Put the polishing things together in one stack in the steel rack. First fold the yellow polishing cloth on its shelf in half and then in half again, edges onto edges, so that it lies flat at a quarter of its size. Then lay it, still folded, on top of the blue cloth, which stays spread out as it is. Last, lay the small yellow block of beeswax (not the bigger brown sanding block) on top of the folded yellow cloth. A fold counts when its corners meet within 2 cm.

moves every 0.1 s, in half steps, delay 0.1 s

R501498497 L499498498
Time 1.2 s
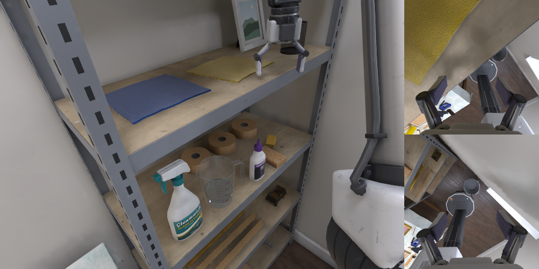C533 R673550388500600500600500494096e668473311 L550550396500600500600500493096e544473320

L498490501501506502500
L497480503502514506485
R498500496 L493468509504522509500
L491462515505530511471
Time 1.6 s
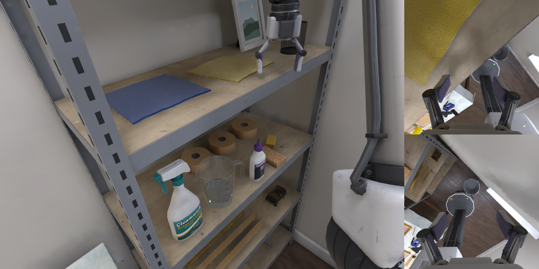C533 R673550388500600500600500494096e668473311 L549548397498600501599503487081e545473320

L489468520504534509500
L486478523504538509463
R499498498 L483488526503538507500
L480492525503538507500
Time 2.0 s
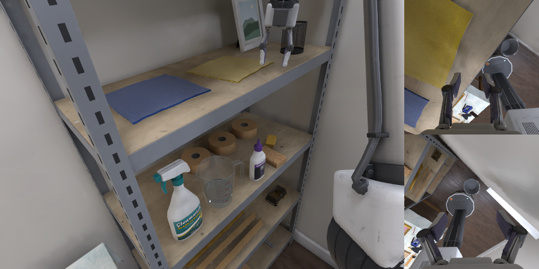C533 R673550388500600500600500494096e668473311 L547542402492600505592510462036e546474321

L476496527500538506500
L469498530499538503500
L466498529500534500500
L470498521499528498500
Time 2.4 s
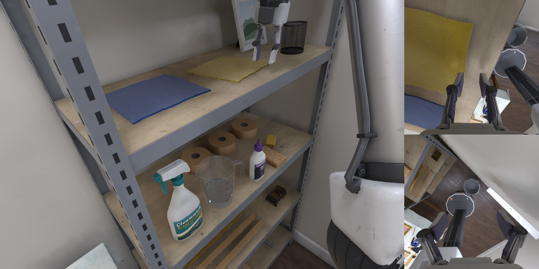C533 R673550388500600500600500494096e668473311 L540541409491599507577511437034e541478326

L479496513499518498500
hold
hold
L502496495
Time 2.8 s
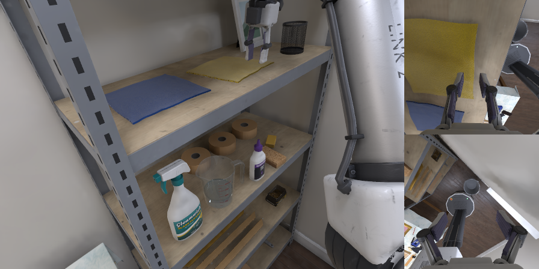C533 R673550388500600500600500494096e668473311 L537541411493599507571510431034e539479328

hold
hold
hold
L500498496
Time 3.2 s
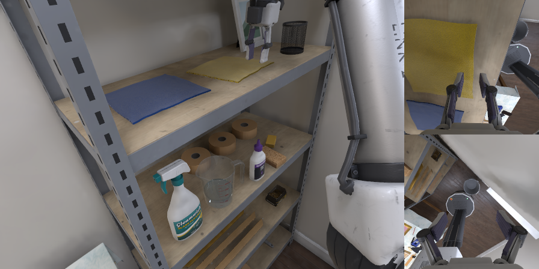C533 R673550388500600500600500494096e668473311 L538541411493599507571511431034e539479328

hold
hold
hold
hold
L500500496
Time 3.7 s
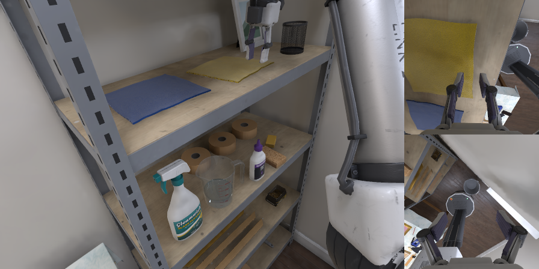C533 R673550388500600500600500494096e668473311 L538541411492599507571511431034e539478328

L500508496
L499518498
L499532498
L499540498500498500500
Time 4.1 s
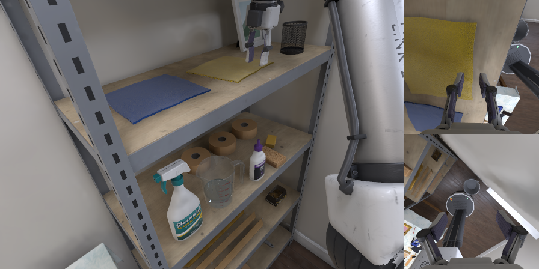C533 R673550388500600500600500494096e668473311 L538543411492599507571511431034e539479328

L499536498
L499526498
L497512499
L494510502500500500493
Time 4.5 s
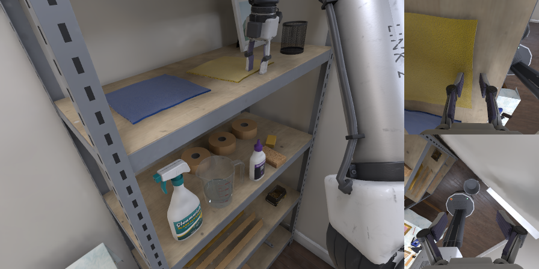C533 R673550387500600500600500494096e668473311 L538549411493599507572510431034e538479329

L491510506
L489512509500500500490
L487512510
L487510510501500502492
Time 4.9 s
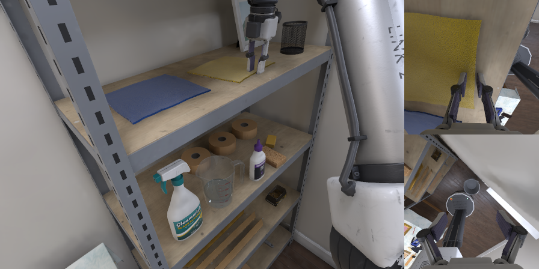C533 R674550387500600500600500494096e668474312 L537549412493600507572510431021e537481331

L489510509
L490510506500500500497
L492510501500500500493
L496510500500500500494
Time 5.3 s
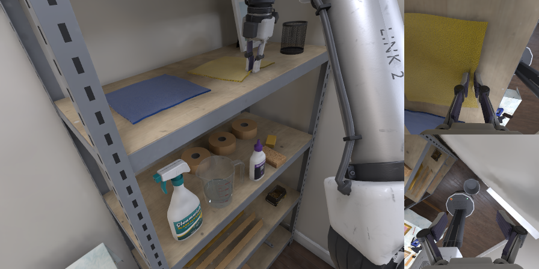C533 R674550388500600500600500494096e668474312 L535549414493599507572510431008e537481332

hold
hold
hold
L498510496498500501490
hold
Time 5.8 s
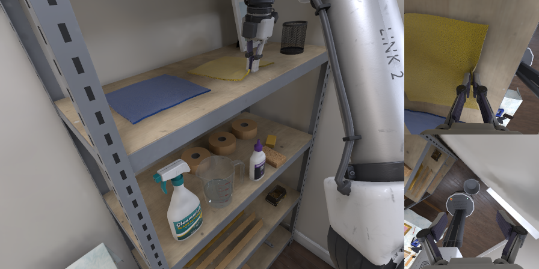C533 R673550387500600500600500494096e668473311 L535549414492599508572511431005e537481331

hold
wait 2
L494496500
L489480505500500500500
L482454514503500501500
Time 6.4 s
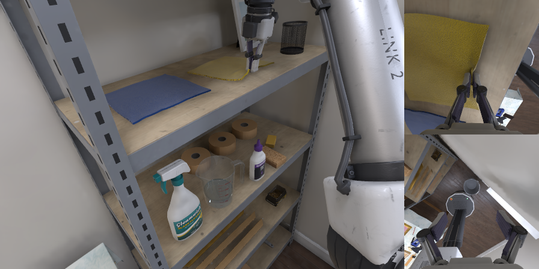C533 R673550388500600500600500494096e668473311 L535549414492599508572511431004e537481332

L475434519503502503500
L464434528505502502500
L455448538510502503500
L446470548512500502500
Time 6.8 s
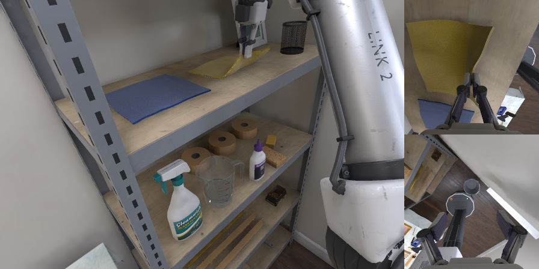C533 R673549387500600500600500494096e668473311 L528537420491599511571514431004e533485335

L440488555512500502500
L440514555510500504500
L446532548510502509500
L452536541510500509500
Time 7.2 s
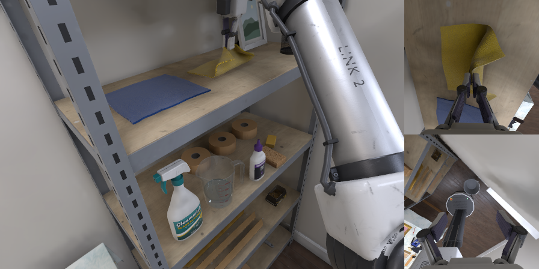C533 R673550388500600500600500494096e668473311 L518535430490598516571518432004e529492342

L459530536507500508500
L463524532507500506500
L465524531
L470520527504500505500
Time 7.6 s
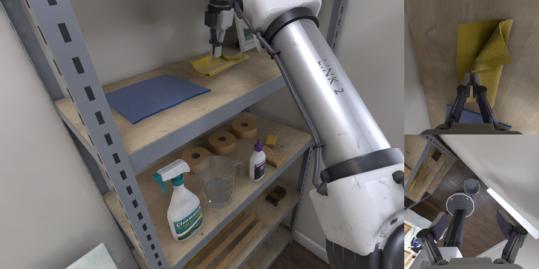C533 R673550388500600500600500494096e668473311 L508542439485597521570525433004e525505351

L476516521
L486508508503500503500
hold
hold
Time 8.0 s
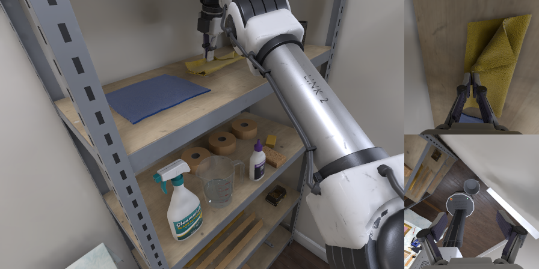C533 R673550388500600500600500494096e668473311 L503546444484596522569527433004e525511355

hold
hold
hold
hold
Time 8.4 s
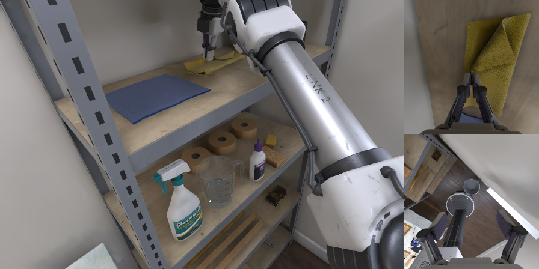C533 R673550388500600500600500494096e668473311 L503545443484596523569528433004e525511355

L504502494
L505500491
hold
hold
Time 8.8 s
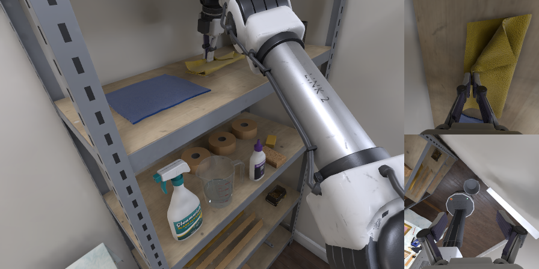C533 R673550388500600500600500494096e668473311 L504546444484596523569527433004e525511354

hold
hold
L497496499503500501516
L494490500505500502524
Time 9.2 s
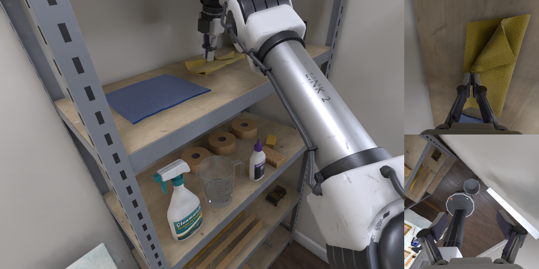C533 R673550388500600500600500494096e668473311 L504545444484596523569528433004e525511354

L495480498507500501500
L500472494507502501500
L504470490507502501500
L505474487
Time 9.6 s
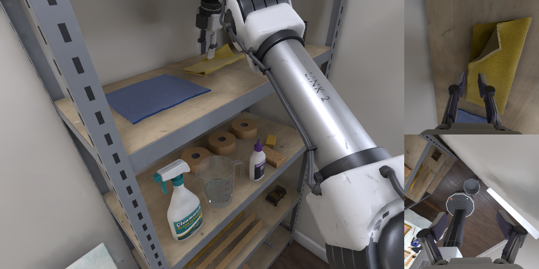C533 R673550388500600500600500494096e668473311 L502541445483595527568531434028e524510354

L504484490503500501500
hold
hold
hold
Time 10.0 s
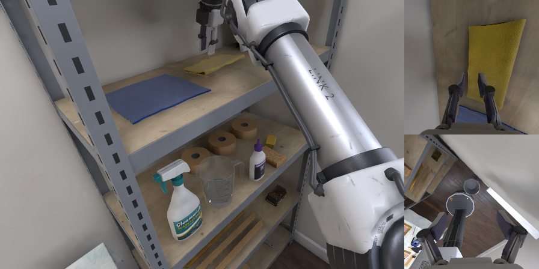C533 R673550388500600500600500494096e668473311 L503539444482594529568533434028e525507352

hold
hold
L503498490
L503496490
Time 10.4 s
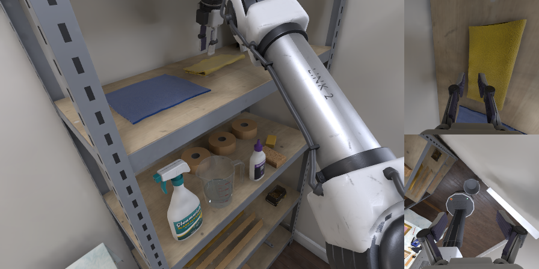C533 R673550388500600500600500494096e668473311 L503539444482594529568533434028e525506352

L503496490
hold
hold
hold
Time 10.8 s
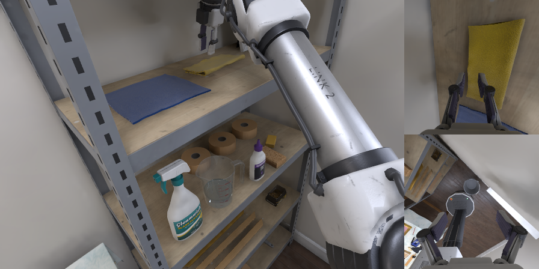C533 R673550388500600500600500494096e668473311 L503538443482594529568533434028e524506351

L500502496503502492500
L497504499506502483500
L493508505510504472500
L490510508514508464503
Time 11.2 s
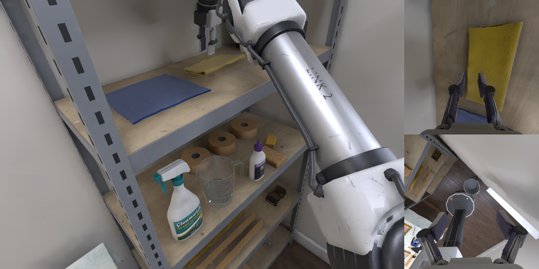C533 R673550388500600500600500494096e668473311 L502539445493594532570527434028e521507351

L489512511513510458500
L491512510515508457500
L495520509514508460500
L497522503512506467500
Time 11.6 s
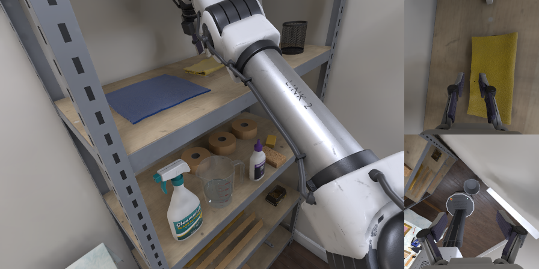C533 R673550388500600500600500494096e668473311 L500542448519590540572515433031e514513353

L499526498508506477500
L503522492505504485500
L509514490
L510504487501500497492
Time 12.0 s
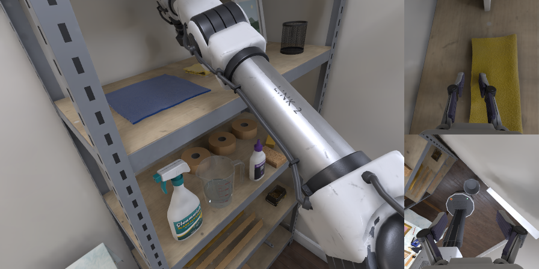C533 R673550388500600500600500494096e668473311 L499547448534584543572507430031e507514351

L512502487
L512502487500500500484
L510502487
L508502488501500502493
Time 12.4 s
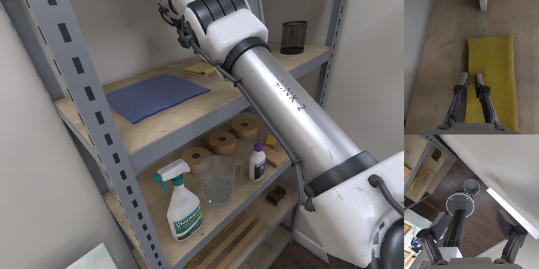C533 R673550388500600500600500494096e668473311 L501547447534583543572507430014e507511349

L507500491501500502493
L504500494500500500495
hold
L503500497
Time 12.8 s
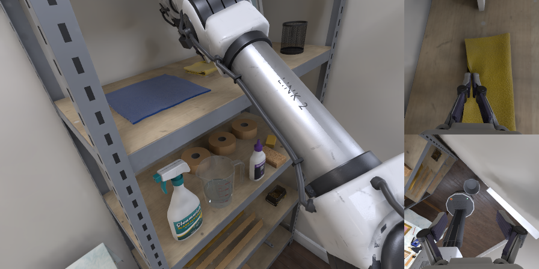C533 R673550388500600500600500494096e668473311 L502547446534583543571507430002e507508347

hold
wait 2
L508488493
L511476485
L521460472
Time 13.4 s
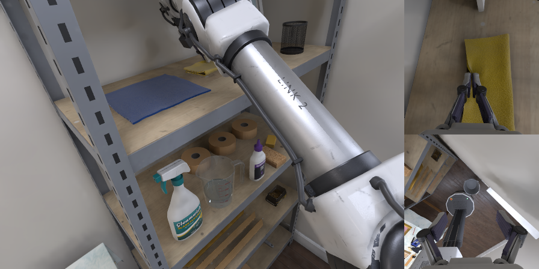C533 R673550388500600500600500494096e668473311 L502546446534583543572507430002e507507346

L530454462
L529462460
L519482468
L501510491
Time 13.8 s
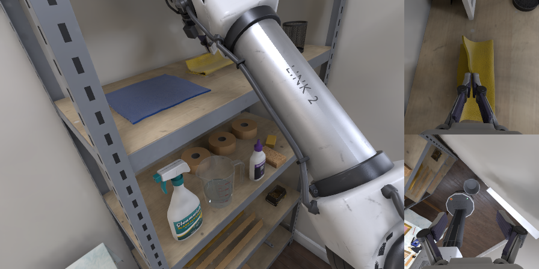C533 R673549387500600500600500494096e668473311 L507539439534583544572507431002e507496338

L485530511
L479534517
L482526514
L493510503
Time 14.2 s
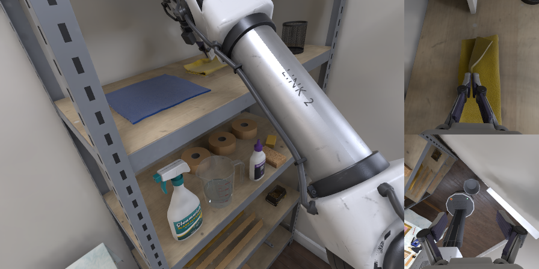C533 R673550388500600500600500494096e668473311 L504544441534584543571506430002e506500341

hold
L506494493
hold
hold
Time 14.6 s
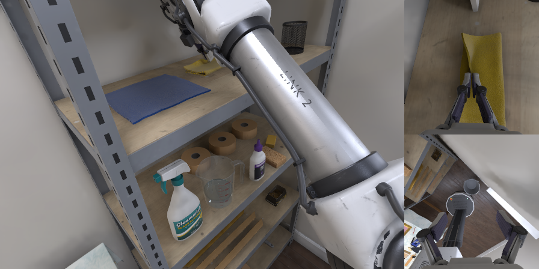C533 R673549387500600500600500494096e668473311 L503545442534583543571507430002e506501341

hold
hold
L501498497
L502498499
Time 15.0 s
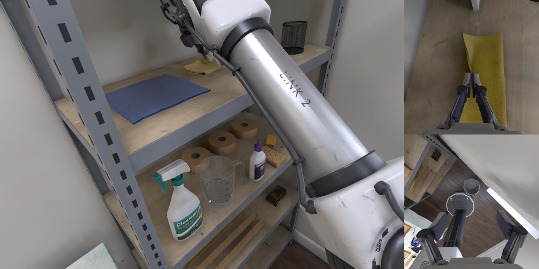C533 R673550388500600500600500494096e668473311 L503545442534584543571507430002e506501342

hold
hold
hold
hold
L507484491
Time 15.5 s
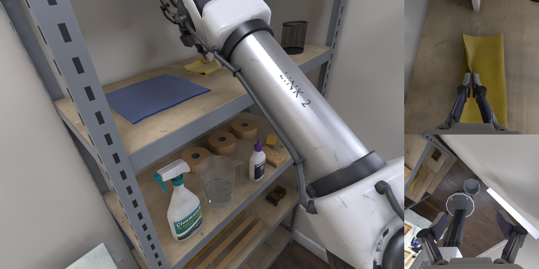C533 R673550388500600500600500494096e668473311 L503546443534584543571507430002e506502342

L515468483
L526448474
L537436463
L551442449
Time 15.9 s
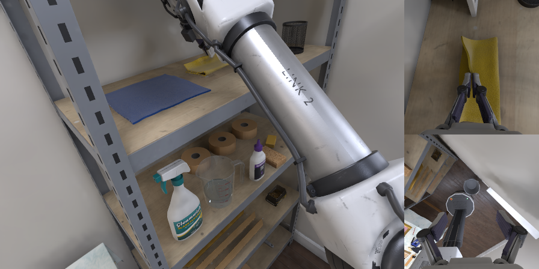C533 R673550388500600500600500494096e668473311 L506538440534583544572507431002e507495337

L556462442
L533498465
L500528496
L475546523
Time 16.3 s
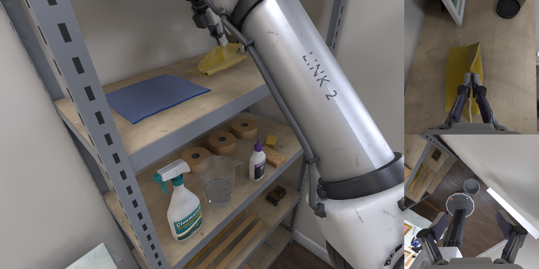C533 R673549387500600500600500494096e668473311 L515534431534583544572507431002e508488331

L465544536
L464536534
L468526528
L474518521503498501500
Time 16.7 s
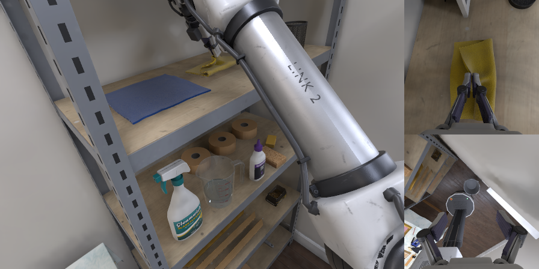C533 R673550388500600500600500494096e668473311 L508542438534584542571506430002e507495337

L480512515
L490506508
hold
hold
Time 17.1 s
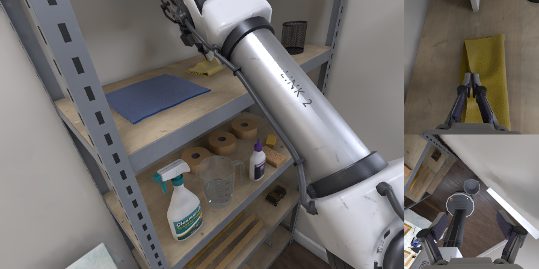C533 R673549387500600500600500494096e668473311 L503545442534583543572507431002e506502342

hold
L502498495
hold
L502498495
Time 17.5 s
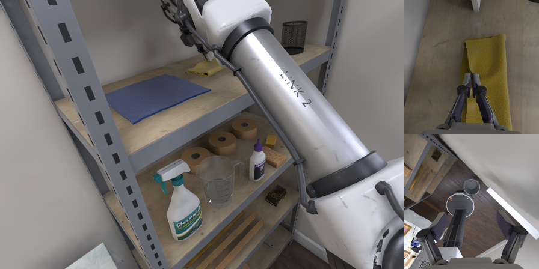C533 R673550388500600500600500494096e668473311 L503545443534583544572507431002e506502342

hold
L502496495
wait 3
L498498501
L495498504500500500522
L493492505
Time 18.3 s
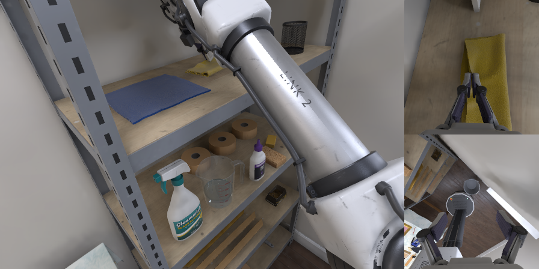C533 R673550388500600500600500494096e668473311 L503545443534583544572507431004e506503343

L493484503500498500516
L497470497500494500500
L503462492501486502500
L517468500499470503500
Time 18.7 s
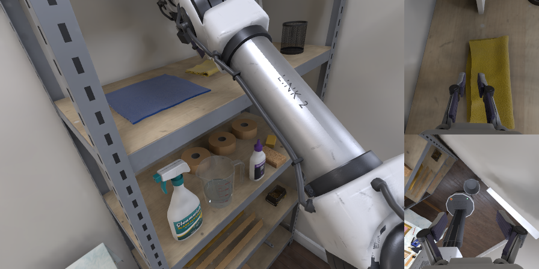C533 R673550388500600500600500494096e668473311 L501541444533584544574507433026e507503343

L531482511498452501503
L539492521498444501500
L539494521499442503500
L540496518499442503500
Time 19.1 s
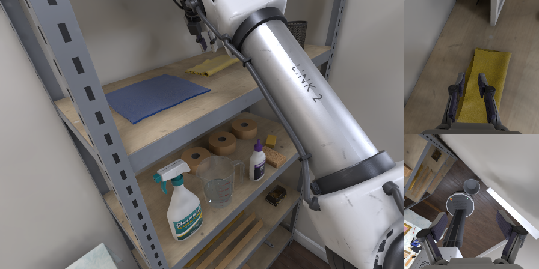C533 R673550387500600500600500494096e668473311 L507538447516584551592506461029e515496342

L539496516501442502505
L540496514501444502500
L539498512503444501500
L539498510503442501500
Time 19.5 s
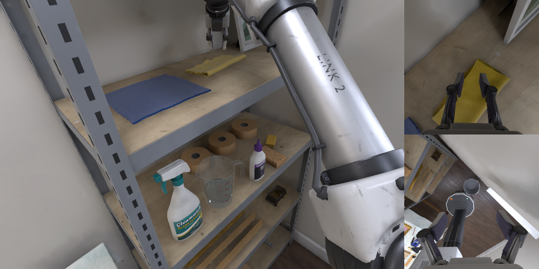C533 R673550388500600500600500494096e668473311 L514538451493585553600508501034e527495344

L541500509503442503500
L542502507503442503500
L541502505505442502503
L538504502507444501500
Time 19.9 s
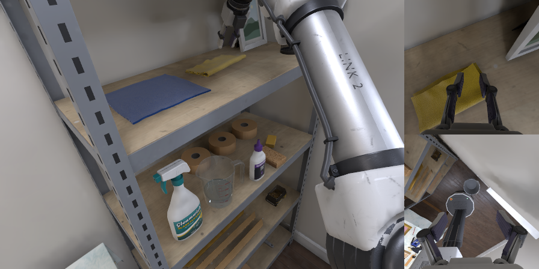C533 R673550388500600500600500494096e668473311 L522538454471583547591508541034e540501350

L536504498507446501500
L526504496505458502500
L517504495505472502500
L508504493503486501500
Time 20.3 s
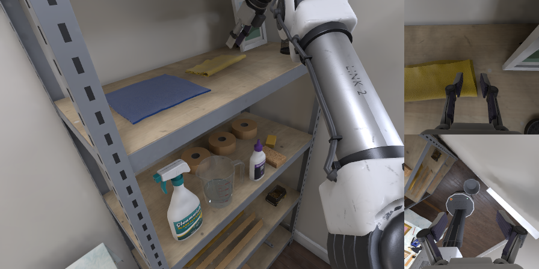C533 R673550388500600500600500494096e668473311 L529539455456581538572507569037e548514358

hold
hold
hold
hold
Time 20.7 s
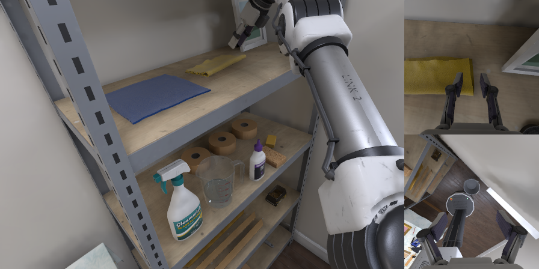C533 R673550388500600500600500494096e668473311 L530539455454581537569507572037e549517359

hold
L493508494504500498500
L487518495507498495500
L484530493508498493500
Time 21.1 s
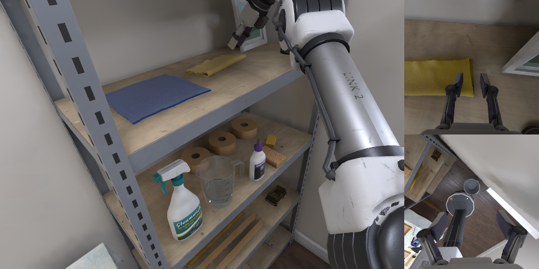C533 R673550388500600500600500494096e668473311 L529541456455581538569505572037e548512356

L486538493506500493500
L491536495505500496500
L498528494
L500514494
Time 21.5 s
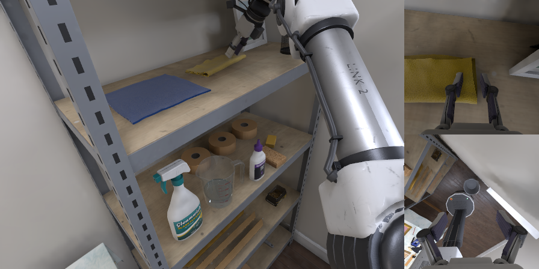C533 R673550388500600500600500494096e668473311 L527548455457580541569500573037e546506354

L496506491499500498492
L494508490
L491508489499500498485
L492508490
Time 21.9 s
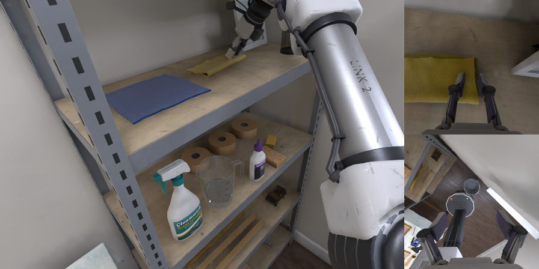C533 R673550387500600500600500494096e668473311 L526548454457580541569500573022e545504352

L493508492499500498490
L493508492499500498490
L493508492499500498494
L493508492499500498494
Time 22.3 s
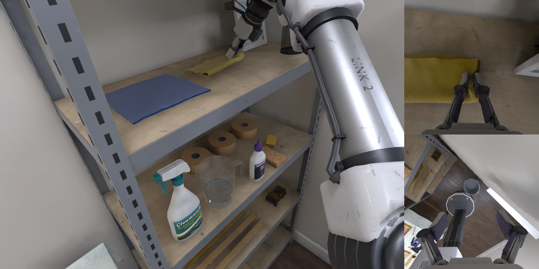C533 R673550388500600500600500494096e668473311 L525548453457580541569500572009e544503351

hold
hold
hold
L497508497498498501490
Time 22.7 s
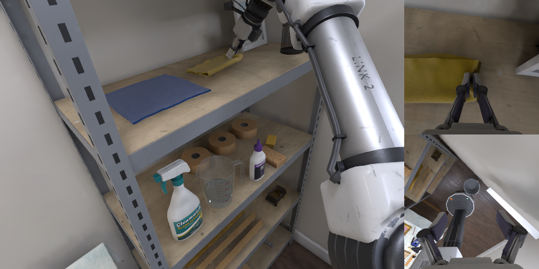C533 R674550388500600500600500494096e668473311 L525548452458581541569499572006e544502350

hold
hold
L498506496499500498500
L495494493501500497500
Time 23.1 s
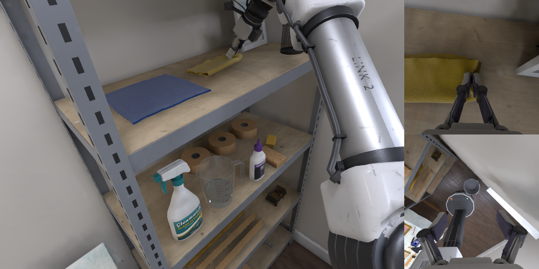C533 R674550388500600500600500494096e668473311 L525548452457580541569500573005e544502351

L492480490504500494500
L485456485508500493500
L481436473511500489500
L471434460514500488500
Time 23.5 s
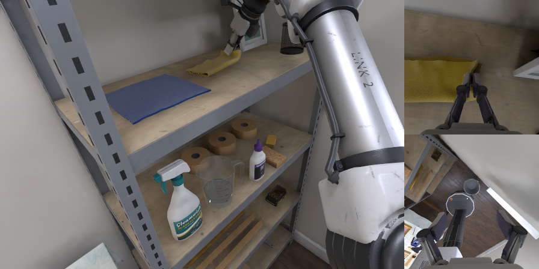C533 R673550388500600500600500494096e668473311 L522542451460581544569494573005e542498348

L463446450515500485500
L454462445517500482500
L451478442517500482500
L447494439515500485500
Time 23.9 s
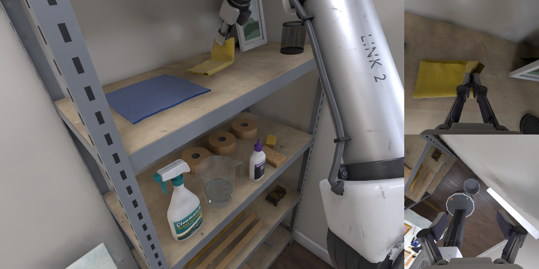C533 R673549387500600500600500494096e668473311 L514532441469579553567479571005e533485335

L447506439515500485500
L450514441514500486500
L452522442512500487500
L454526445512500487500
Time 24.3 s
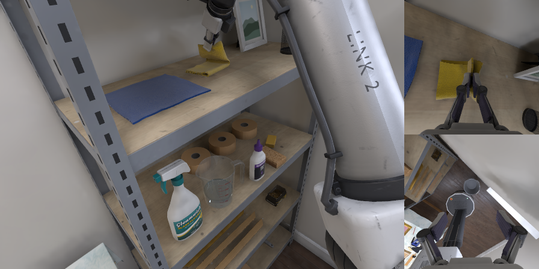C533 R673550388500600500600500494096e668473311 L502535428478575563564463567005e514476316

L458528450511500489500
L466530458508498493500
L476530467504498494500
L486528476503500497500
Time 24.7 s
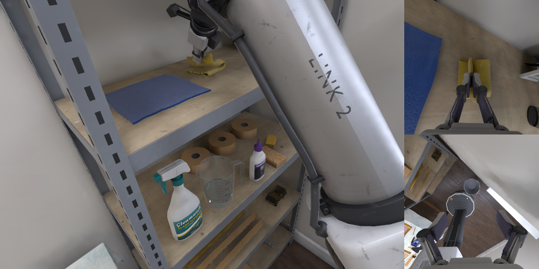C533 R673549388500600500600500494096e668473311 L495541420482572567561455565005e501478309

L491522482
L495512487502500499500
hold
hold
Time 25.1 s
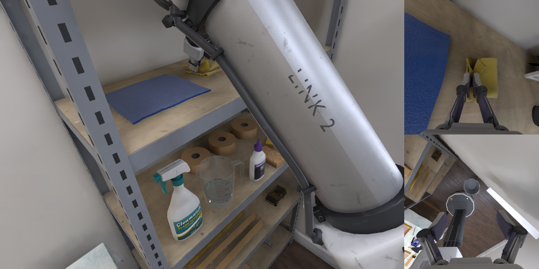C533 R673550388500600500600500494096e668473311 L493545417483571568561453564005e495480305

hold
hold
L507498501
L509498505500500500513
L512492508
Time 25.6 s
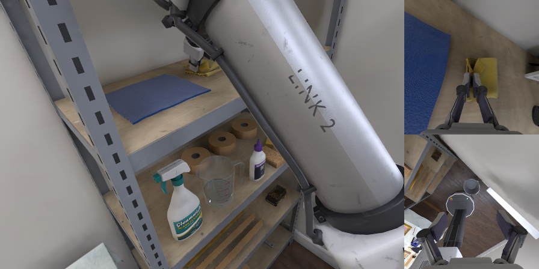C533 R673550388500600500600500494096e668473311 L493545418483571568561453564005e495480306

L513484505500500500519
L512472497
L509466490498500501504
L505464496490500508500
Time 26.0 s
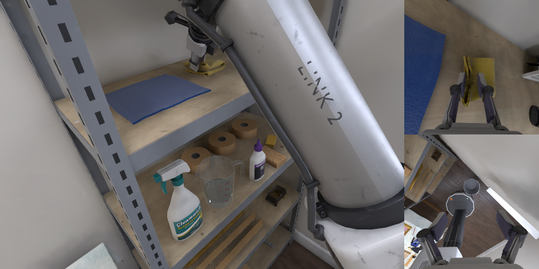C533 R673550388500600500600500494096e668473311 L495541419483572568561454564027e499478306

L499470509481500516505
L498478522472500522500
L498482531469502524505
L500486532469502524500
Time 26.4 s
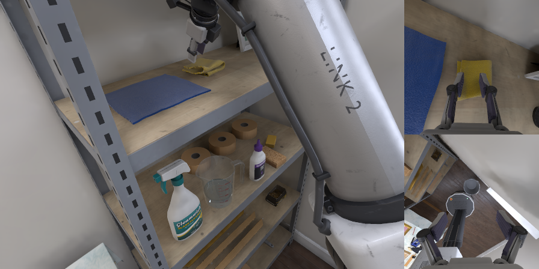C533 R673549387500600500600500494096e668473311 L494536421476577559565468569033e507477312

L501488530470500523503
L507490527471500525500
L514494529472500527503
L521500530473500528500
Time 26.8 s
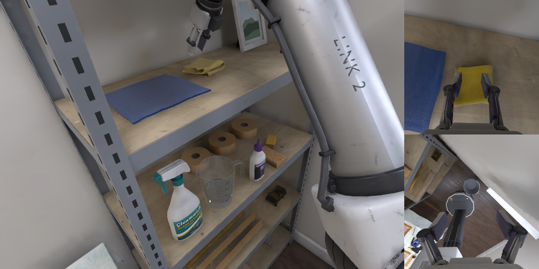C533 R673550388500600500600500494096e668473311 L494534428463584540569495573041e519481327

L526504533473500528500
L531508533473500528500
L532510530473500528504
L527508524478500524500
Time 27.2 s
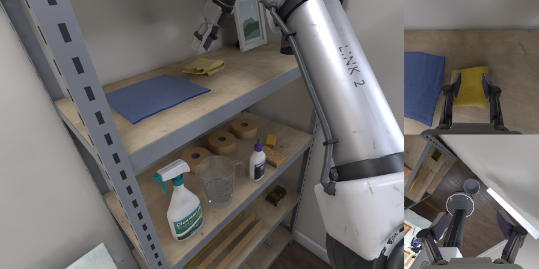C533 R673550388500600500600500494096e668473311 L500535436446581521567526570047e534497347

L519506516483498518500
L509502505491498510500
L501502497
hold
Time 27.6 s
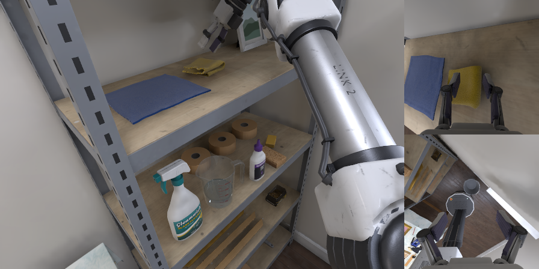C533 R673550388500600500600500494096e668473311 L504536440438577512563540566048e539508354

hold
hold
hold
hold
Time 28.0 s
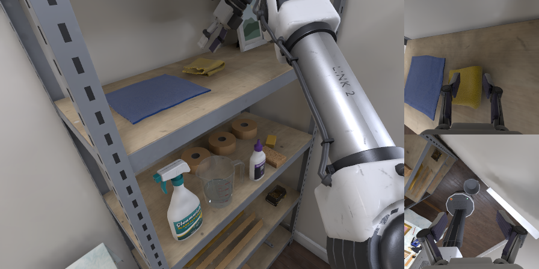C533 R673549387500600500600500494096e668473311 L504536440437577512563540566048e539508355

L500500494
hold
hold
hold
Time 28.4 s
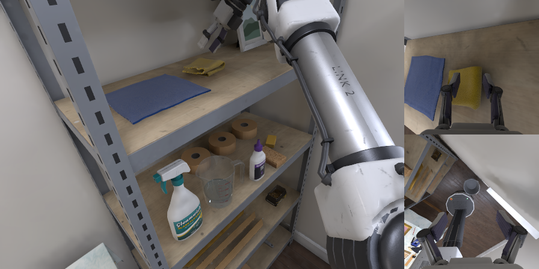C533 R673550388500600500600500494096e668473311 L504536440437577512563541566048e539508355

hold
L500510496
L500522496501502502500
L502536495
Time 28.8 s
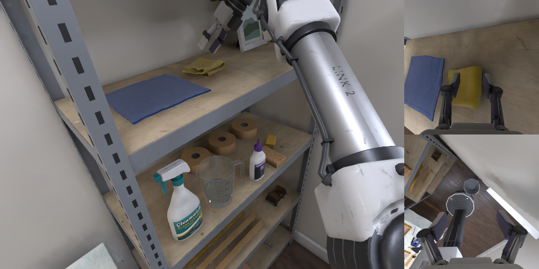C533 R673550388500600500600500494096e668473311 L504538440437577513563541566048e539508355

L502542495500504500500
L502540495
L500528496
L500514494
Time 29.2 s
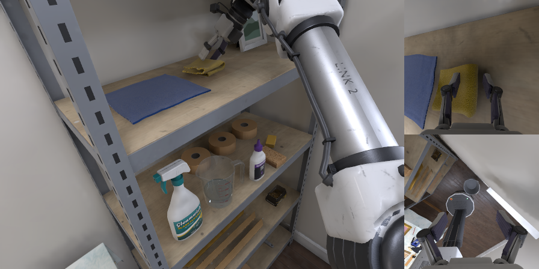C533 R673550388500600500600500494096e668473311 L504546440437576514564541565048e538505353

L495510489500500500490
L492510486
L489512485497500499480
L488510486
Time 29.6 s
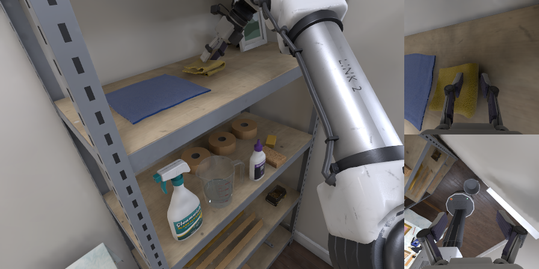C533 R674550388500600500600500494096e668473311 L504547439437576515564540566029e538503351

L486510486497500499490
L484512487
L487508488
L487508490498500501490
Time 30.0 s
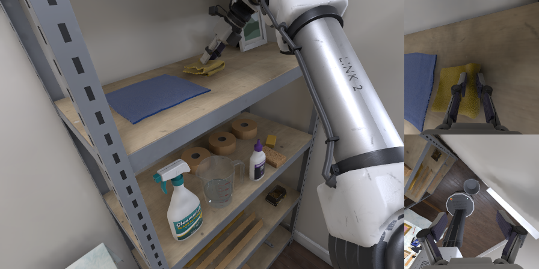C533 R674550388500600500600500494096e668473311 L502547437438577515564540565020e537501350

L491508493498500501490
L494506496498500501494
L497506497498500501494
L499506498498500501495
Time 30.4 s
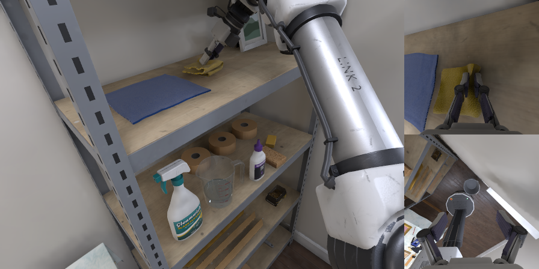C533 R673550387500600500600500494096e668473311 L501547437437576514564541565010e536501350

L499506498499500498495
L497498497500500500495
L495486493499500503500
L491466489498500505500
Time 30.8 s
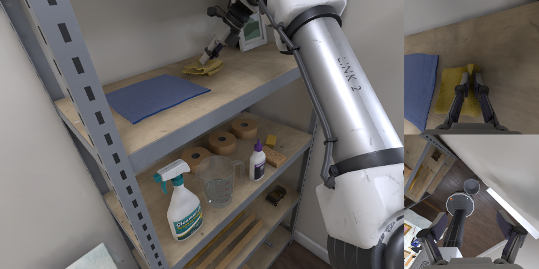C533 R673550388500600500600500494096e668473311 L501547437437576514564541565010e536501350

L485440480497502510500
L480422472497504514500
L477416464498502516500
L467420457498502516500
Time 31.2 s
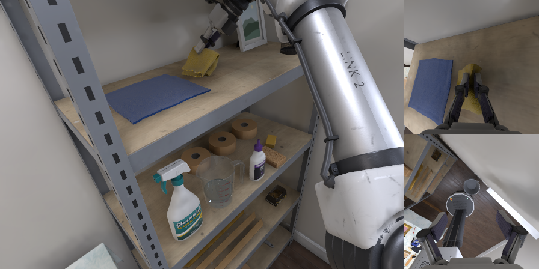C533 R673550388500600500600500494096e668473311 L497533432431571514561547563010e536494345

L457432448495502515500
L444452436496500510500
L436476429496496506500
L430492423
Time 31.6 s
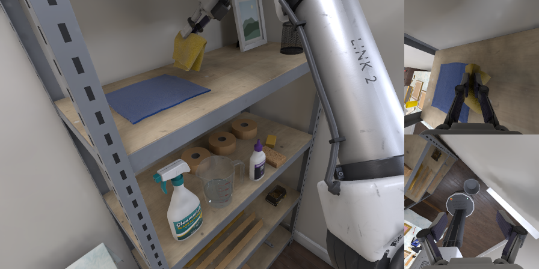C533 R673550388500600500600500494096e668473311 L488523423426566514558553562010e532487337

L428498419498494501500
L428498419498494501500
L429498421497494503500
L430500423
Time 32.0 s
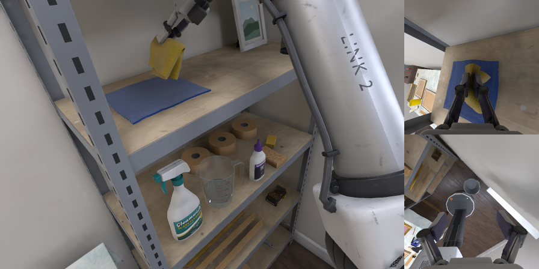C533 R673550388500600500600500494096e668473311 L473522407425566511556554563009e518479323

L429498421497494503500
L432498422
L435498425498494501500
L447498439498494501500
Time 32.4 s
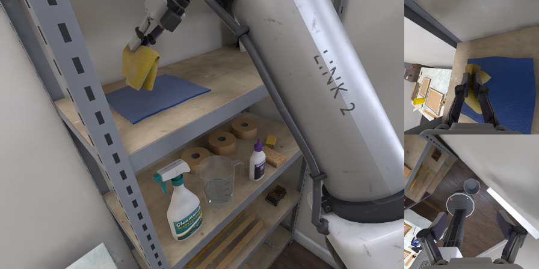C533 R673550388500600500600500494096e668473311 L458523391424565509555555563009e503477309

L465498456
L483498474
hold
hold
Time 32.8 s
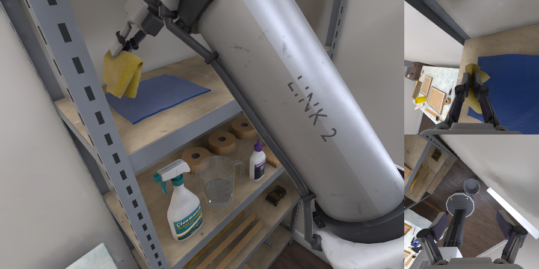C533 R673550388500600500600500494096e668474312 L451523384424565507553555564009e493479301

hold
L500498496
hold
hold
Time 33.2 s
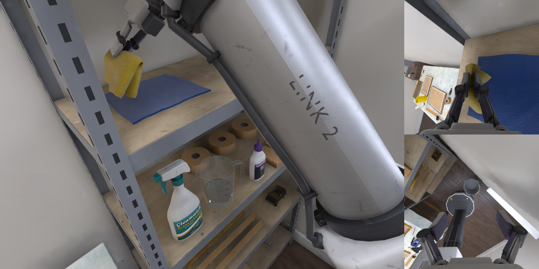C533 R673550388500600500600500494096e668473311 L451523384424565507553555564009e493479301

L503498497499498503500
hold
L504496498
hold
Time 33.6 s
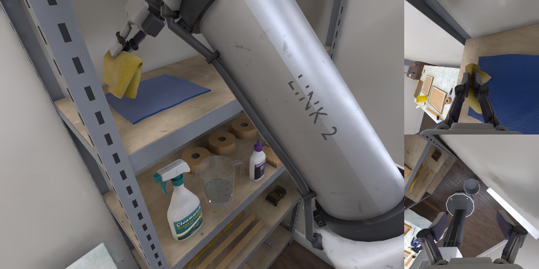C533 R673550388500600500600500494096e668473311 L451523384424564506552556564009e493479301

hold
hold
hold
hold
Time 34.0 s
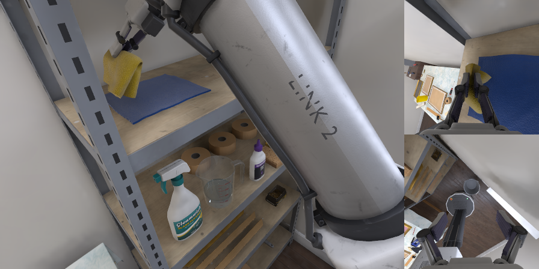C533 R673550388500600500600500494096e668473311 L451523384424564506552556564009e493479301

L506508500
L510520504498498496500
L521538513498496494500
L530548520501496491500
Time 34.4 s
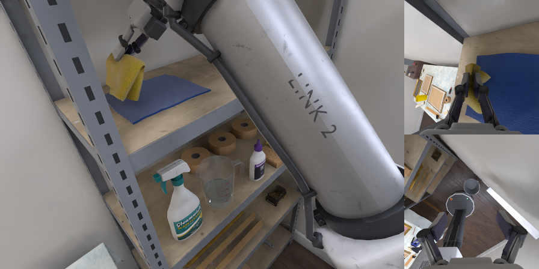C533 R673550388500600500600500494096e668473311 L452526385425566505553555564009e493480303

L542550528506496489500
L550544532511498489500
L551536531510498487500
L549532530505498487500
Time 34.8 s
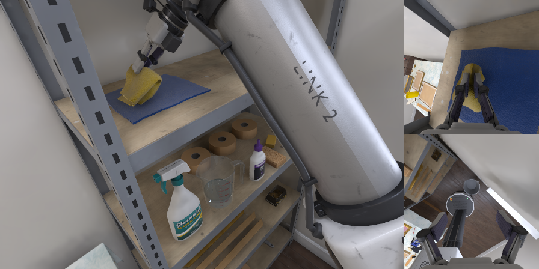C533 R673550388500600500600500494096e668473311 L461537392430571506555548568009e499480311

L544528529504498488500
L539526527504498490500
L531520522505498491500
L521512513506500493511
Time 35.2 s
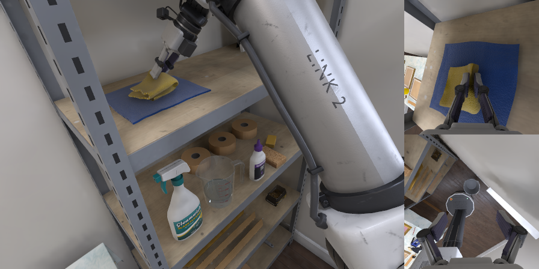C533 R673550388500600500600500494096e668473311 L469542398435575506557543570009e504480317

L508500499
L497490486502500499539
L489482479502500499500
L489478479
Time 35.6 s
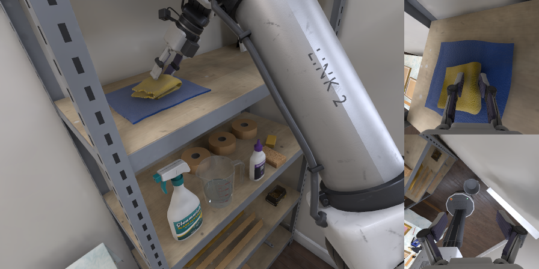C533 R673550388500600500600500494096e668473311 L469542398436576508557541571043e505480317

L502470484
L517462489
L523464493
L519474494
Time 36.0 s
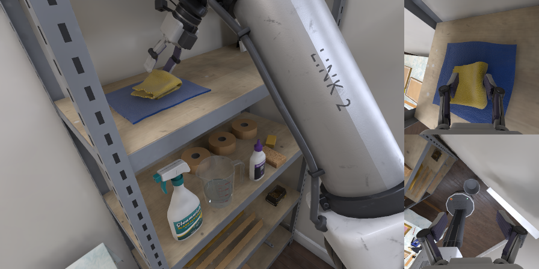C533 R673550388500600500600500494096e668473311 L470536395436577508558540571054e506478313

L509486496
L503494497
hold
hold
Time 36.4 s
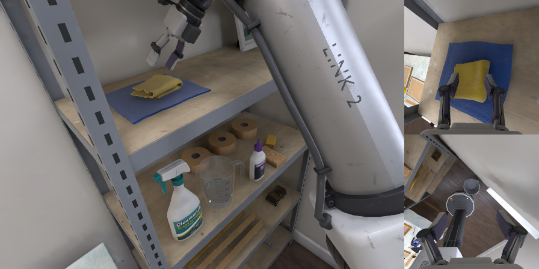C533 R673550388500600500600500494096e668473311 L472534395436577508558540571054e507477312

hold
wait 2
L506494498
hold
hold
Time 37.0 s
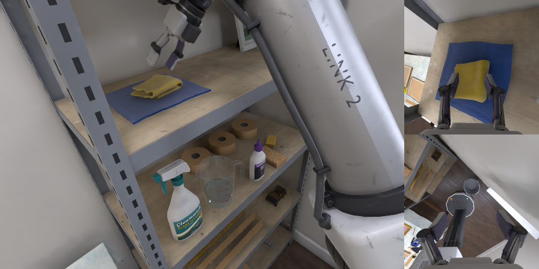C533 R673550388500600500600500494096e668473311 L472534395436577508558540571054e507477313

hold
L515498489496502502500
L534498482494506500500
L563498468487510501500
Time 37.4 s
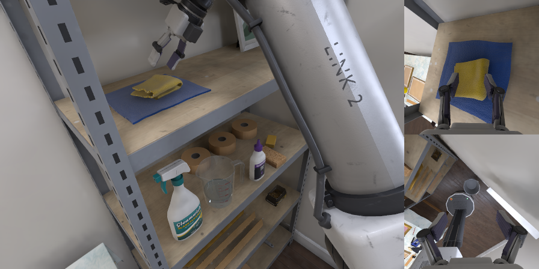C533 R673550388500600500600500494096e668473311 L474534394436576508558542570054e508476312

L585498454481512501500
L600500444478514498500
L605502440474514495503
L604504438472516494500
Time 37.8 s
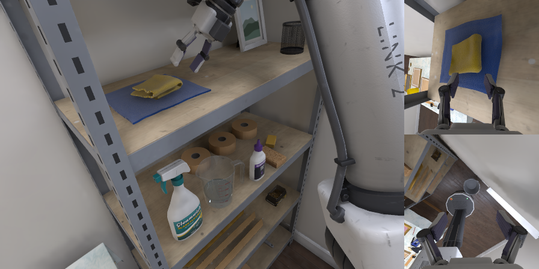C533 R673550388500600500600500494096e668473311 L494534384437577503565551556056e523469307

L602510439468516491500
L600518438466516490500
L598526438465516488500
L590542440464518486500
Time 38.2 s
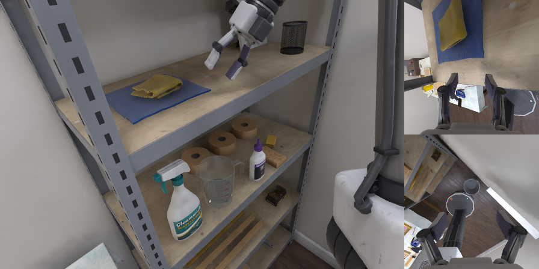C533 R673550388500600500600500494096e668473312 L514538372440579493573559535057e542466302

L581560445465520484503
L567580453465520484500
L556594462465518484500
L543604474468518485500
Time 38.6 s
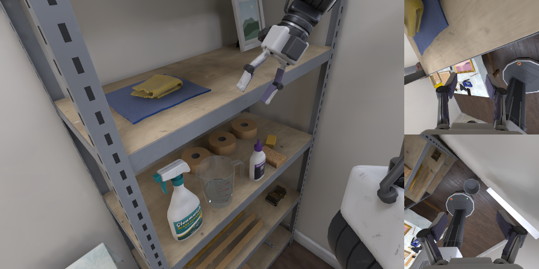C533 R674550387500600500600500494096e668474312 L529553362445581481581557510060e557468305

L534608484470520484500
L528614489472520483500
L523614493472520485500
L517610495475518486500
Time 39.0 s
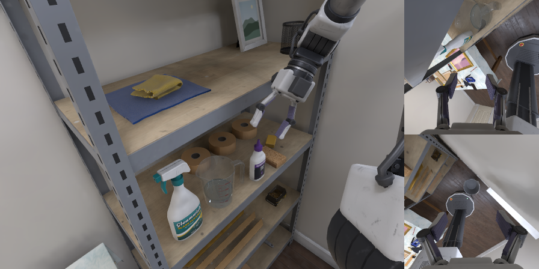C533 R673550388500600500600500494096e668473312 L535574360449581472586550489060e563474315

L516600496478516488500
L509574496485512489500
L506548498491508493500
L503522497
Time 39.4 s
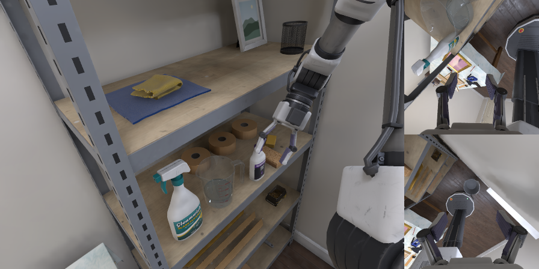C533 R673550388500600500600500494096e668473311 L537592360451580465587541473060e566485330

L500506496499502498500
hold
hold
hold
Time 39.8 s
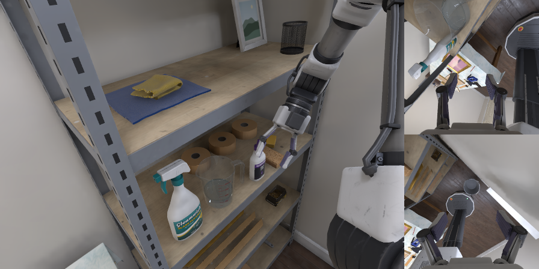C533 R673550387500600500600500494096e668473311 L538594360451580465587540472060e566486332

hold
hold
L497500499
hold
L497500499
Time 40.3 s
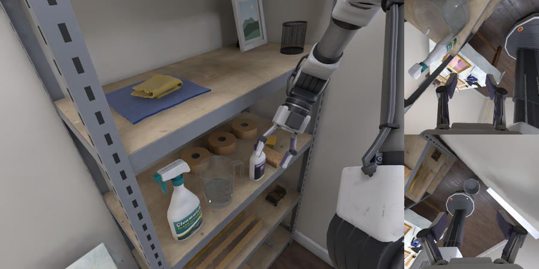C533 R673550388500600500600500494096e668473311 L537594360452580465587540472060e566486333

hold
hold
hold
R499502498 L498502496
R499510498e501516508 L498510496e498514505
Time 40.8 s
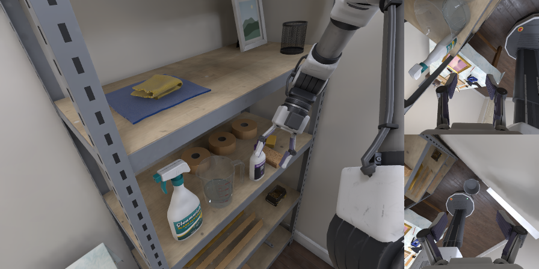C533 R673550388500600500600500494096e668473311 L537594360452580465587540472060e565487333

R498520496e500528506 L499520498e497526503
R498530496e500538506 L499530498e499536503
R499538498e500542506 L499538498e498542505
R499548498e501546508 L498548496e499548509
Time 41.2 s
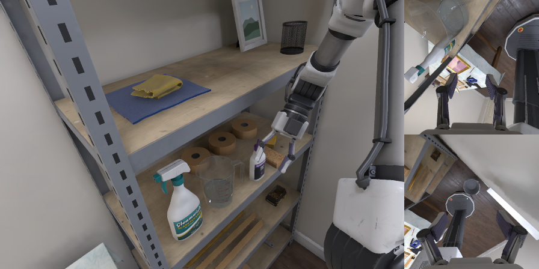C533 R673555388500600500600500494096e668477311 L537599360452580465587540472060e565491333

R498552496e501548508 L499552498e498552512
R498546496e501548508 L499548498e499550507
R499540498e500548506 L499542498e499546503
R499542498e500548506 L498542496e500546504
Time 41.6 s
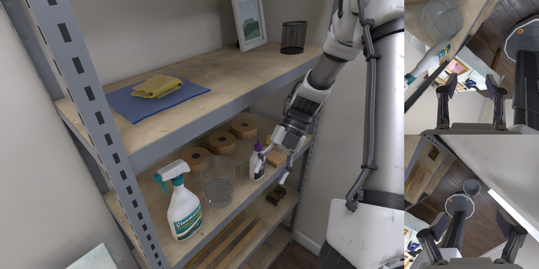C533 R673566388500600500600500494096e668489312 L537611360452580465587540472060e565502334

R500542496e500548506 L498542496e500546504
R500540496e500546506 L499542498e500546504
R499538498e500546506 L500540500e499546503
R499542498e500548506 L499542498e500546504
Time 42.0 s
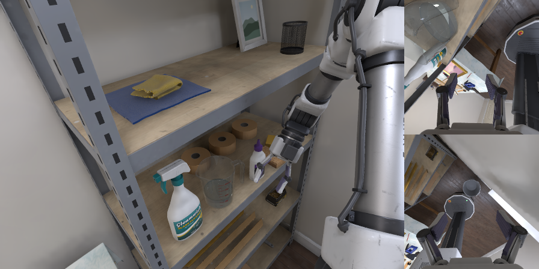C533 R673574388500600500600500494096e668495312 L537619360452580465587540472060e565509334

R499540498e500546506 L499540498e499544503
R498542496e500546506 L499542498e500546504
R498540496e500546506 L499540498e499546503
R498542496e500548506 L499542498e499548503
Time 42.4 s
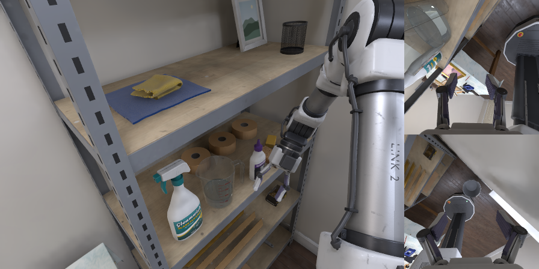C533 R673585388500600500600500494096e668507312 L537629360452580465587540472060e565521334

R499542498e500548506 L499542498e499546503
R499542498e501548508 L499544498e500548504
R499542498e500548506 L498544496e500548504
R499540498e500548506 L499542498e499546503
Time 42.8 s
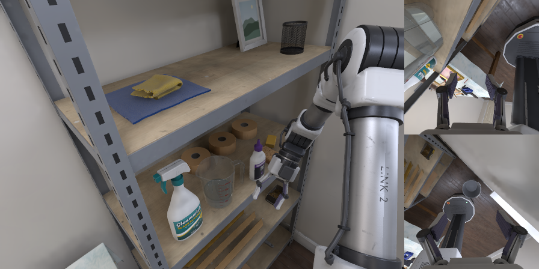C533 R673594388500600500600500494096e668516312 L537638360451580465587540472060e565530334

R499542498e500548506 L499540498e499546503
R498544496e500548506 L501542497e500548504
R498544496e500548506 L501544497e500548504
R499540498e500548506 L499544498e500548504
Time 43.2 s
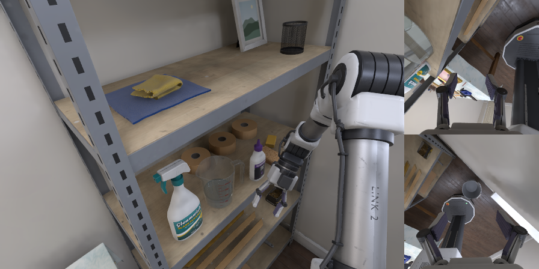C533 R673602388500600500600500494096e668523312 L537646360452580465587540472060e565537334

R499538498e500548506 L499540498e497546503
R499534498e502546504 L499534498e497542499
R499524498e502540504 L499524498e498534496
R500514496e502526504 L498514496e497522499
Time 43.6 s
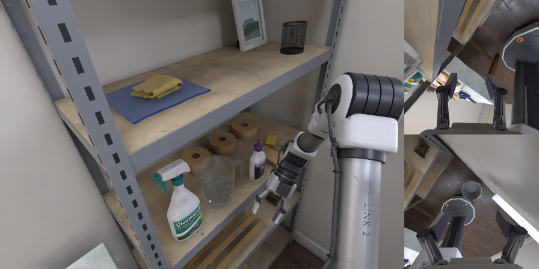C533 R673610388500600500600500494096e668534312 L537655360452580465587540472060e565547333

hold
hold
hold
hold
L510494509504500494500
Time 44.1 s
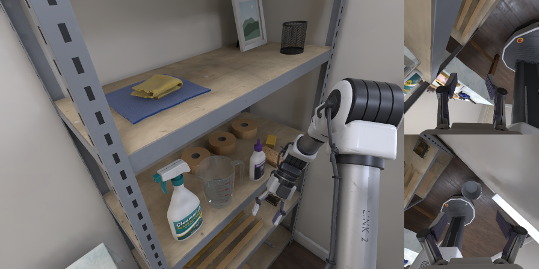C533 R673611387500600500600500494096e668535311 L537655360452580465587540472060e565548333

L522488521508500488500
L537476539514500481500
L552470552518502475500
L561464566523502471500
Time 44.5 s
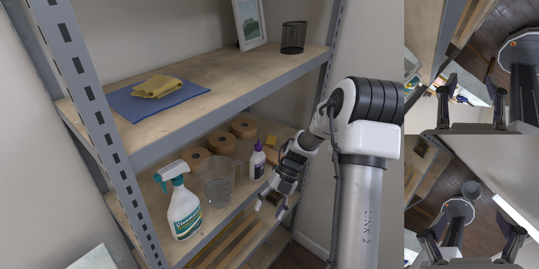C533 R673611388500600500600500494096e668535311 L543652366459587471591534474060e566545329

L565460570526502468500
L568460576528502467500
L567460579528502469500
L563462585529502471500
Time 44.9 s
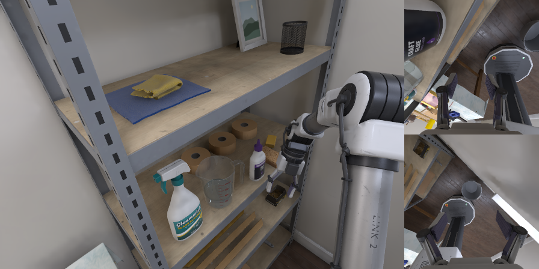C533 R673611387500600500600500494096e668535311 L555645379476596486595520477060e566542326

L560464594533504474500
L549470603537506479500
L539476612540506486500
L525484615539506490500
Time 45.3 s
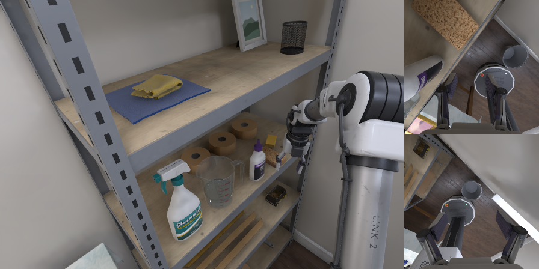C533 R674611388500600500600500494096e668535311 L568637401494599511597508477060e566544328

L518492618538506493500
L510500619537506496500
L503502618535506496500
L496504616533506495500
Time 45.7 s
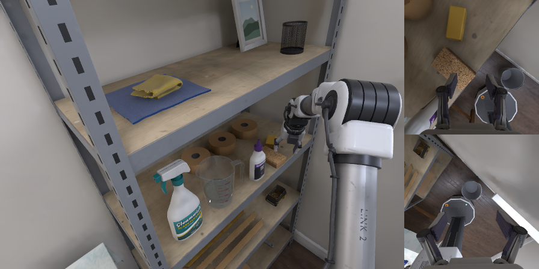C533 R673611388500600500600500494096e668535311 L571636426498594534596511475060e563551338

L491504605528506495500
L491504579520504496500
L493502552514502498500
L495500524
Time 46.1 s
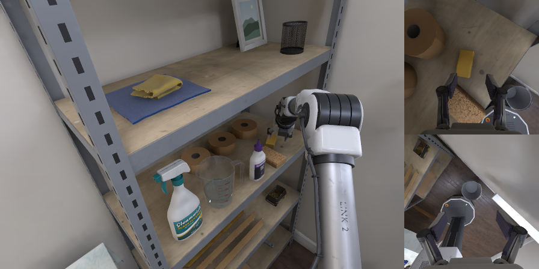C533 R673611388500600500600500494096e668535311 L570637444502588548596512473060e560559345

L498498505506500498500
L499498498504500498500
hold
hold
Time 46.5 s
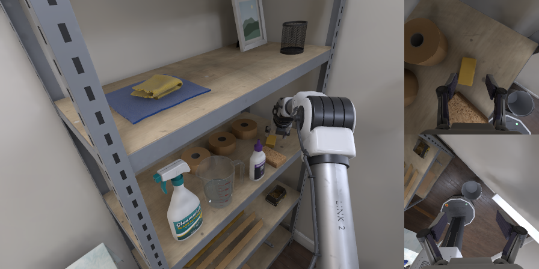C533 R673611387500600500600500494096e668535311 L570637447503586551596512474060e559560347

L490508506500508500500
L482518514500514500500
L480530519500516500500
L484538519500514500500
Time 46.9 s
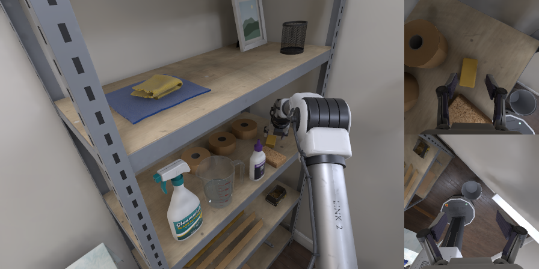C533 R674611387500600500600500494096e668535311 L568639449506586551594512469060e556562349

L493538514
L501530508
L503516501
hold
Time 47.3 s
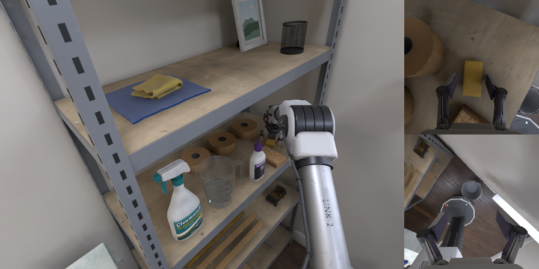C533 R673611388500600500600500494096e668535311 L567647453509586550592512463060e554569353

hold
L499496498500500500460
L499498498500500500460
L499498498500500500460
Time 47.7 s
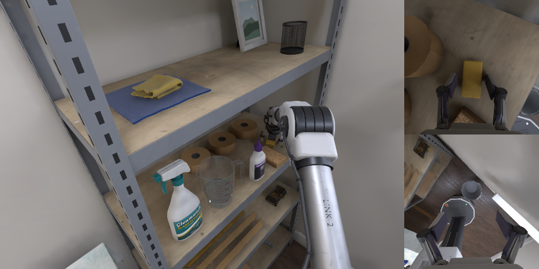C533 R673611387500600500600500494096e668535311 L567647453509586550592512463055e554569353

L499500498500500500460
L499498498
L499490498
L500476496
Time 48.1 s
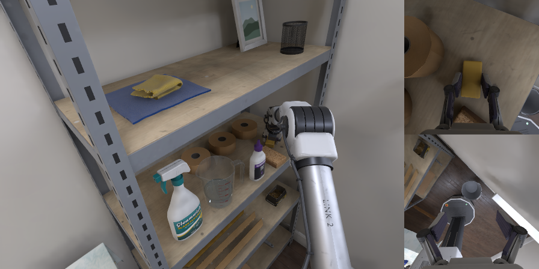C533 R673611388500600500600500494096e668535311 L567647453509586550592512463040e554569353

L506458489
L513450479
L515456479
L510470483
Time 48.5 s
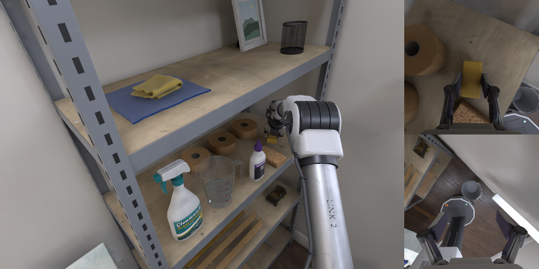C533 R673611387500600500600500494096e668535311 L569639450508586550592513463040e555563349

L505484491
hold
hold
hold
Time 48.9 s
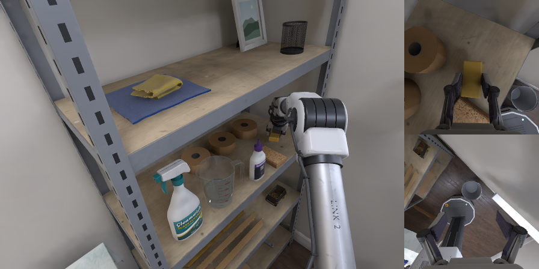C533 R673611388500600500600500494096e668535311 L570637449509586550592512463040e556562348

hold
R499498498
L500498496502500499500
L500494485502498499500
L502486469502496499500
L506472441504492498500
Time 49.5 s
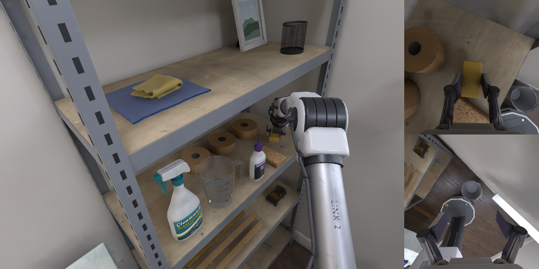C533 R673611388500600500600500494096e668535311 L570637448509586551592512463040e556560347

L510462418504488498500
L509452406504486498500
L508444402499486498500
L503436406497486497500
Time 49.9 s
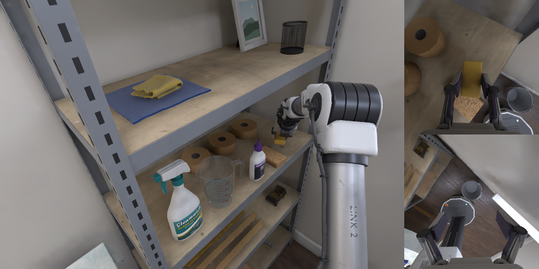C533 R673611388500600500600500494096e668535311 L571630434506584554595513471040e561548334

L499428412492486497500
L495418420489486494500
L495412429485488495500
L495408435483488496500
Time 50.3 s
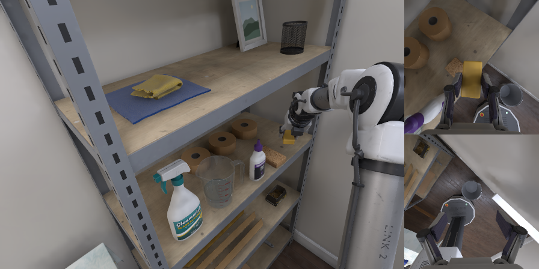C533 R673611388500600500600500494096e668535312 L571613414502586551598508482040e565534312

L496404441484486498500
L498400447482486499500
L499396451482486499500
L499394455483484500500
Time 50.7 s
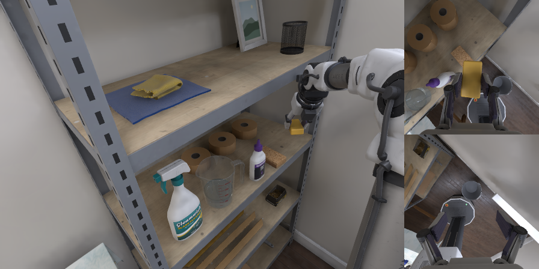C533 R673611388500600500600500494096e668535312 L571593402499591541599505490040e564529301

L496392458482482503500
L492392460484482504500
L488392460485482506500
L481396458490482506500
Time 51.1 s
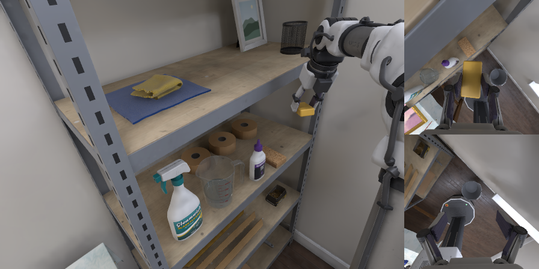C533 R673611388500600500600500494096e668535312 L570572394493595531600507502040e562528299

L474396459491480506500
L460400460494478507500
L446408464499478507500
L428420471501478508500
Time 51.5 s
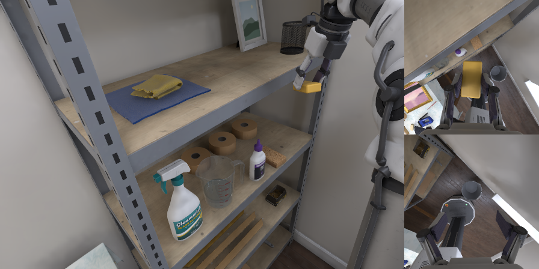C533 R674611388500600500600500494096e668535312 L565553387486596525599510513040e560528300

L412432480506476509500
L397448492508476510500
L390462500508478510500
L386474506508480510500
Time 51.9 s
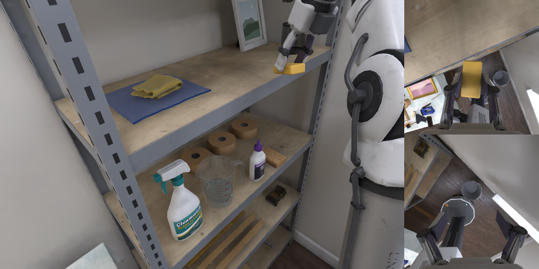C533 R673611388500600500600500494096e668535312 L548539383478594525595514529040e551527301

L385482508510480509500
L385488508510482509500
L385490508509482507500
L385492508511482506500
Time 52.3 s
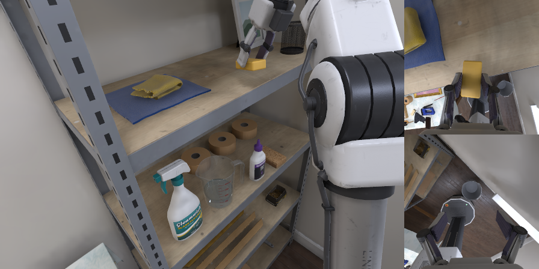C533 R673611388500600500600500494096e668535312 L522535385469591528588517544040e536527303

L385494508511482506500
L386494506510484504500
L386492506510484503500
L387492505510484503500
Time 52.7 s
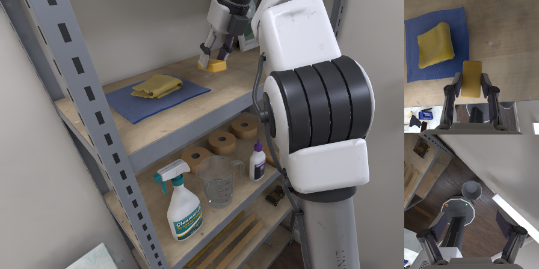C533 R673611388500600500600500494096e668535312 L499534387464588530583515555040e524530305

L387492505508484503500
L391494503507484501500
L401496501506484500500
L426496498506488500500
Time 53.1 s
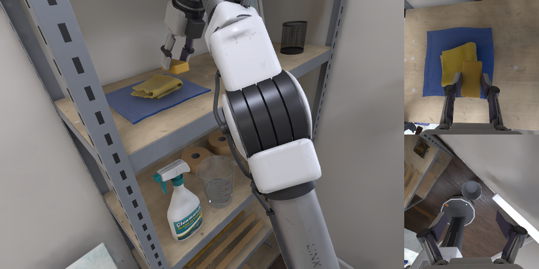C533 R673611388500600500600500494096e668535312 L476533388461587531576511564040e514536314

L454496497504492500500
L479496496
hold
hold
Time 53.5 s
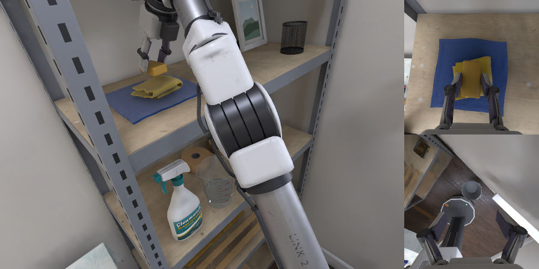C533 R673611388500600500600500494096e668535312 L467533388461586532573509567040e512539319

hold
hold
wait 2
L507498495
hold
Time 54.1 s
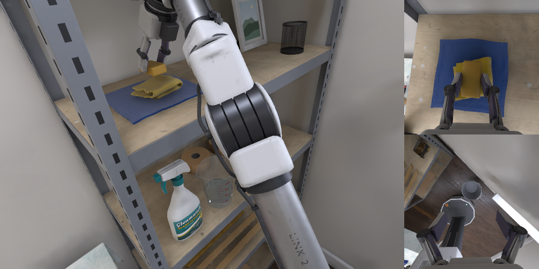C533 R673611388500600500600500494096e668535312 L467533388460586531573509567040e512539318

hold
hold
hold
L497500486500490500500
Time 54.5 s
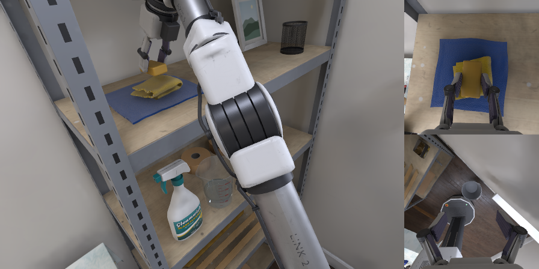C533 R673611388500600500600500494096e668535312 L468533388460586531573509567040e512539318

L490500476500480500500
L481500464501472502500
L477500460501466502500
L476502456500462500500
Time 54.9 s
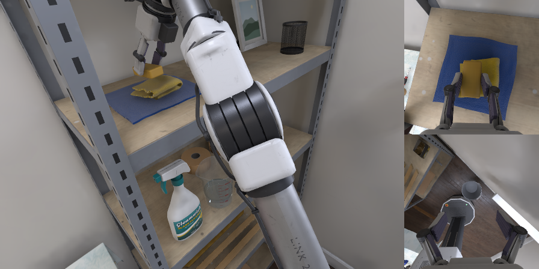C533 R673611388500600500600500494096e668535312 L464533383455586524559509580040e511538314

L476502458498462501500
L476504458498462501500
L478508457500462500500
L477518453500464500500
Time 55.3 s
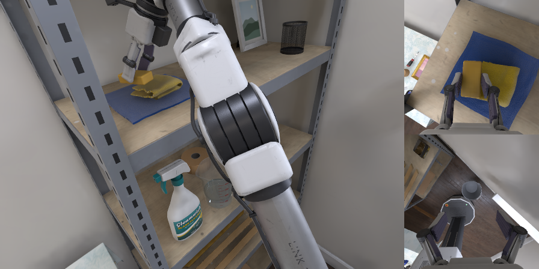C533 R673611388500600500600500494096e668535312 L458534375450586510535509593040e508538313

L477528453500468500500
L485540467500480500500
L497546486
L510536503
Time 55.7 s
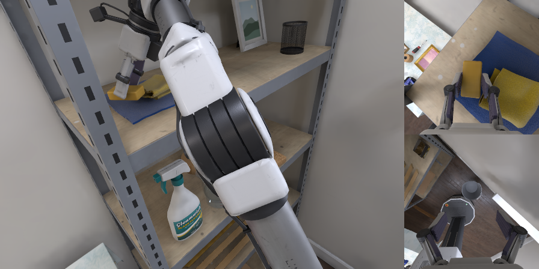C533 R673611387500600500600500494096e668535312 L454541368449586502521510597040e504536305

L517516510499500498500
L519502514
L516498513
L511498506
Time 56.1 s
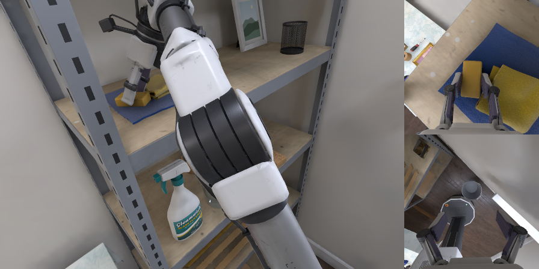C533 R673611388500600500600500494096e668535312 L457545371449586502520510597040e504535303

hold
hold
hold
hold
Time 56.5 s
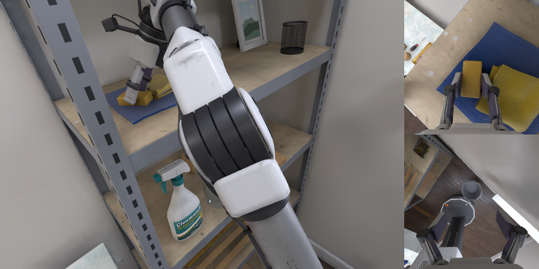C533 R673611388500600500600500494096e668535312 L457545372449586502521510597040e505535304

hold
hold
hold
L503496497
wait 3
L497488493
L494476490501504502500
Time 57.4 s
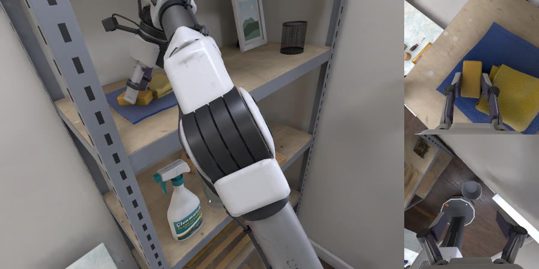C533 R673611388500600500600500494096e668535312 L457545372449586502521510597040e505536305

L497456493502510504500
L504442500502516504500
L518450517502526506500
L527470530500534506500
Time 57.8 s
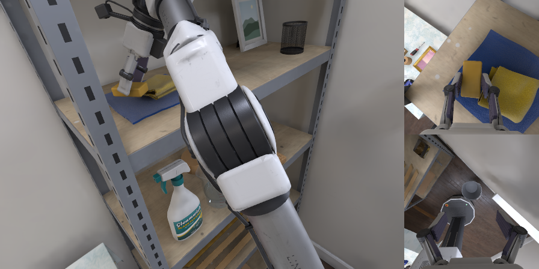C533 R673611388500600500600500494096e668535312 L456537371449586506527509596040e507536308

L530484535500538506500
L530490537504538505500
L535496544503538503500
L539498547503538501500
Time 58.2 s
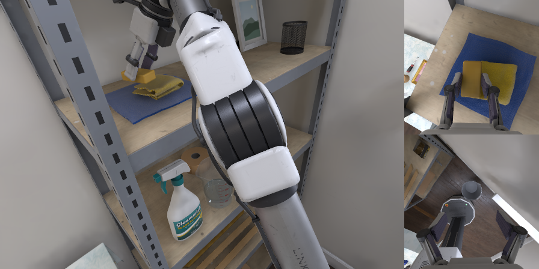C533 R673611388500600500600500494096e668535312 L462533379449584520550510586040e510535309

L535500544502532499500
L526502533502524499500
L515500515500512500500
hold
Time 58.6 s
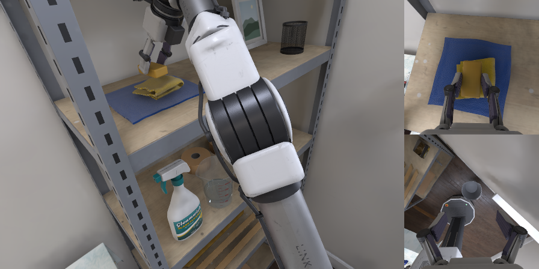C533 R673611388500600500600500494096e668535312 L468534388454583531567510573040e512535311

hold
hold
hold
L503506497
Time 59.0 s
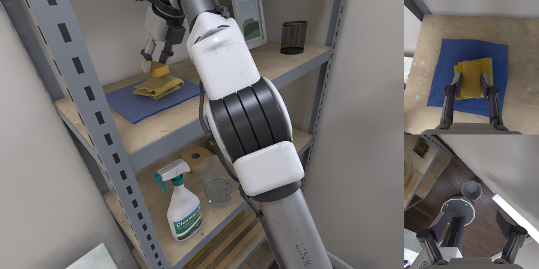C533 R673611388500600500600500494096e668535312 L468533389455583532569510572040e512535312

L503516497
L502526495
L504530494502502499500
L505528496
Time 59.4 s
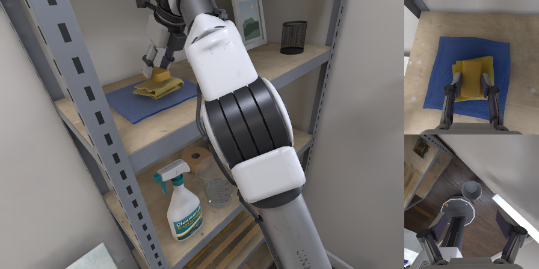C533 R673611388500600500600500494096e668535312 L468538389454583532569510572040e511534308

L503520497
L503510497
L503504497500500500520
hold
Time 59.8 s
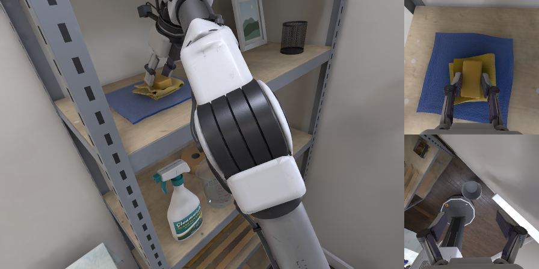C533 R673611388500600500600500494096e668535312 L469542389455583532569510572040e509533303

hold
hold
L503496497
L506488493
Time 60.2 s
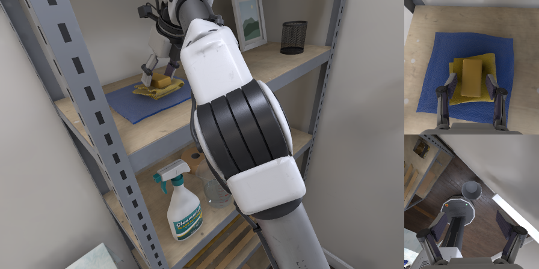C533 R673611388500600500600500494096e668535312 L469542389455583532569510572060e509533303

L511478489
L518464482
L525454477
L524462475
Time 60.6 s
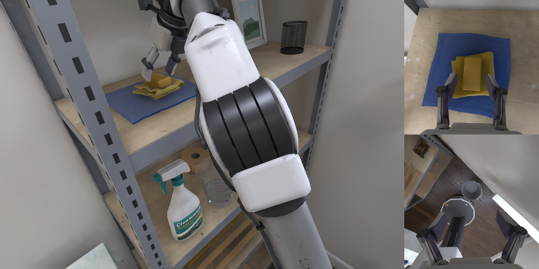C533 R673611388500600500600500494096e668535312 L471537386455583532569510571060e511533303

L520478479
L510490487
L504496494
hold
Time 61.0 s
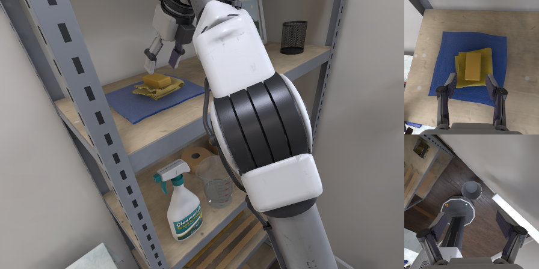C533 R673611388500600500600500494096e668535312 L474533383455583532569510572060e513531302

hold
L503498497
L510498498500498500500
L522496500
L544496502500496500500
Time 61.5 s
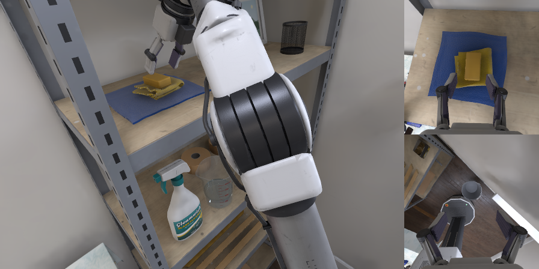C533 R673611388500600500600500494096e668535312 L474533384455583532569510572060e514531302

L569496504500494500500
L587494508500492500500
L599494509500492500500
L601494510500492500500
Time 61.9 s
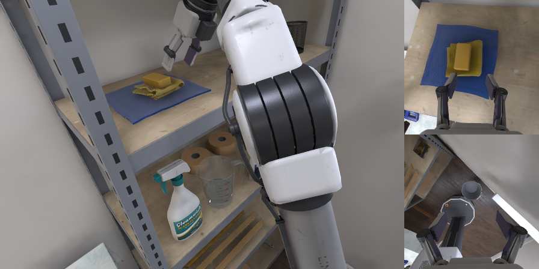C533 R673611388500600500600500494096e668535312 L487532385453583530566510575060e521529303

L601496510499492498500
L597496510501492497500
L593496510501492497500
L577496508500494500500
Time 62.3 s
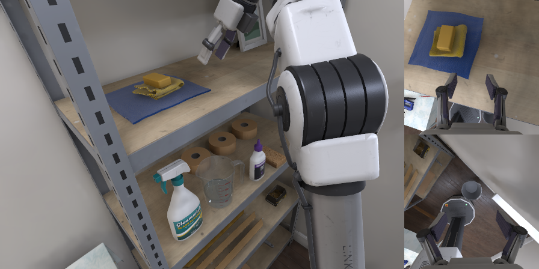C533 R673611388500600500600500494096e668535312 L507532388452583527561510579060e535529306

L554498504500496500500
L529500501
L510500498
hold
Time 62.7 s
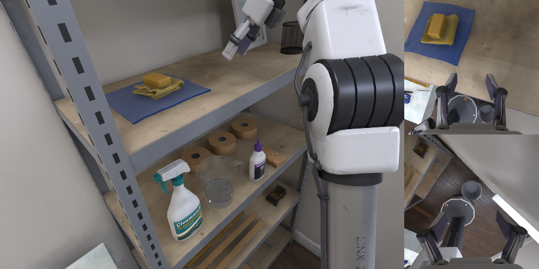C533 R674611388500600500600500494096e668535312 L520531390450583526558510581060e543530310

hold
hold
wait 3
L497500497
hold
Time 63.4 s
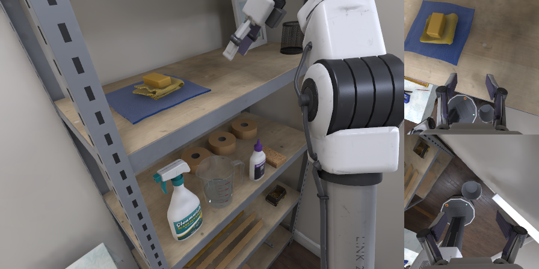C533 R673611388500600500600500494096e668535312 L520531390451583526558510581060e543530310

hold
hold
hold
hold
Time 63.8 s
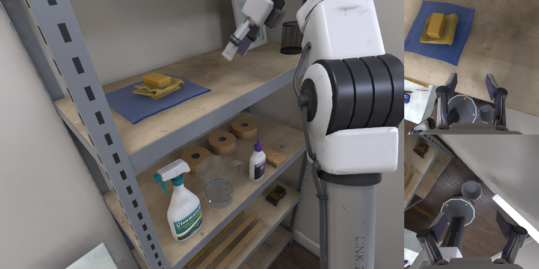C533 R673611388500600500600500494096e668535312 L519531390451583526558510581060e543530310

hold
hold
hold
hold
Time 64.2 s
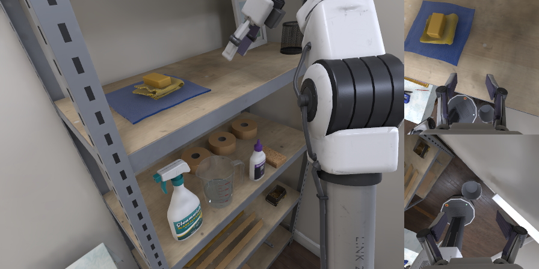C533 R673611388500600500600500494096e668535312 L519531390451583526558510581060e543530310

done
